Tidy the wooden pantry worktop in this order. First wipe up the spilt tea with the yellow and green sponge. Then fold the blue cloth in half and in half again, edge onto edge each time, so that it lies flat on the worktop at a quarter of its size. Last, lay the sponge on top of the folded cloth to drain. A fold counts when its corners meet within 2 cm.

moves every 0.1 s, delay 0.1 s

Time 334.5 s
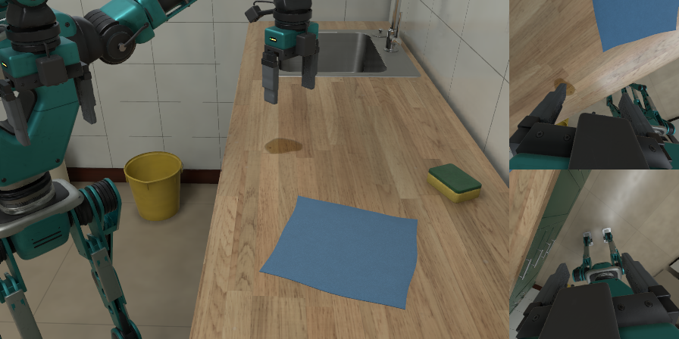C532 R424588418500600500426500432094e369529368 L517597472500600500426500433094e482545537

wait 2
L503500501499499500500
L507500503497499499500
L511500504495498499500e498504506
L515500506494497499500e497504507
L519500507493496498500e497508509
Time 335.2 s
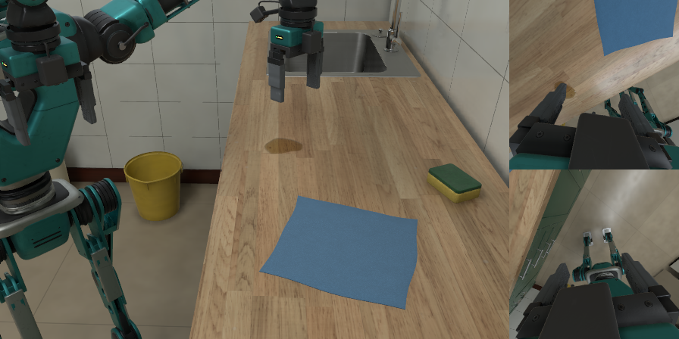C532 R424588418500600500426500432094e369528368 L521597473501600495428497431094e482547539

L524501509491495497500e497513511
L527502511490495496500e496514512
L529504513489495496500e496517513
L531507513488495496500e498519511
L533509513488495495500e499520509
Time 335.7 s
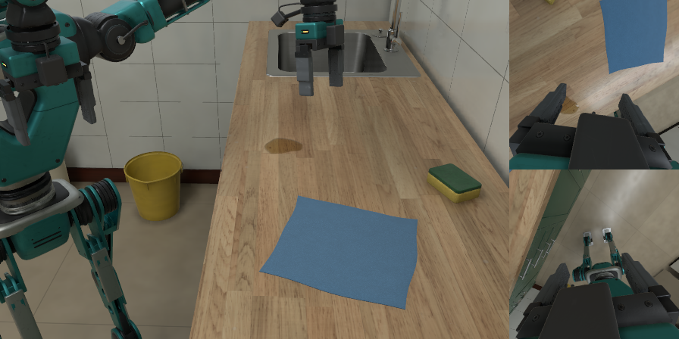C532 R424588418500600500426500432094e369529368 L535598479508597476434487426094e480554545

L535512513489495494500
L535514511489495494500
L535516508490496494500e504525501
L535518506491497493500e507527498
L535519502492498492500e506523495
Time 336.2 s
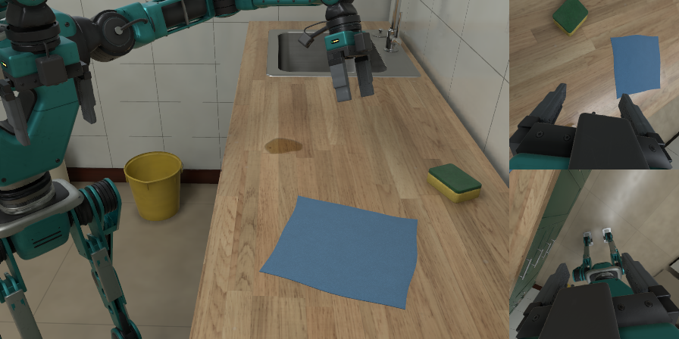C532 R424588418500600500426500432094e369529368 L554606485521588457438477425094e481567548

L534519498493498491500
Re500500500 L532518494495499491500e509518489
L531515491497500490500e511516486
L534512487498501488500e513514483
L530511485499501489500e512509483
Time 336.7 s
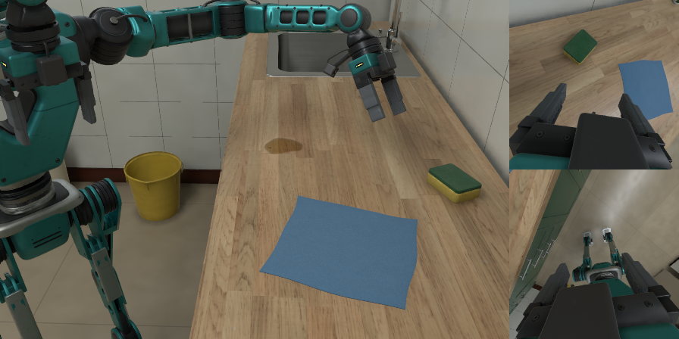C532 R424588418500600500426500432094e369529368 L573616482535578448436480426094e486579542

L528505485500501489500e512505482
L526500485502502489500e511503481
L524497485503502489500e510500482
L522494486503502490500e508498483
L519491488503502490500e508497485
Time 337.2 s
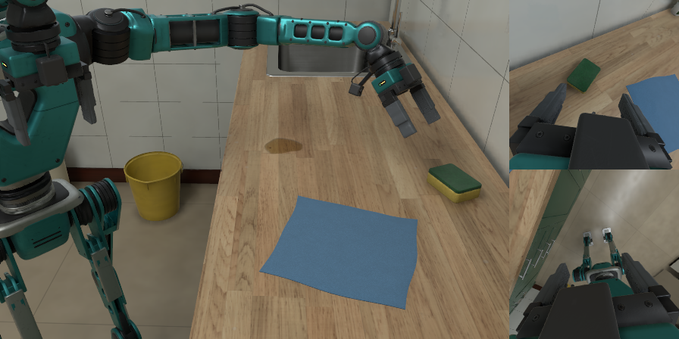C532 R424588418500600500426500432094e369529368 L587617474548570448430495429094e492582531

L517490489503501491500e506495487
L515489491503501492500e505495488
L512490494502501493500e503497492
L508493495502500495500e503496494
L506494497501500496500
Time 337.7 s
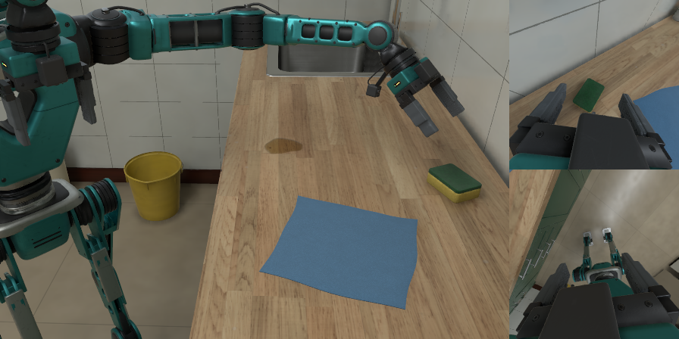C532 R424588418500600500426500432094e369529368 L596612469557565450429510431094e496579524

hold
L501500500
hold
hold
hold
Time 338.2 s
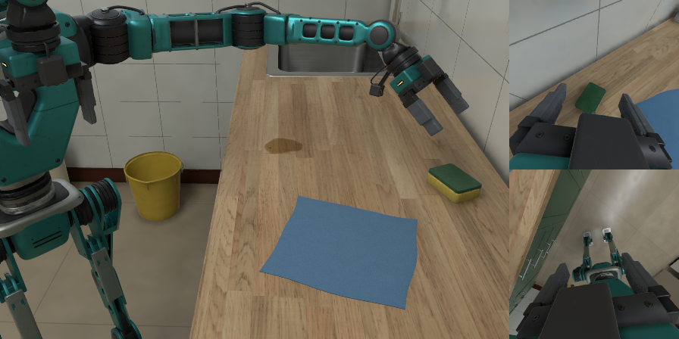C532 R424588418500600500426500432094e369529368 L597610468559564450429512431094e496579523

R500503500e500503500 L499503500e500503500
R500510500e500510500 L500510500e500510500
R500518500e500517500 L500518500e500517500
R500524500e501521499 L500524500e500521500
R500524500e501521499 L500523500e500521500
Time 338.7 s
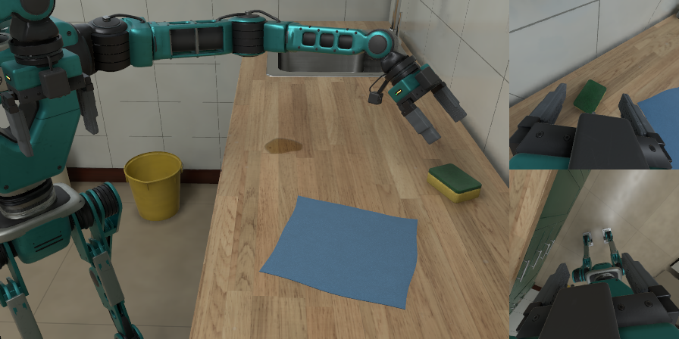C532 R424594418500600500426500432094e369533368 L597616468559564450429512431094e496583523

R500521500e500520500 L500521500e500520499
R500519500e500520500 L500520500e500520499
R500519500e500519500 L500518500e500519500
R500518500e500518500 L500518500e500518500
R500517500e499518500 L500517500e500518500
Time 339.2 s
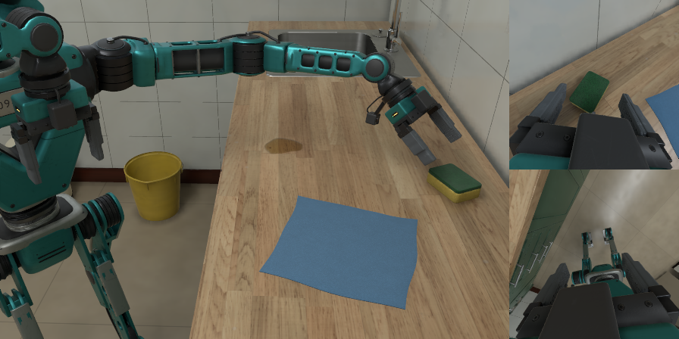C532 R424606418500600500426500432094e370544368 L597628468559564450429512431094e496594523

R500512500e498517501 L500513500e500517499
hold
R500500500
hold
hold
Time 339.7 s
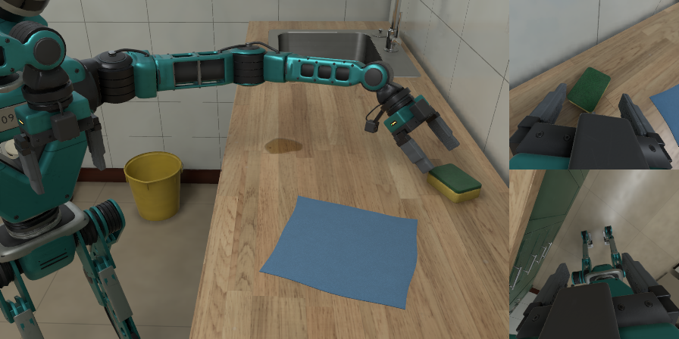C532 R424610418500600500426500432094e369550368 L597632468559564450429512431094e496601523

hold
L504503499501500499500
L509507498502500499500
L515512495502499499500
L519515494502498498500
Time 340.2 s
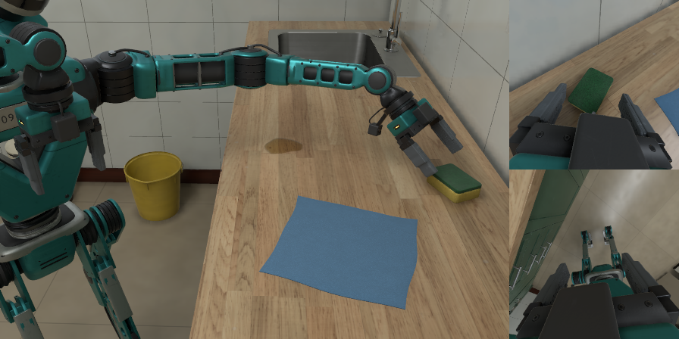C532 R424610418500600500426500432094e369550368 L599634467560564452429514431094e497601520

L516517494502499498500
L511518495502499498500
L506515497
L502511498
L498505497501499502500
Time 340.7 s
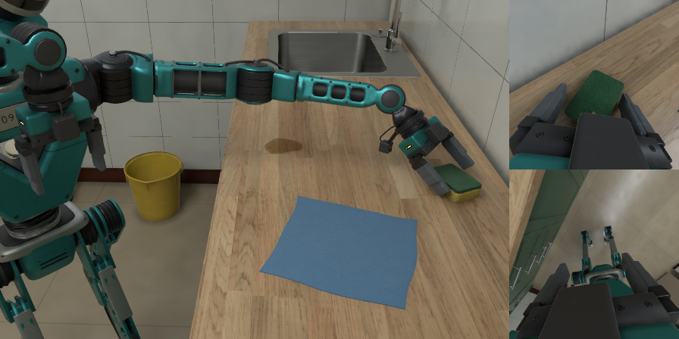C532 R424610418500600500426500432094e369550368 L606643464562564454431518430094e500605506

L493502495501498505500
L486501491502497509500
L480500489503495511500
L477501487503494513500
L476501488503494513500
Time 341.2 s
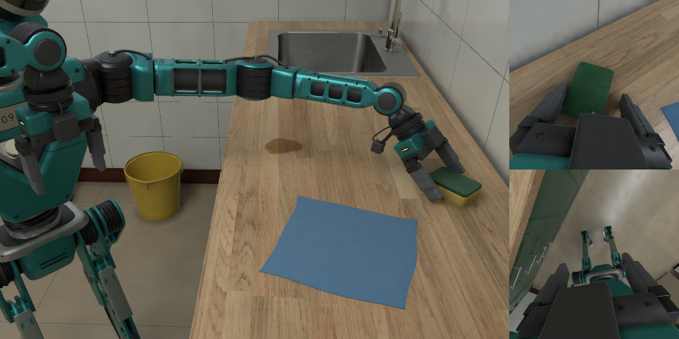C532 R424610418500600500426500432094e369550368 L599644460555574461433511426094e500603508

L477501487503494513500
L478501488503494513500
L483500490502496510500
L489500494502498506500
L495500498501499503500
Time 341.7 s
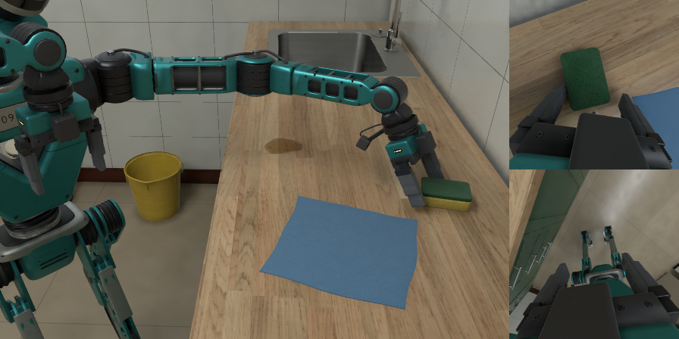C532 R424610418500600500426500432094e369550368 L587644454541586470440501420094e500600506

L498500499
hold
hold
L502500501500497500500
L504501500500494500500
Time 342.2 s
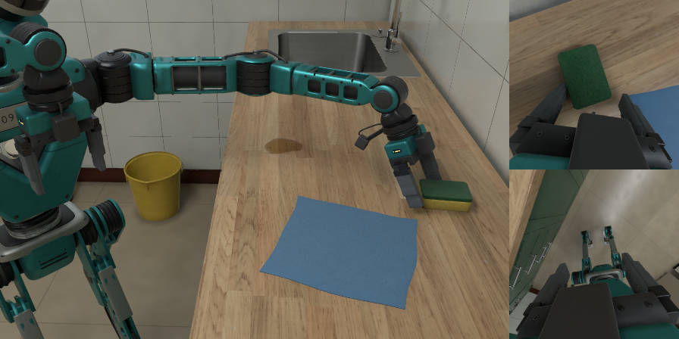C532 R424610418500600500426500432094e369550368 L587644454540587471441500419094e500599505

L507501499499489499500
Re499500500 L509502500499485498492e501496492
L510502499500484498500
L512501499499483499500
L511502498499484499500
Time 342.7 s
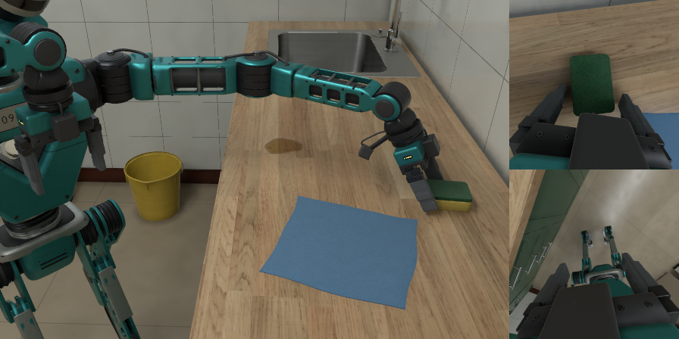C532 R424610418500600500426500432094e369550368 L591645453548586481463500407089e500598501

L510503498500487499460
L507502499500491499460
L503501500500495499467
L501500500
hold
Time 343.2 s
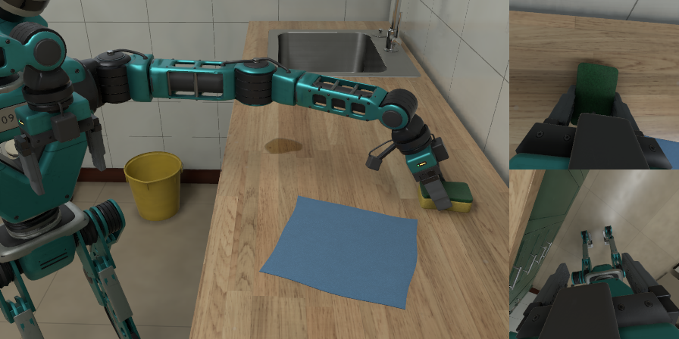C532 R424610418500600500426500432094e369550368 L595646453552585490481500402056e500599491

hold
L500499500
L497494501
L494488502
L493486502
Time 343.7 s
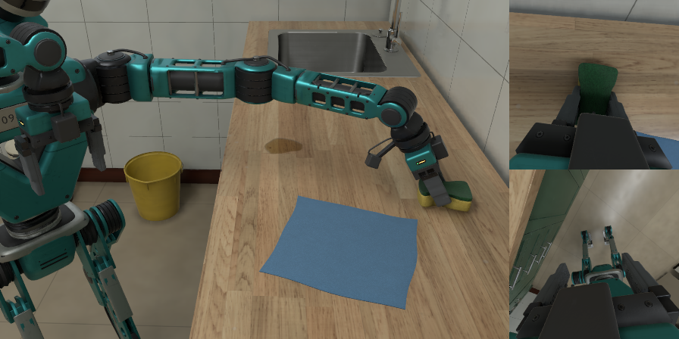C532 R424610418500600500426500432094e369550368 L594644453552585490480500402046e500598492

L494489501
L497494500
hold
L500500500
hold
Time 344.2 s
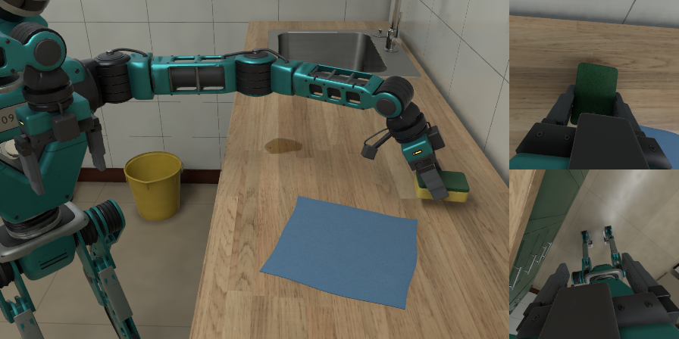C532 R424610418500600500426500432094e369550368 L592640454552585490480500402064e501596497

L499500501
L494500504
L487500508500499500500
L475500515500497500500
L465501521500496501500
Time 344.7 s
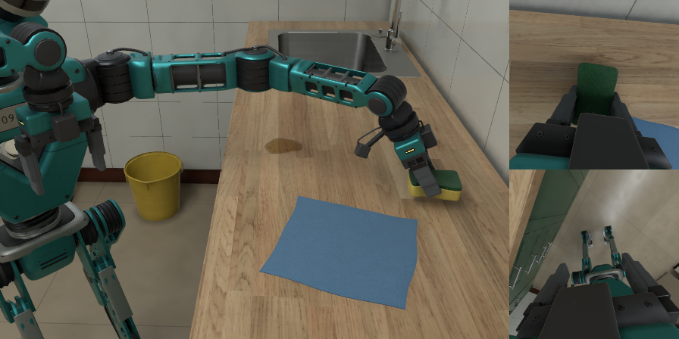C532 R424610418500600500426500432094e369550368 L588640456552585490482500402052e500596503

L459501524500496501500
L456501525500496500500e484498547
L456501526500495500500
L455502526500495501500
L455502526500496501500
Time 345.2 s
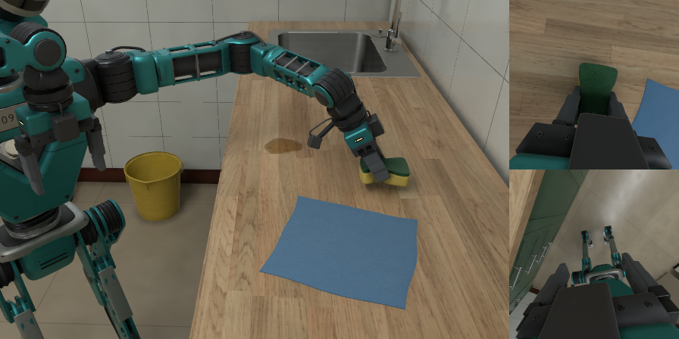C532 R424610418500600500426500432094e369550368 L564640470553584495490500400046e493596530

L456501526500496501500
L456501527500495501500
L456501527500495501500
L456502526500495501500
L457502525500496501500e470504526
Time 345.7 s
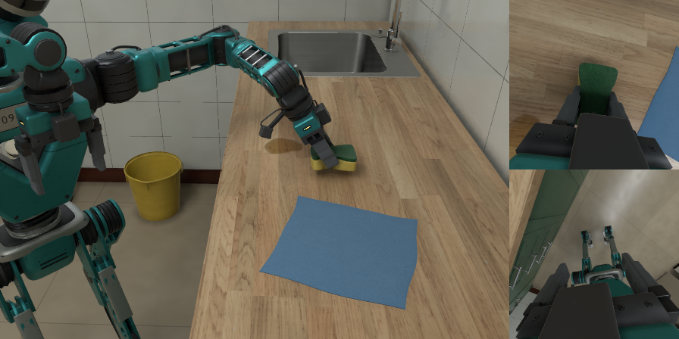C532 R424610418500600500426500432094e369550368 L540641485554584499499499400046e480598550

L462504522501496501500e473506521
L469508519501497501500
L479511515500498501500
L488513514
L494509517
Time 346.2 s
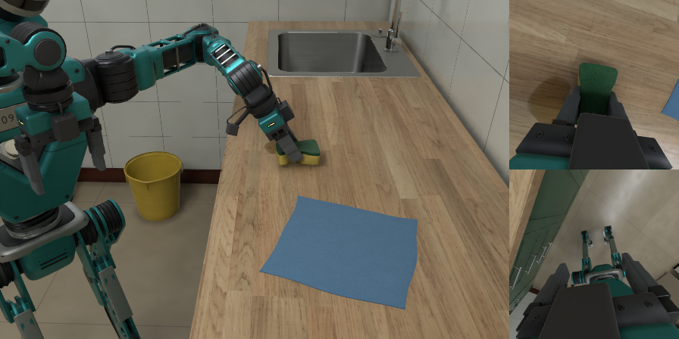C532 R424610418500600500426500432094e369550368 L523645496553585502504500400046e466600562

L496505522
L497504526
L498503528e473503512
L499503530e473503510
L499502530e473503509
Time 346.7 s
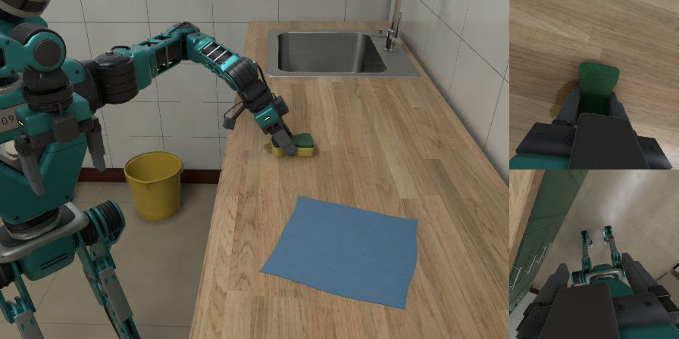C532 R424610418500600500426500432094e369551368 L521646508553585501504499400047e453600568

L498502529e474503507
L496503528
L493502523
L490502517
L488502503
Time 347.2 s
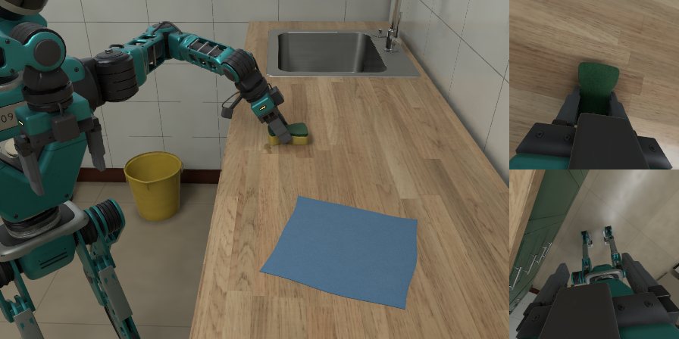C532 R424610418500600500426500432094e369550368 L519646522553585502504499400046e438601572

L489502491
L493502481
L497502474
L500502471
L502502470e532503492
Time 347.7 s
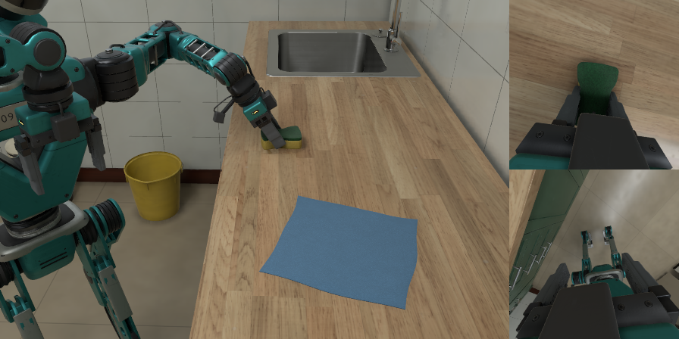C532 R424610418500600500426500432094e369550368 L515646514553585502505500400046e440600572

L502502470
L502502471
L503502471
L504501472
L505501476
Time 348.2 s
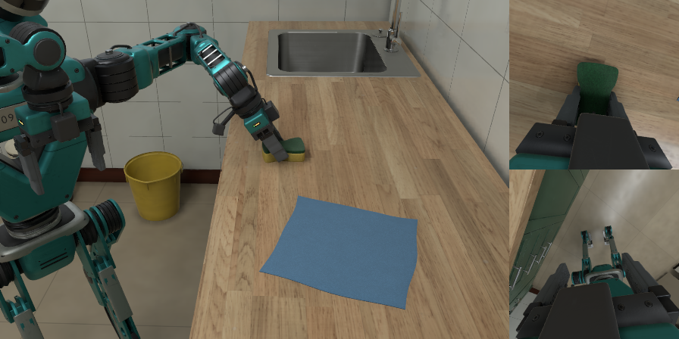C532 R424610418500600500426500432094e369550368 L516646499553585502505500400046e457600566

L505500482
L503499489
L501499494
hold
hold
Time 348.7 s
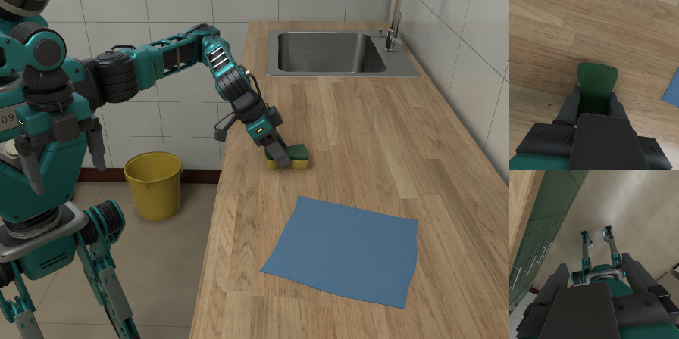C532 R424610418500600500426500432094e369550368 L517646492553585502504500400046e466599561

hold
L501500500500500500536
hold
hold
hold
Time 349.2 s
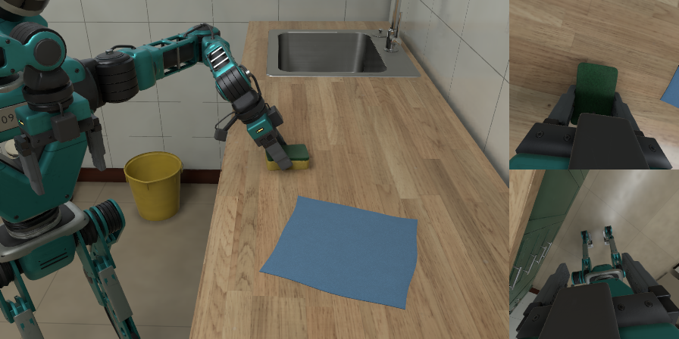C532 R424610418500600500426500432094e369550368 L517646492553585502504500400065e467599561

hold
hold
hold
hold
L500499500
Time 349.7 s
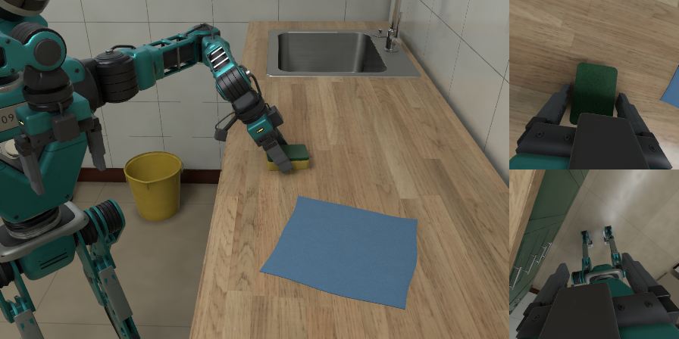C532 R424610418500600500426500432094e369550368 L517646492553585502504500400082e467599561

L500497500
L500491499
L500482498
L501478492500501502493
L503480482501503504500
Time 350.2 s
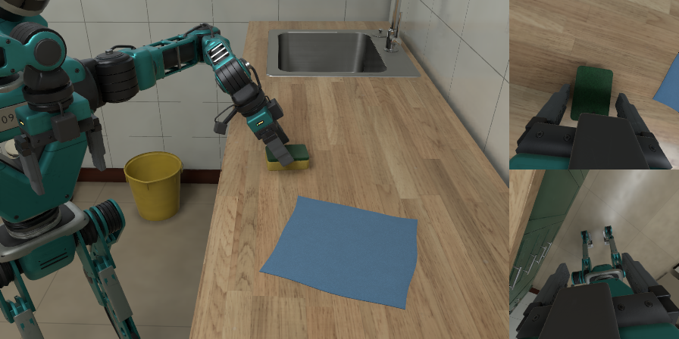C532 R424610418500600500426500432094e369550368 L517640491552585502504500400082e467599561

L505486470501505506500
L506494459501506508500
L507500453502507510500
L508502451502507511500
L508502451501507510500
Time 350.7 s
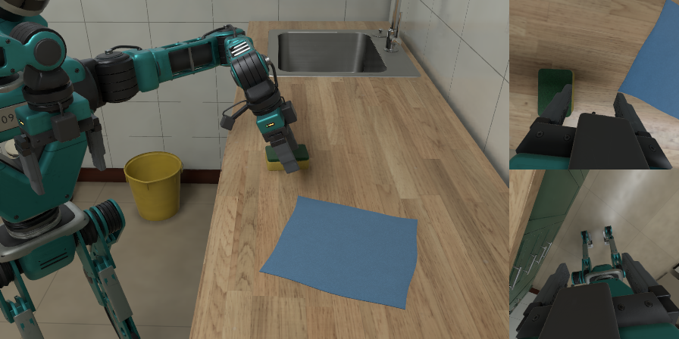C532 R424610418500600500426500432094e369550368 L520636471539592500493503400075e484596545

L507502451501508510500e525492454
L507502451501508510500
L508501451501508510500
L507501452501508510500
L507501452501507510500
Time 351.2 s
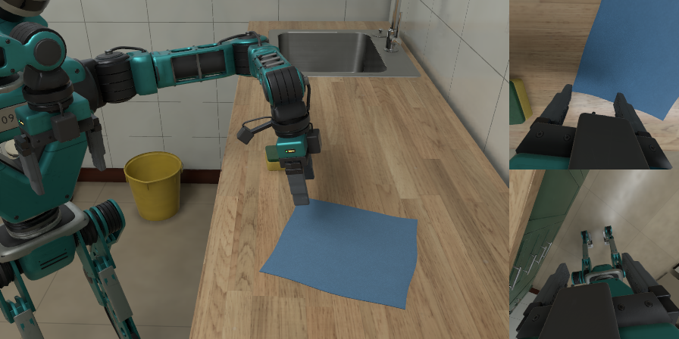C532 R424610418500600500426500432094e369550368 L524636443519598498478503403075e498593518

L507501453501507510500
L507501456501507509500
L506501464501506507500e498496458
L504501476500504505500
L503500487500502502500
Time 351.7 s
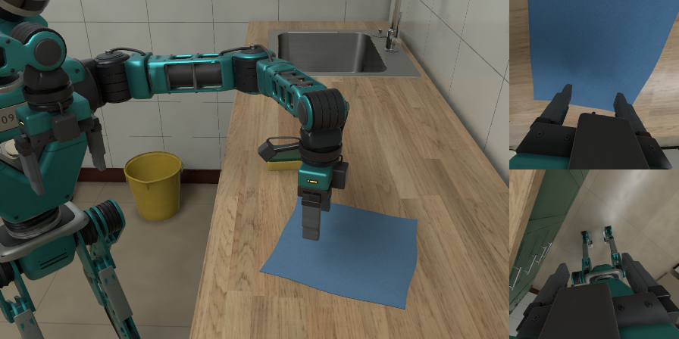C532 R424610418500600500426500432094e369550368 L527637420501600500466500406075e500591489

L501501495
hold
hold
hold
hold
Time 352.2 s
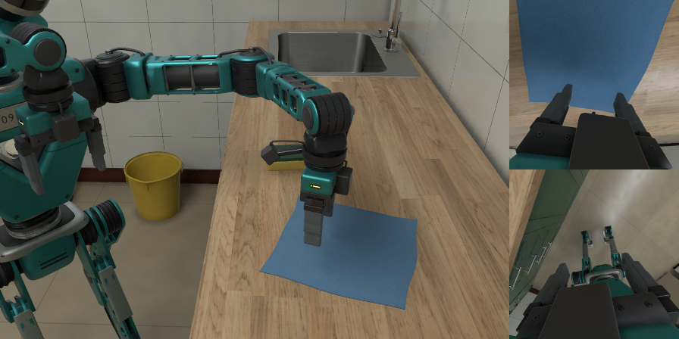C532 R424610418500600500426500432094e369550368 L527637418501600500465500406075e499591485

L501501500
L501510500
L500519500500500501500
L500521501
L500518501
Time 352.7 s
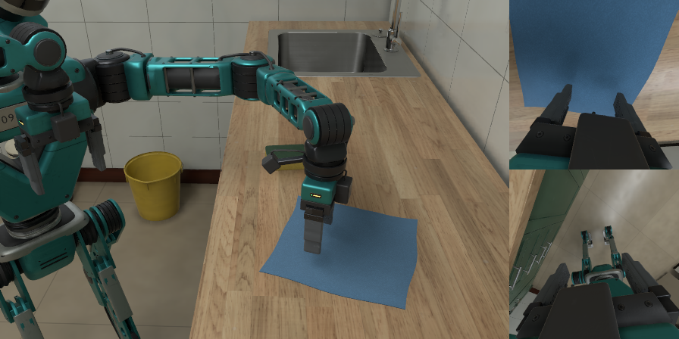C532 R424610418500600500426500432094e369550368 L528643418500600500465500406075e499593485

L500514500
L500511500
L500507500
L500504500
L500504500
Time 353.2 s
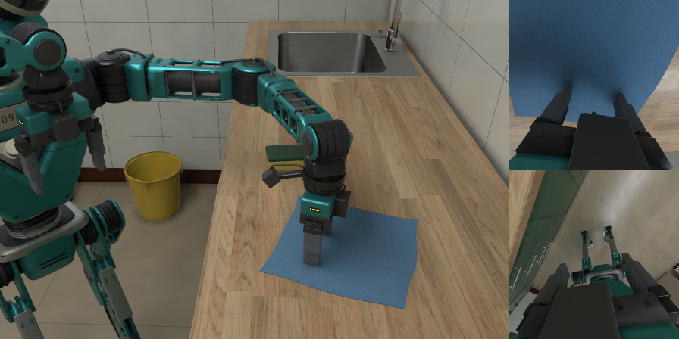C532 R424610418500600500426500432094e369550368 L527648418500600500465500406075e500596486

L499504500
L494504498500499500500
L487504496500496501500
L478504494500493501500
L471504492500491500500
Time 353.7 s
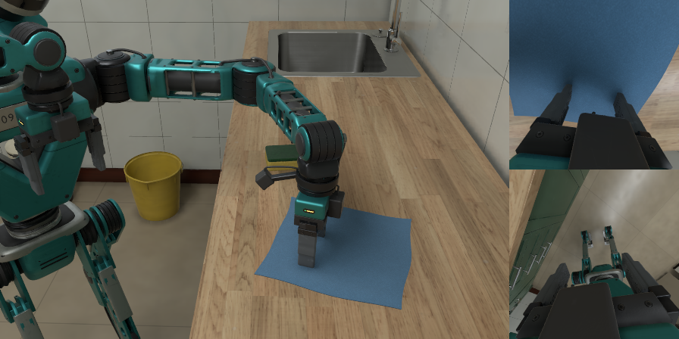C532 R424610418500600500426500432094e369550368 L524648417500600500469500405075e500597486

L467504490500489501500
L466504490500488501500
L466504490500489501500
L467504490500490501500
L474504492500492501500
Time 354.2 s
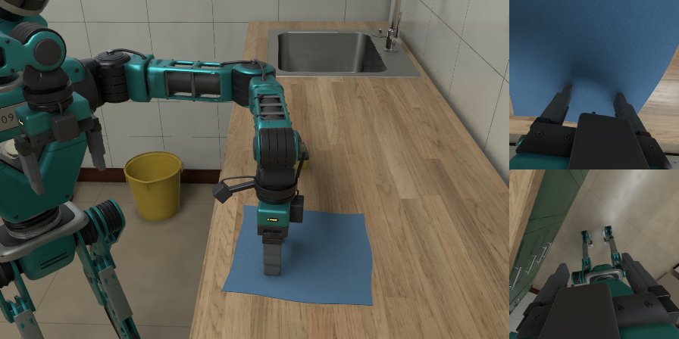C532 R424610418500600500426500432094e369550368 L506648412500600500489500401075e500597485

L483504495500494501500
L491504498
hold
hold
hold
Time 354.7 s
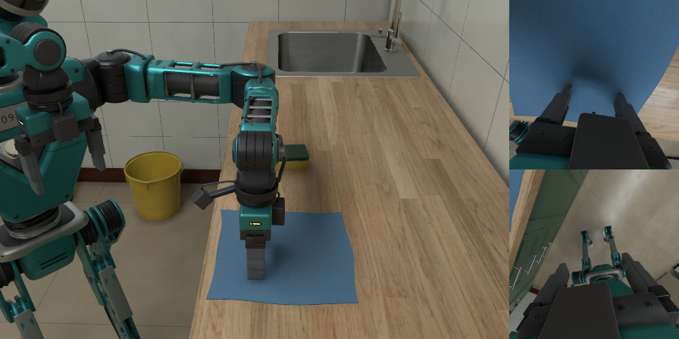C532 R424610418500600500426500432094e369550368 L500648410500600500496500400075e499598483

R506502500500498499466 L499499500
R514505499499496498500 L500493500
R524509499498492497500 L504484500500500499500
R531512500498489495500 L510478501500500498485
R537513500497488494500 L524480503500500497500
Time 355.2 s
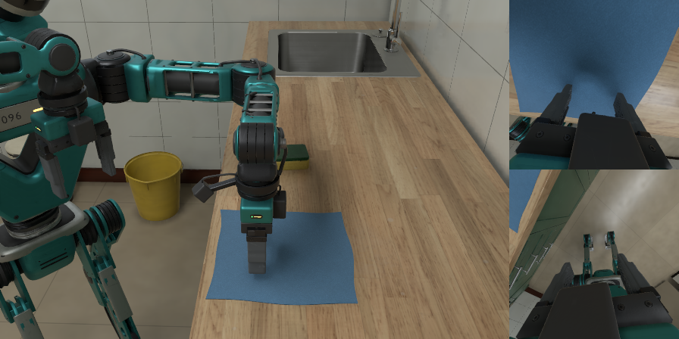C532 R432613417504600498433502426074e373552369 L501644410501600500496500400075e499596483

R540514499497487494500 L537485505500500495500
R541514500497487493500 L546490507499500493500
R540514500497487493500e520511509 L551493507499500492500
R540515500497486493500e520512510 L551494507500500491500
R541515499497486493500e520514510 L547494507500500492500
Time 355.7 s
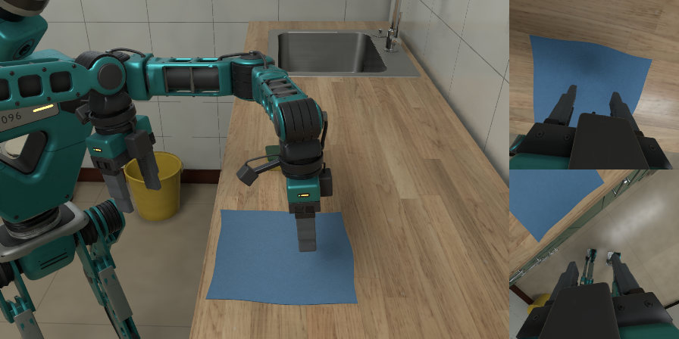C532 R454621417517599495454504411060e386559373 L524637413512599499496500400060e499593484

R541514499497487493500 L536495505500500494500
R541514500497487493500 L523497503500500496500
R541514500498486493500 L511499501
R541514500498486493500
R539513500497487494500 L500500500500500499500
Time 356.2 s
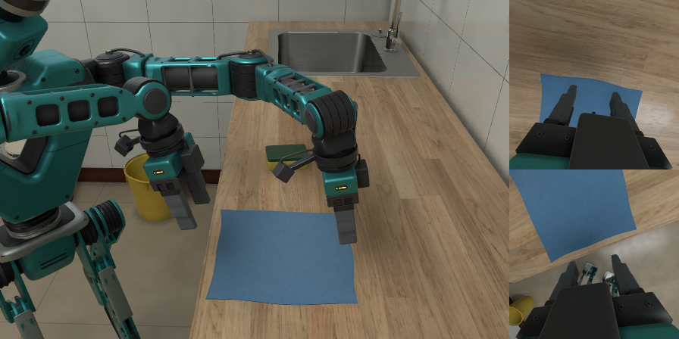C532 R477629416529596497479503402060e397568379 L539635415520598499496500400060e499591482

R535511501497489494500
R526508501498492495500 L500500500
R516505500499495497500
R507502500500497498500
R502501500
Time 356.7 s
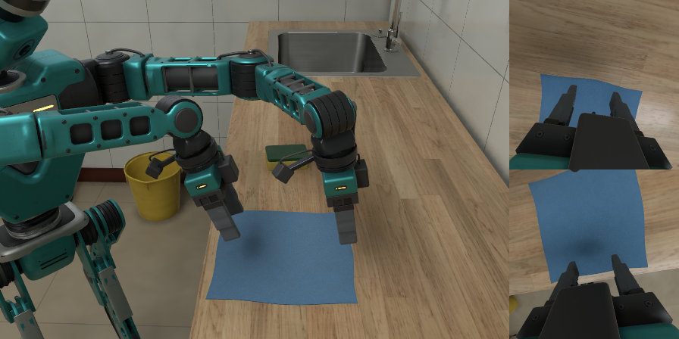C532 R491634416537593498495500400060e405576385 L539635415520598499496500400060e499591482

hold
hold
R500505500 L500506500e500499501
R500512501 L500512500
R501521501 L501519500
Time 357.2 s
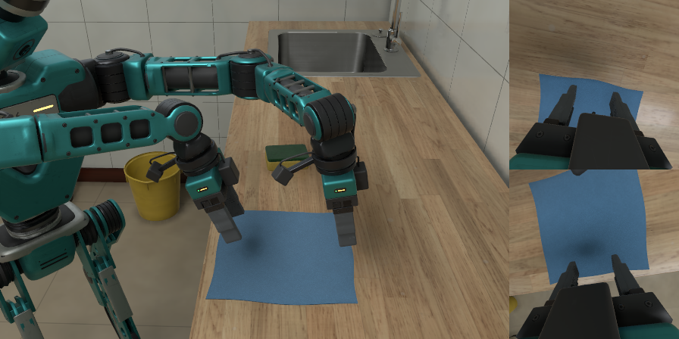C532 R491636416538593499496500400060e405577384 L539637415520598499496500400060e499591482

R501525501499501500500 L500525500
R500522501 L500522500
R499517500 L500516500
R500511500 L500511500
R500506500 L500507500
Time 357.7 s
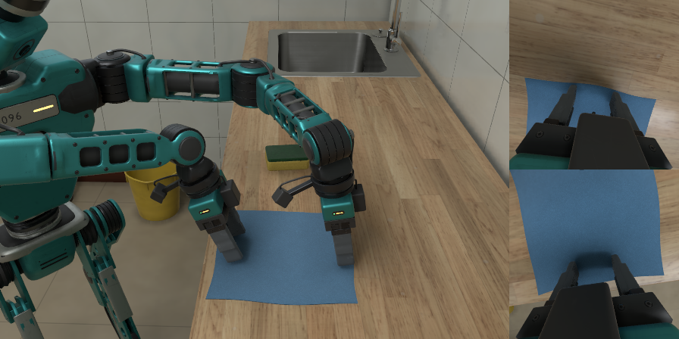C532 R491647417538593498495500400060e406582384 L539647415520598499496500400060e499596483

R500504500
R500504500
hold
R500504500500500501490 L500504500500500500490
R500504500500500501490 L500504500500500500490
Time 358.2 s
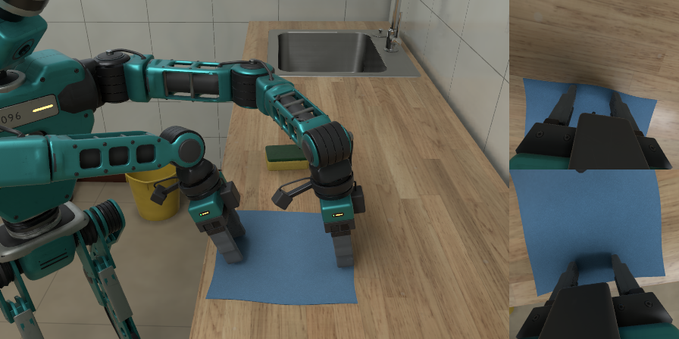C532 R491647417538592498495500400060e406583384 L539648415521598499496500400060e499597483

R500504500500500501490 L500504500501500500490
R500504500500500501490 L500504500501500500490
R500504500500500500490 L501504500500500500490
R500504500499500500490 L501504501500500501490
R500504499499500501490 L501504501500500501490
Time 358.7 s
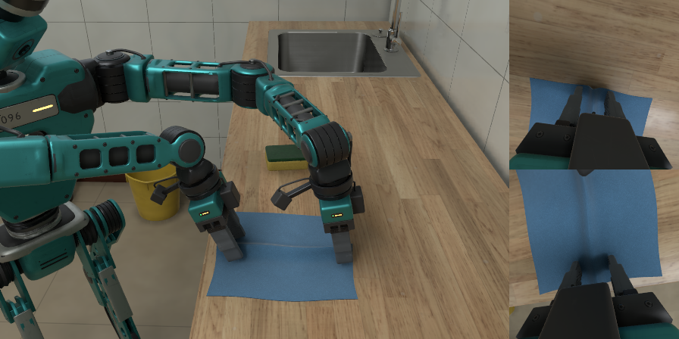C532 R491647417538592498495500400044e406583384 L538648414521598499496500400038e499597483

R500504499500500501490 L501504501501500500490
R500504499500500501490 L500504500501500500490
R500504499500500501490 L500504500500500500490
R500504500500500500490 L501504501500500500490
R500504499500500500490 L501504501501500500491
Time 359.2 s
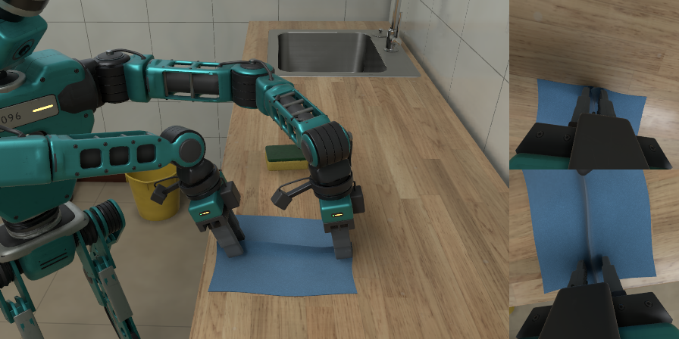C532 R491647417538593498495500400024e406583385 L538648415521598499496499400014e499597483

R500504499500500501490 L501504500501500500494
R500504499500500501490
R500504500500500501494
R500504500500500501495
hold
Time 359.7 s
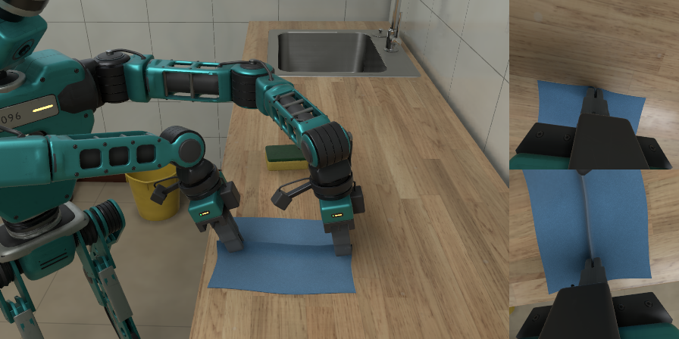C532 R491647417538593498495500400002e406583384 L539648414521598499496500400003e499597483

hold
hold
hold
hold
hold
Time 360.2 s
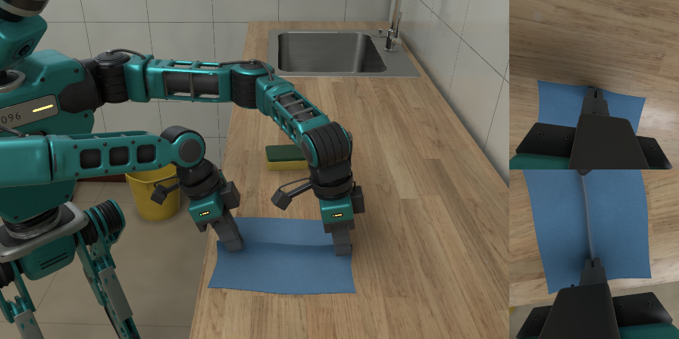C532 R491647417538593498495500400002e406583384 L539648414521598499496500400003e499597483

hold
hold
hold
hold
hold
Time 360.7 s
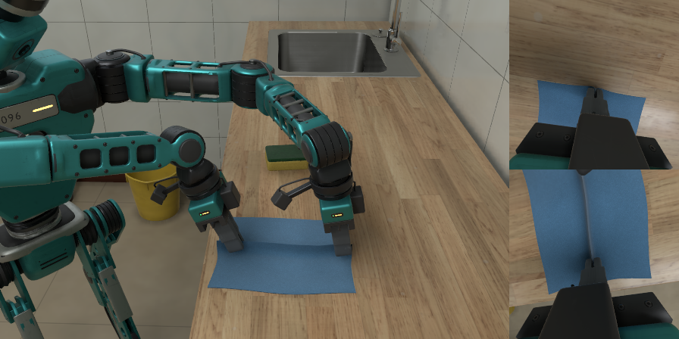C532 R491647417538593498495500400002e406583384 L539648414521598499496500400003e499597483

hold
hold
hold
hold
hold
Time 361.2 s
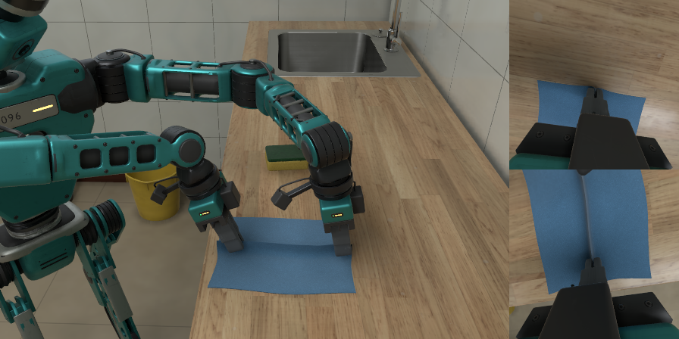C532 R491647417538593498495500400002e406583384 L539648414521598499496500400003e499597483

hold
hold
hold
hold
hold
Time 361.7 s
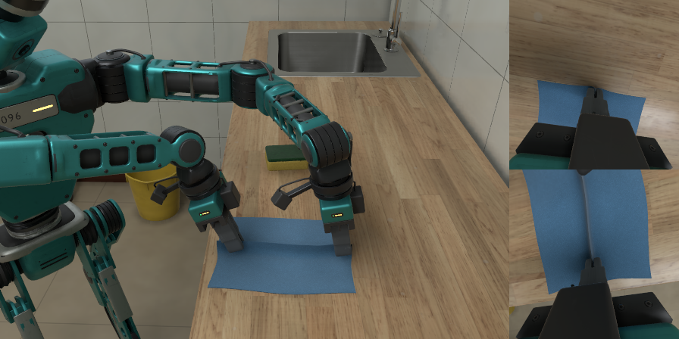C532 R491647417538593498495500400002e406583384 L539648414521598499496500400003e499597483

hold
hold
hold
hold
hold
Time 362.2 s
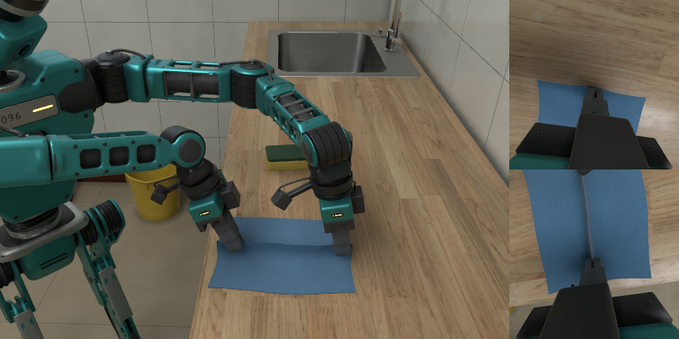C532 R491647417538593498495500400002e406583384 L539648414521598499496500400003e499597483

hold
hold
hold
hold
hold
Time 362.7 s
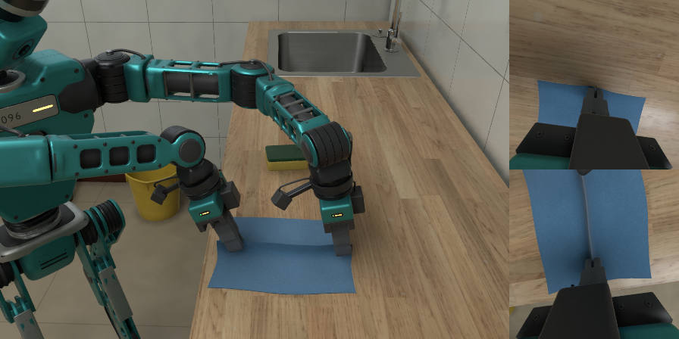C532 R491647417538593498495500400002e406583384 L539648414521598499496500400003e499597483

hold
hold
hold
R500502500 L501502501
R500498500 L501498501
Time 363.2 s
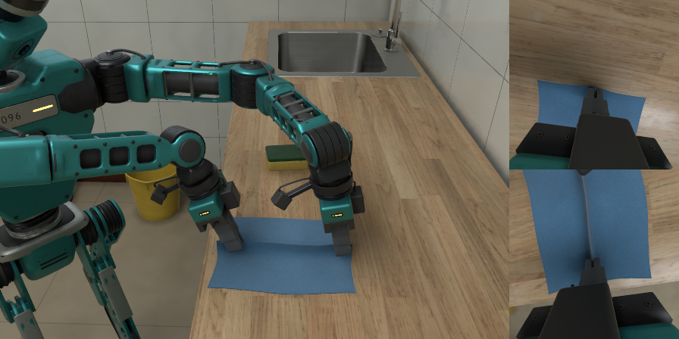C532 R491647417538593498495500400002e406583384 L538648414521598499496500400003e499597483

R500493500 L501493501
R500488500 L500488500
R500489500 L500489500
L500495500
hold
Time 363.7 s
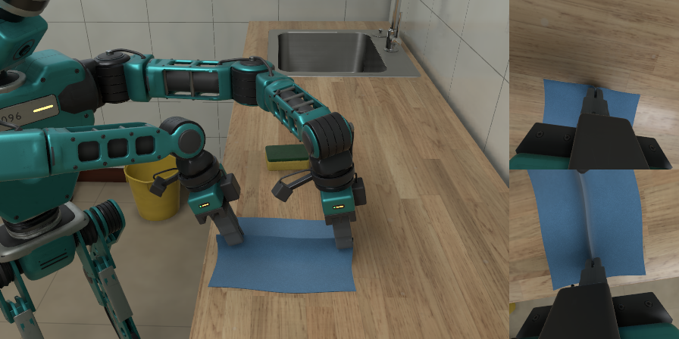C532 R491643417537593498495500400002e406581385 L539644415521598499496500400003e499595483

hold
hold
R499495501 L499495501
R497488503 L497488503
R494479505 L495479506e500488509
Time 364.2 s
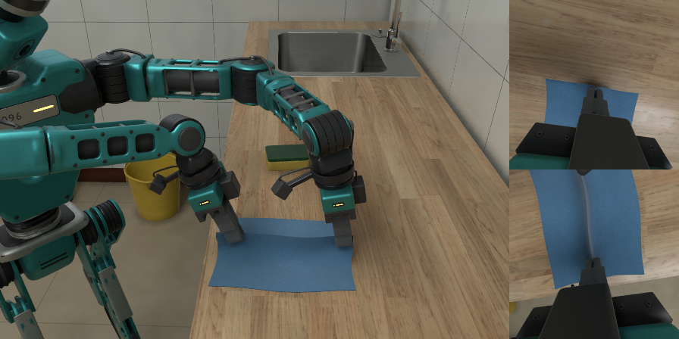C532 R491641417537593498495500400002e406580385 L538642415521598499496500400003e499595483

R492473508500499500500 L493472508
R490469511e494479502 L491469511
R488469513 L488469513
R486471515 L487471516
R486474515 L486473515500500501500
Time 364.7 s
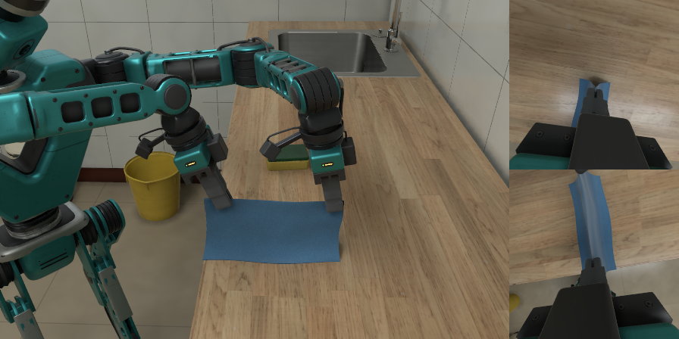C532 R486625423537593498496500400002e403571385 L533626421521598499495500400003e499588489

R487480508 L487480509
R490489499 L490490500
R494502488500499500500 L494501488500500500500
R497511479 L497511478
R499517474 L499517474
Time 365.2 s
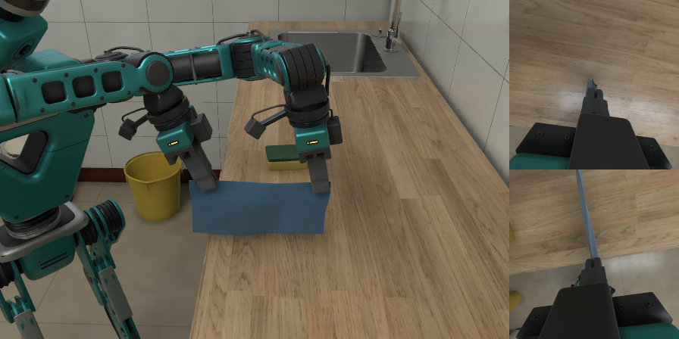C532 R480620423538593498496500400002e399566383 L528620421520598499495500400003e499585491

R499520473 L499520474
R499521474 L499521475
R499522475 L500521475
R499523477 L500523476
R500523477 L499524477
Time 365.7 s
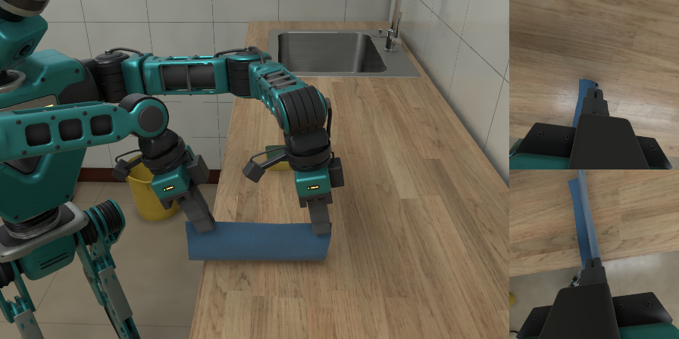C532 R479631408538593499496500400002e395572374 L527631406520598499495500400003e498589478

R500523479 L499523479e494505482
R499523481 L499523482e494505484
R499519485e497507494 L500519485e495508485
R500515489500500500538 L500516489500500500537
R500509494 L500509493
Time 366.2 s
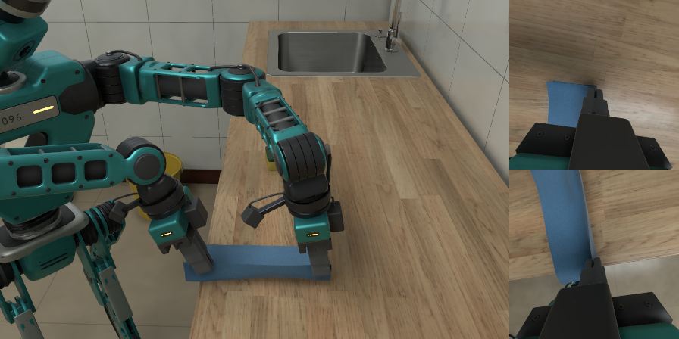C532 R479643398537593499496500400002e393579369 L527643396520598499495500400003e494593468

R500505497 L500505496
R500501498 L500501498
R500500497 L500499498
R499499493 L499498494
R499497489 L497498489
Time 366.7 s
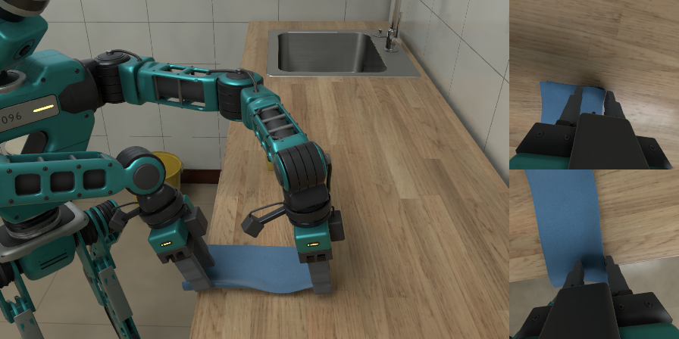C532 R479645396538593499496500400040e392580368 L527645394520598499496500400040e493595465

R499498485 L496498485
R498499483 L495498482
R494496483 L493497482
R490492485500500500509 L491493485500500500510
R483485490 L490485491
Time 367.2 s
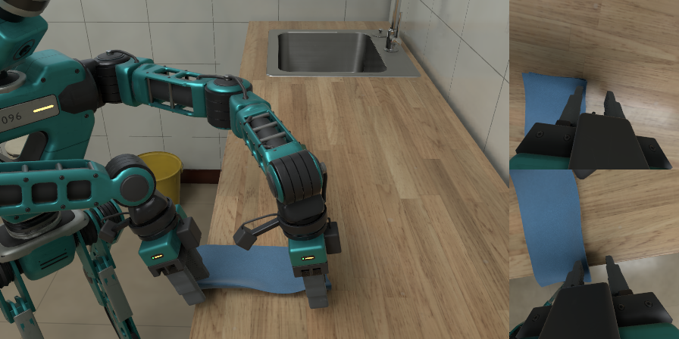C532 R477643387538593499496500400040e389580364 L524644385520598499495500400040e488594456

R476480495 L489479496500501499500
R472478496 L488479501501504498500
R472480496 L486483504503507498538
R475484494 L484488507506510497500
R476488491 L482493509508513495500
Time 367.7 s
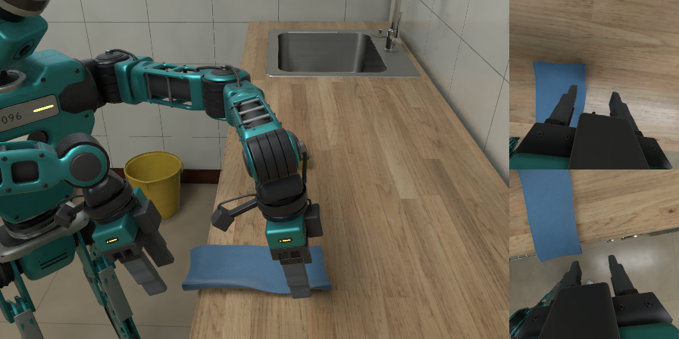C532 R463632384538593498496500400049e376574358 L516634385523597501488504401063e487590455

R477489490 L481495509508515495500e503491506
R477489490e476492493 L481495509508515495500
R477489490 L482495509508515495500
R477489490 L481495509508515495500
R477490490 L481495509509515495500
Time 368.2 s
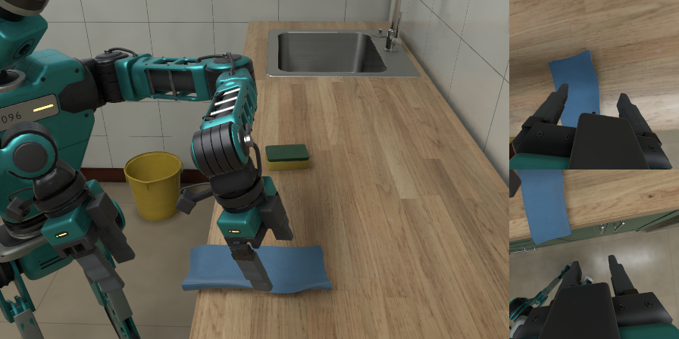C532 R450626379538593498496500400049e362570353 L506631390535594507461521410088e489585459

R478489490 L482495509509515495500
R478489490 L481495508508515495500
R478490490 L481496508508515495500e498489502
R481492491 L481498508508515495500e496484500
R484493493 L481501508508515496500e495482500
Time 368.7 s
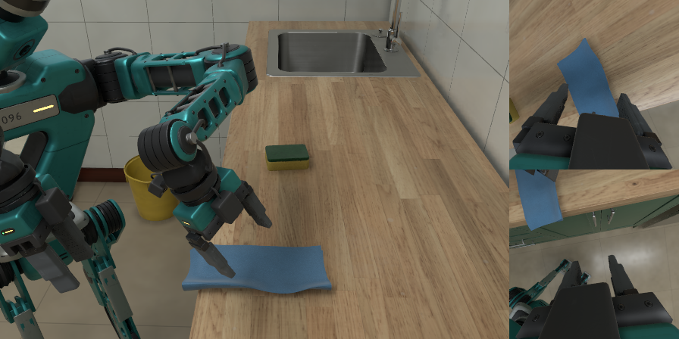C532 R437620373538593498496500400049e348570351 L495628395547588509441539430088e489581461

R487494494 L481503508508515496500e495484500
R489495495 L481505508509515495500e495489498
R491495496 L481506508509515495500
R491495496 L481506508508515495500e495493496
R490496496 L481506508508515495500e492487496
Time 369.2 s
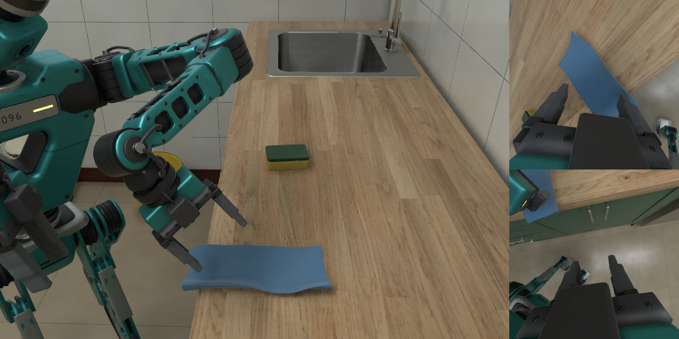C532 R431617371538593498496500400049e340570350 L485631400558581507428555457088e486574460

R490496496 L481506508508515495500e492490494
R490495496 L481506507508515495500e493494493
R491495495 L481506507508515495500e493496492
R491496495 L481506506508514495500e490491492
R491496496 L483505506507513496500e487486492
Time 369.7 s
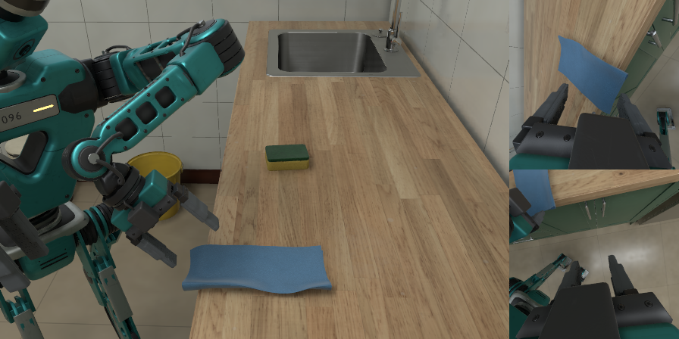C532 R425614368538593498496500400049e334571350 L474634404567574501427567488088e482569457

R493497498 L488504505505509497500e490490494
R496498499 L492503503503506498500
R499500499 L496502501502503499500
hold
hold
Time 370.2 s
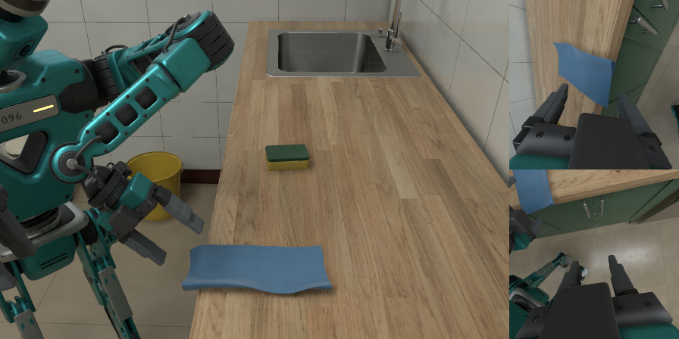C532 R423613367538593498496500400049e331571351 L469636406571571497429571503088e478565454

hold
L503508501
L506517502
L509525503
L511528503
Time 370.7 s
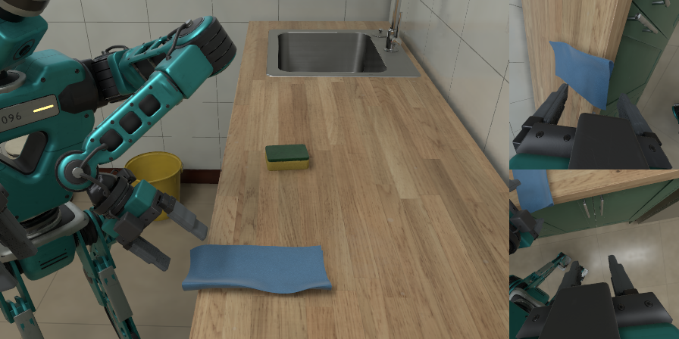C532 R423613367538593498496500400049e331571351 L471641407571571497429571503088e479567454

L514525502
L518519501
L520510500
L520502500
L515495500e505495510
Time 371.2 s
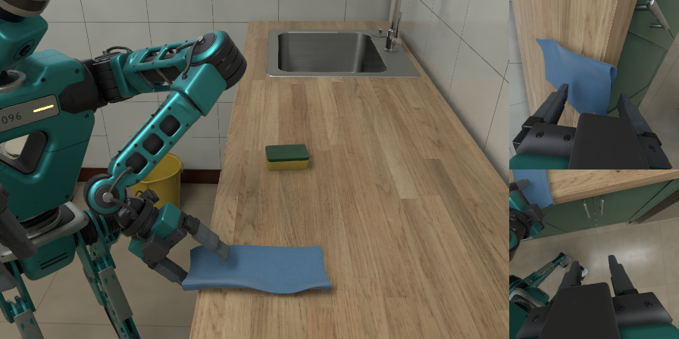C532 R423613367538593498496500400049e331571351 L480651407571571497429571503088e483574455

L510489500e502490509
L504483500
L501481500
L500483500
L499487500500500500460
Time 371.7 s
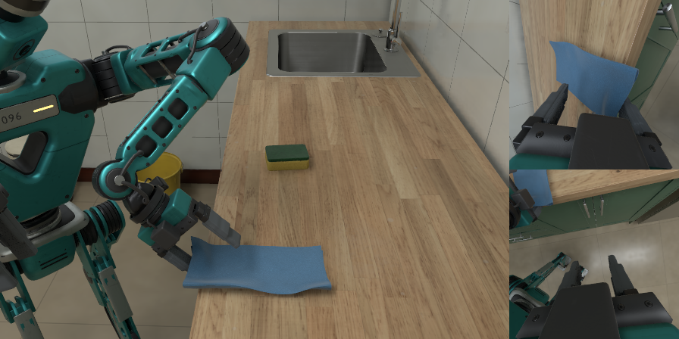C532 R423613367538593498496500400049e331571351 L484643407571571497429571503088e484570460

L499492500500500500460
L499499500500500500460
L498503500500500500460
L496504500500500500460
L495505500500500500460
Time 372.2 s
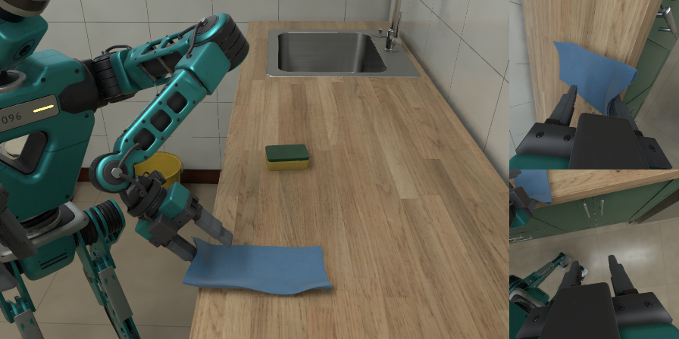C532 R423613367538593498496500400049e331571351 L483641407570571497429570503054e484568461

L495505500500500500460
L495505500500499500460
L495504500
L495504500
L495505500
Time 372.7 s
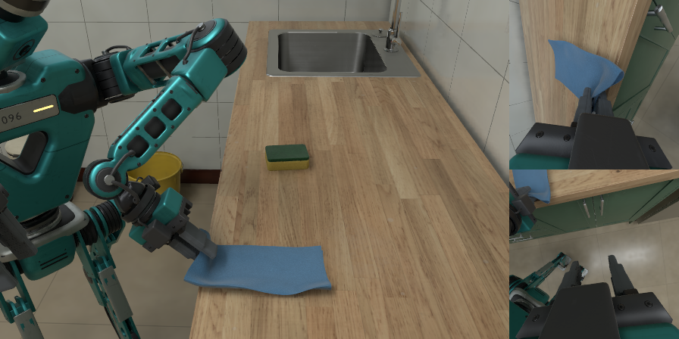C532 R423613367538593498496500400049e331571351 L480644407570571497429571502009e483570458

L496505500
L497503500
L498502500
hold
L500500500
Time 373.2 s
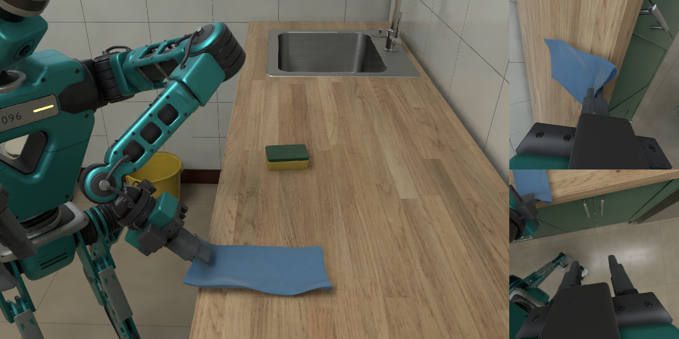C532 R423613367538593498496500400049e331571351 L478646407570571497429571502003e483571456

hold
hold
L502496500500500503500
L504492500500500506500
L507487500501499511500
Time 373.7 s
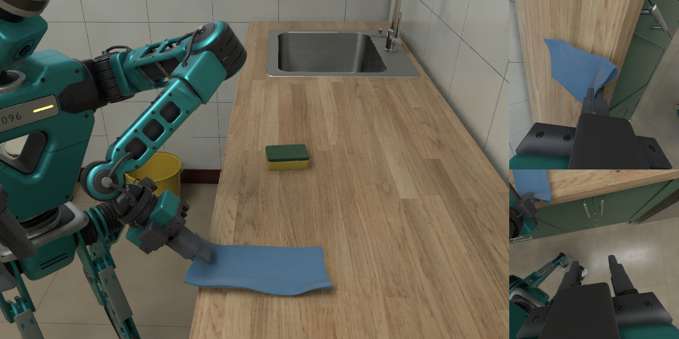C532 R423613367538593498496500400049e331571351 L479645407568573497427568502003e483571457

L509483500501499514500e511492526
L511482500500499517500e511494528
L513483500500499518500
L515485500501500518500
L516487500500500518500
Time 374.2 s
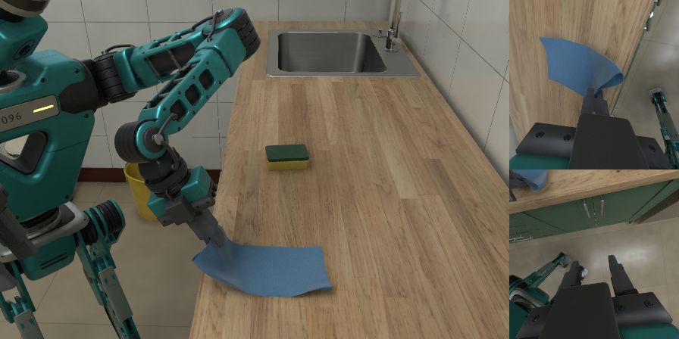C532 R423613367538593498496500400049e331571351 L485636407544590499410544502003e489568471

L518489500500500518500
L520490500500500517500
L522492500500500516500
L524495500500500515500
L526500499500500512500
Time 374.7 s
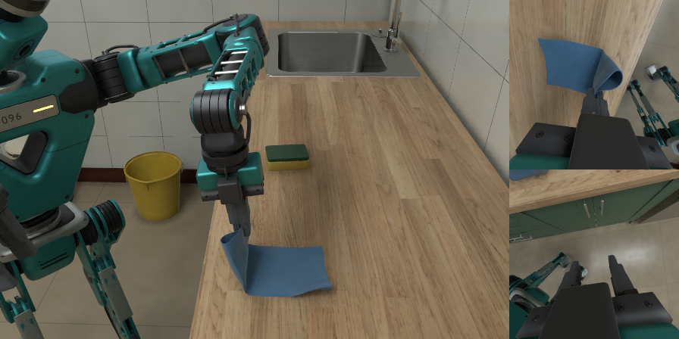C532 R423613367538593498496500400049e331571351 L496630407512599500401512502003e494573480

L528504499500500508500
L528510500
L527514500500500499500
L525517500500500494500e501505497
L522519500500500492500e500502499
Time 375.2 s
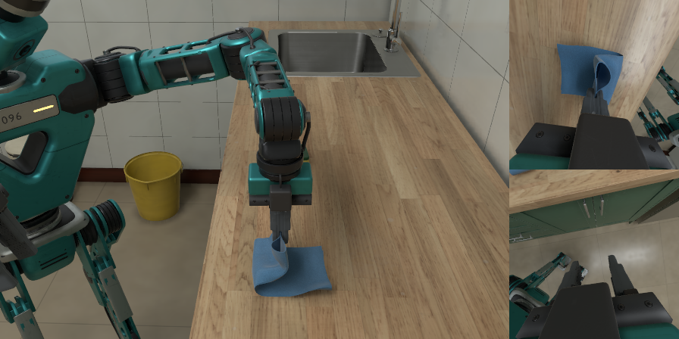C532 R423613367538593498496500400049e331571351 L511635407503600500400503502003e496579479

L516515499500500493500
L510510500500500494500
L504505500
hold
hold
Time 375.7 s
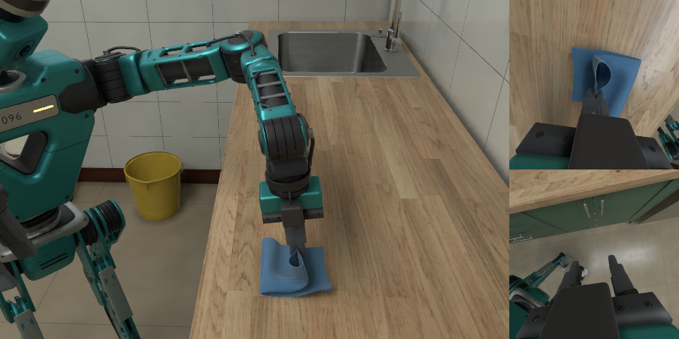C532 R423613367538593498496500400049e331571351 L517641406514599500401514502003e496580478

L502503500
L504506500
L506509500
L507511500500500500533
L506510500
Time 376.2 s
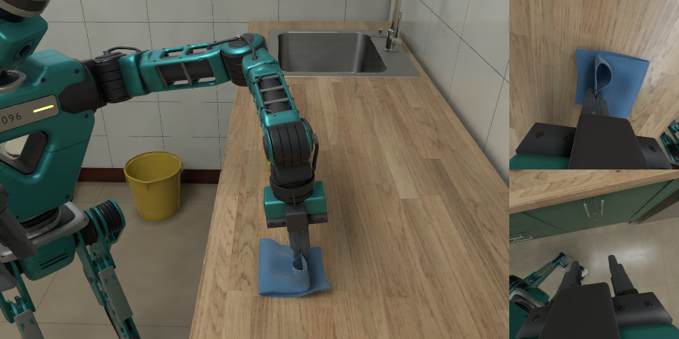C532 R423613367538593498496500400049e331571351 L520644406513599500401513502003e496581478

L504506500499499499500
L502502500
L503500500500500498500
L508498500500500494500
L513495500500500490500
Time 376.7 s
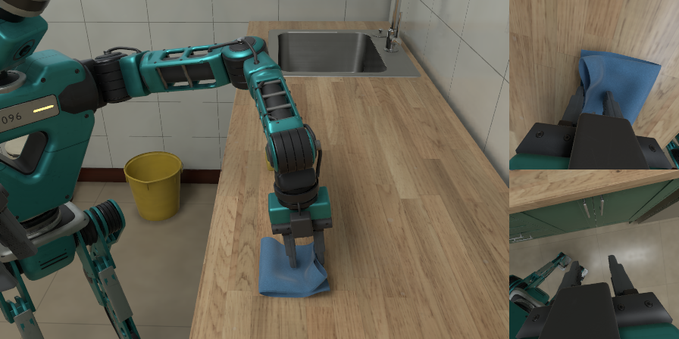C532 R423613367538593498496500400049e331571351 L522646406517599500401517502036e496583478

L514491500500500488500
L510487500500500488500
L500480500500500493500
L489474500500500498540
L476473500500500500540e496482504
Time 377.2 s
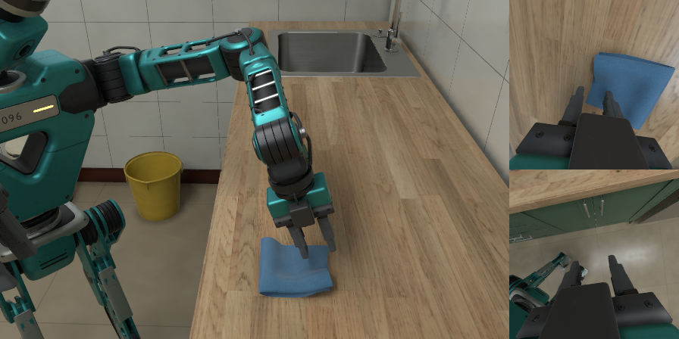C532 R423613367537593498496500400049e331571351 L526638406533594499406533501036e496579479

L466476500500500502540
L469482500501500502540
L478488501501500502534
L489495500
L497499500
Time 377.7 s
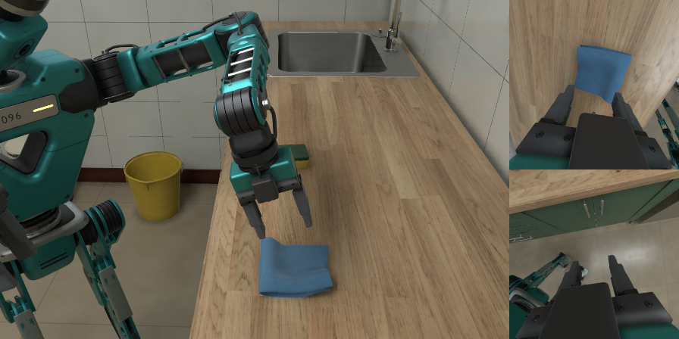C532 R423613367537593498496500400049e331571351 L511628407531595500405531502073e494572480

hold
L500500500
hold
hold
L500500505499497500500
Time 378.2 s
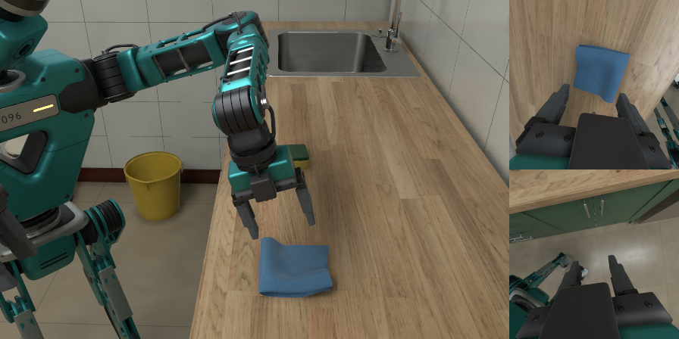C532 R423613367538593498496500400049e331571351 L511628407531595500405531502084e494572480

L500500512497494499500
L501499522495489499500
L500499530494484499500
L500498538493480499500
L501498545492477498500e501502545
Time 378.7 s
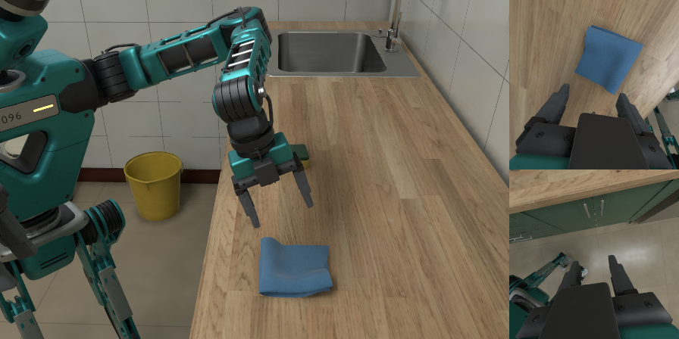C532 R423613367538593499496500400049e331571351 L511627418533594498407532480084e496572490

L501499549491475498500e498504549
L500498548491475499500
L500498548491475499500
L501498549491475498500
L501499549491475498500
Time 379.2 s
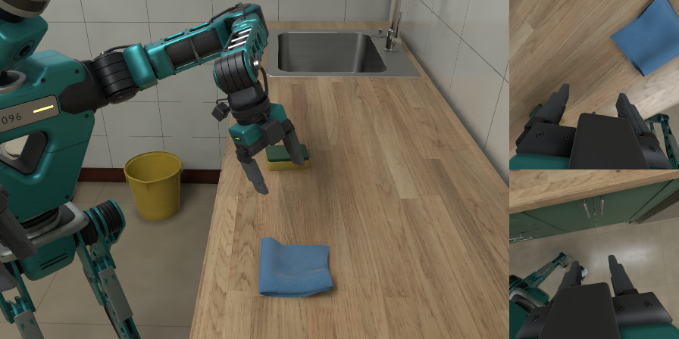C532 R423613367538593499496500400049e331571351 L512626445537593497429526434084e495576517

L500498548491475498500
L500498548491475499500
L501498549491475499500
L501498550491475498500
L501498548492476498500
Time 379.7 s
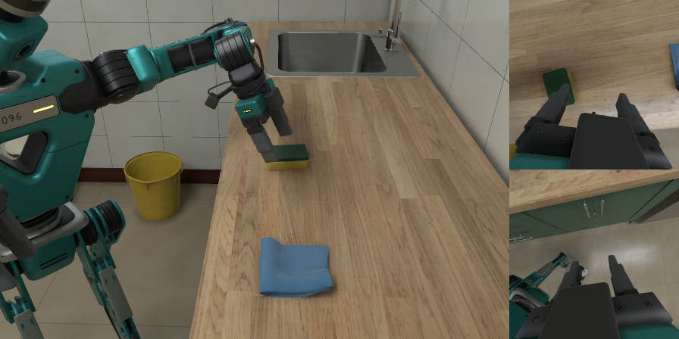C532 R423613367538593499496500400049e331571351 L512625472540591498470512406084e486592541

L500499541493479499500
L500499534494482499500
L501499525496487499500
L501499516498492500500
L500500508
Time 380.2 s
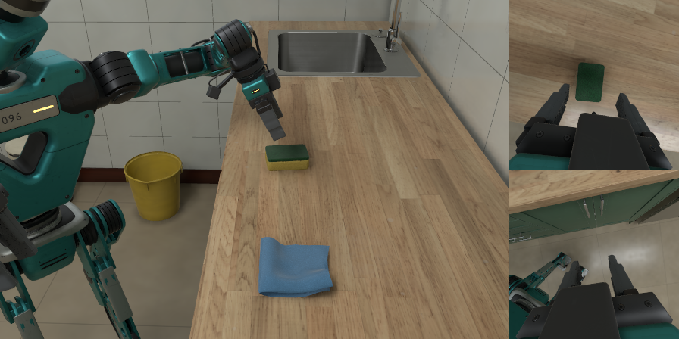C532 R423613367538593499496500400049e331571351 L512625491542591501502500400084e475607554

L500500502500499500500
hold
hold
L503506500
L506513501500499500500
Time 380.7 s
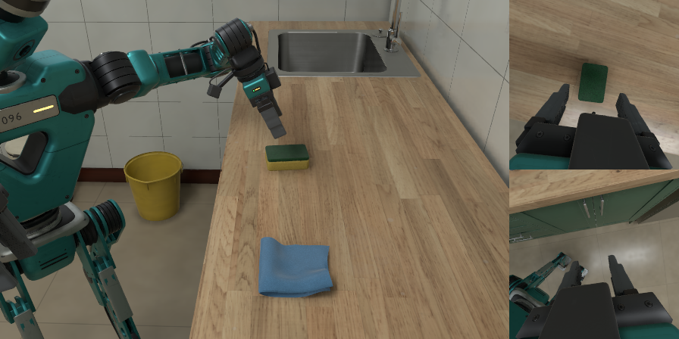C532 R423613367538593498496500400049e331571351 L513625492542591502504500400084e474608555

L509522501500498500500
L511530500501498500500
L510530500e495506503
L507526501500499500500
L504521501
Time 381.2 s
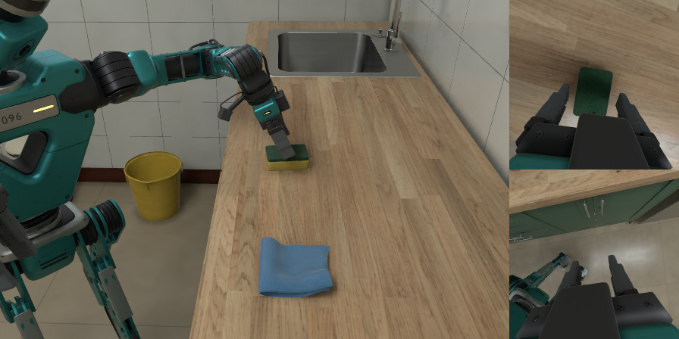C532 R423613367538593498496500400049e331571351 L518639492542591504507501400084e471609556

L502516500500500500460
L501508500
L500503500
hold
hold
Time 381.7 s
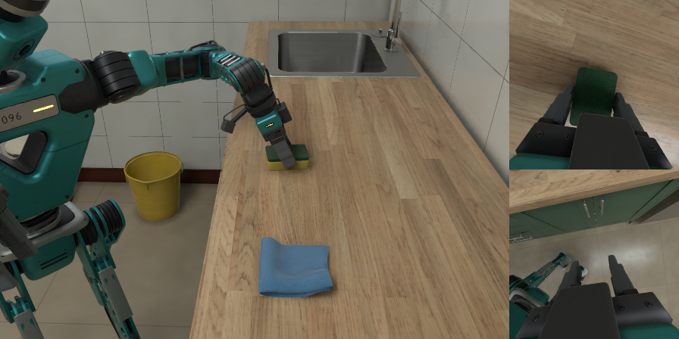C532 R423613367538593498496500400049e331571351 L518645492542591504508501400065e470610557

L500498499
L500496499
L500491497
L500485495
L500484496
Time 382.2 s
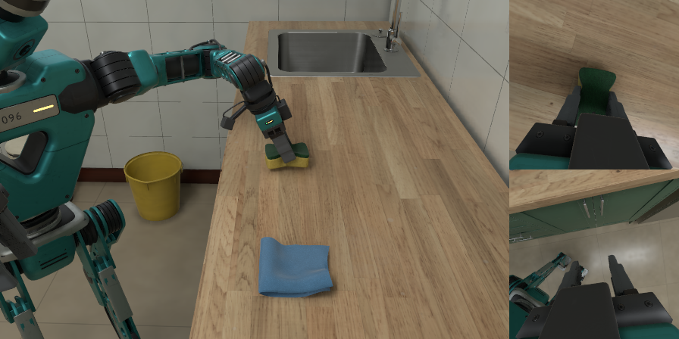C532 R423613367538593498496500400049e331571351 L518641491542591504508501400046e471609557

L500488497
L500493498
hold
hold
hold
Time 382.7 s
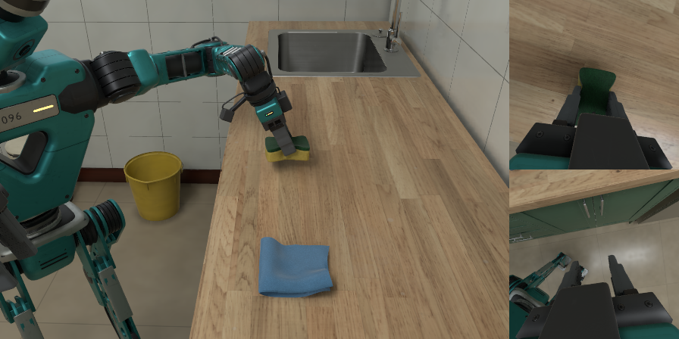C532 R423613367538593498496500400049e331571351 L518637490542591504508501400046e473607555

L500498493
L500495483500501500500
L501491470
L501489460499502500500
L500489453
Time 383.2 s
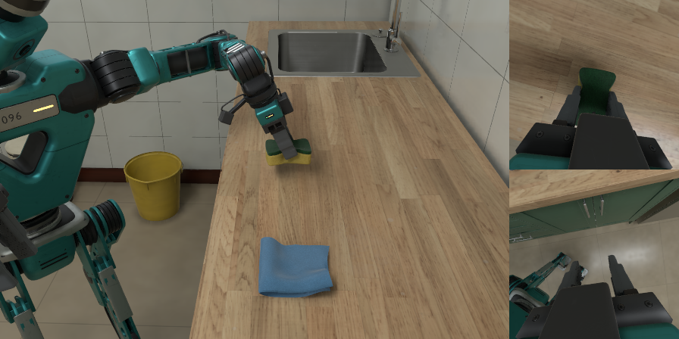C532 R423613367538593498496500400049e331571351 L519634480542591503506500400046e479601550

L500490450500502499500
L500494448500503499500e524465455
L500498447499503500500e519467454
L500500448499502500500e515472452
L500501448499502500500
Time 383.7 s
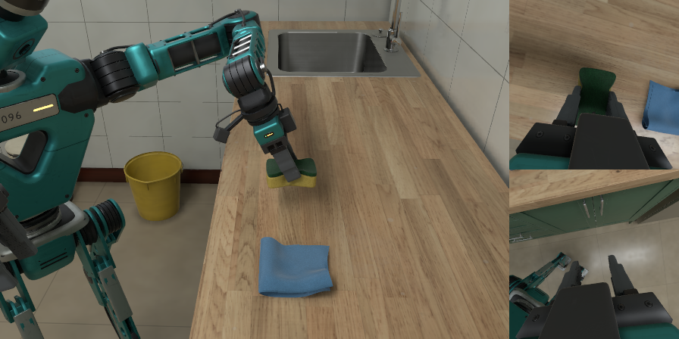C532 R423613367538593498496500400049e331571351 L518631452543590501502500400046e493583527

L500501447499503500500
L500500447
L500500447500502500500
L500501448500503500500e498492450
L500503452
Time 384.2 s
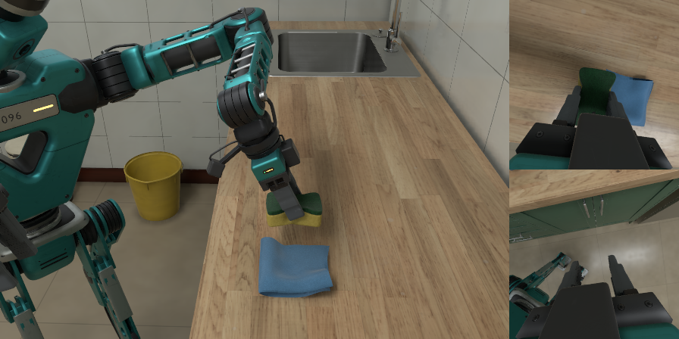C532 R423613367537593498496500400049e331571351 L517631422542591500498501400046e497574498

L501506459499502500500
L501511470
L501515481
L501516490
L501516496
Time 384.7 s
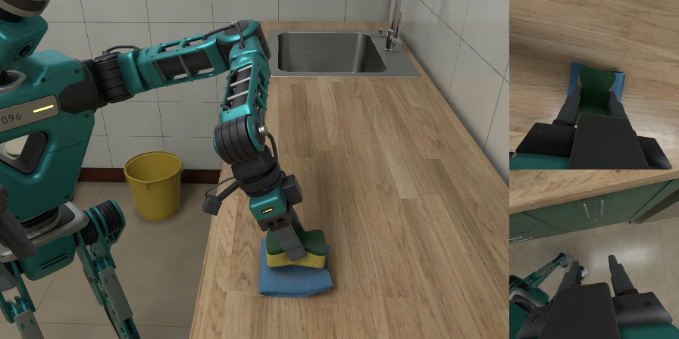C532 R423613367538593498496500400049e331571351 L517637404542591498496500400046e495575479

L501511500
L501506501
hold
hold
L500500500
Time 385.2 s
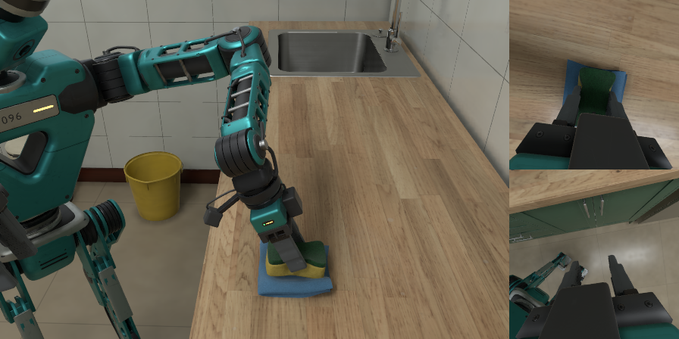C532 R423613367538593498496500400049e331571351 L517641404542591498496500400046e495578477

hold
L500500500500500499534
L500501500
hold
L499501500
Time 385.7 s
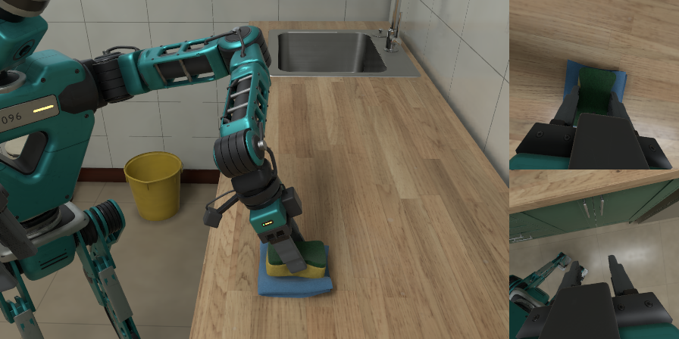C532 R423613367538593498496500400049e331571351 L517642404543590498496500400056e495578477

hold
hold
hold
L500496500
L500491500
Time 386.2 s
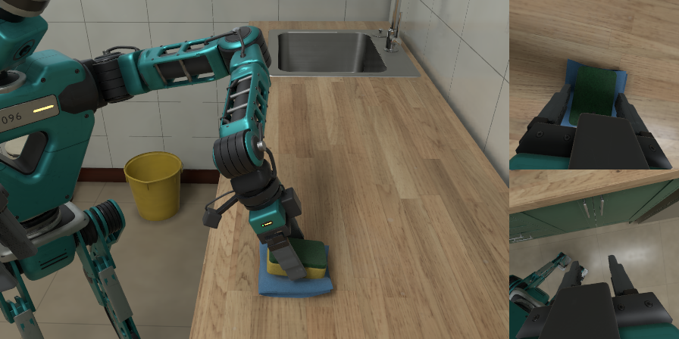C532 R423613367538593498496500400049e331571351 L517642404543590498496500400080e495578477

L500482500
L499475501e497487503
L495470505e496483506
L491466509500500500514
L486464514
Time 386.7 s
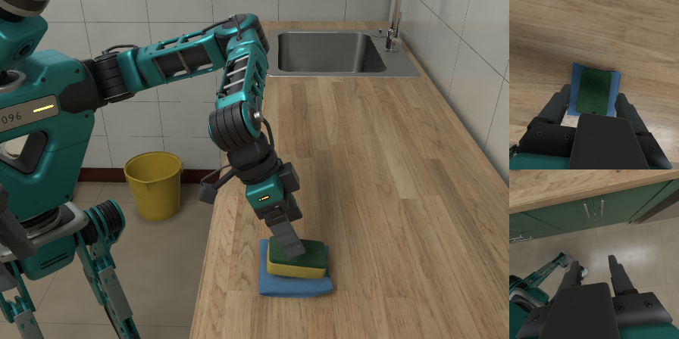C532 R423613367538593498496500400049e331571351 L516629406543590498496499400080e494573479

L482463518
L481464519501500501500
L483467518e495484515
L487477513
L492485509500500500500
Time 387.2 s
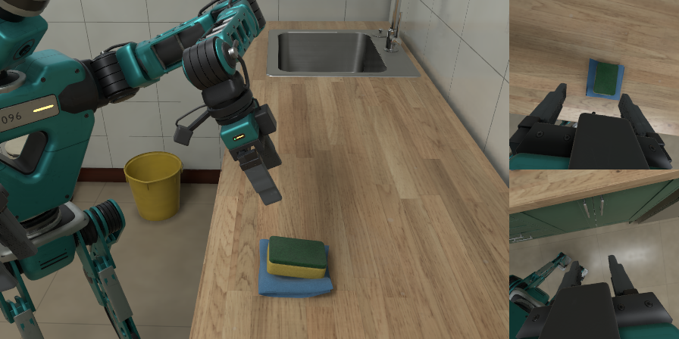C532 R423613367538593498496500400049e331571351 L507609415543590498496500400094e492564488

L496493504
L499498501
hold
hold
hold
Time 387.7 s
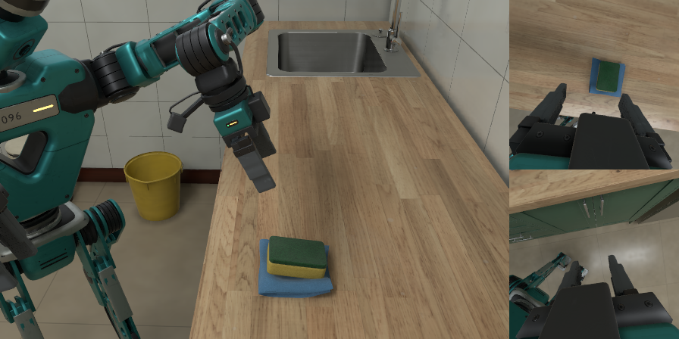C532 R423613367538593498496500400049e331571351 L505607417543590498496500400094e492562490

hold
hold
hold
hold
hold
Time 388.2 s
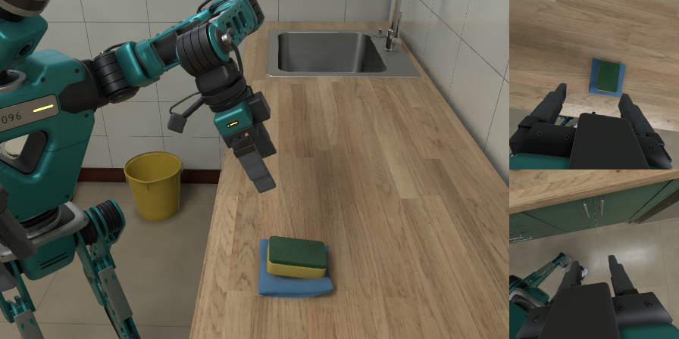C532 R423613367538593498496500400049e331571351 L505607417542591498496500400094e492562490

hold
hold
hold
hold
hold
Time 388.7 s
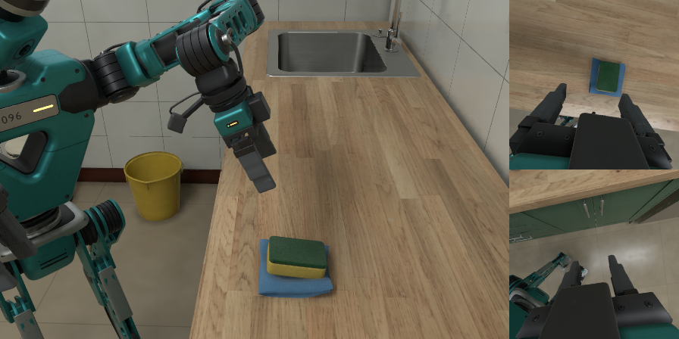C532 R423613367538593498496500400049e331571351 L505607417542591498496500400094e492562490

hold
hold
hold
hold
hold
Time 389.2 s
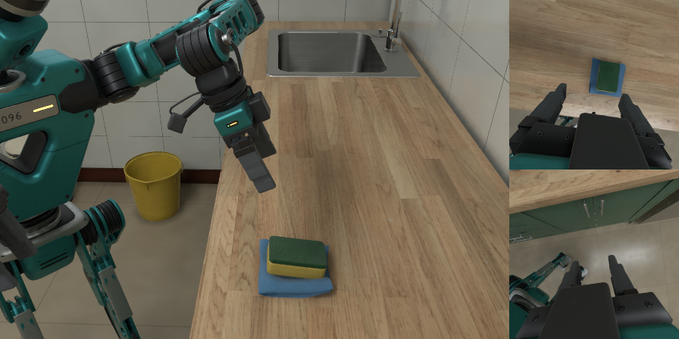C532 R423613367538593498496500400049e331571351 L505607417542591498496500400094e492562490

done
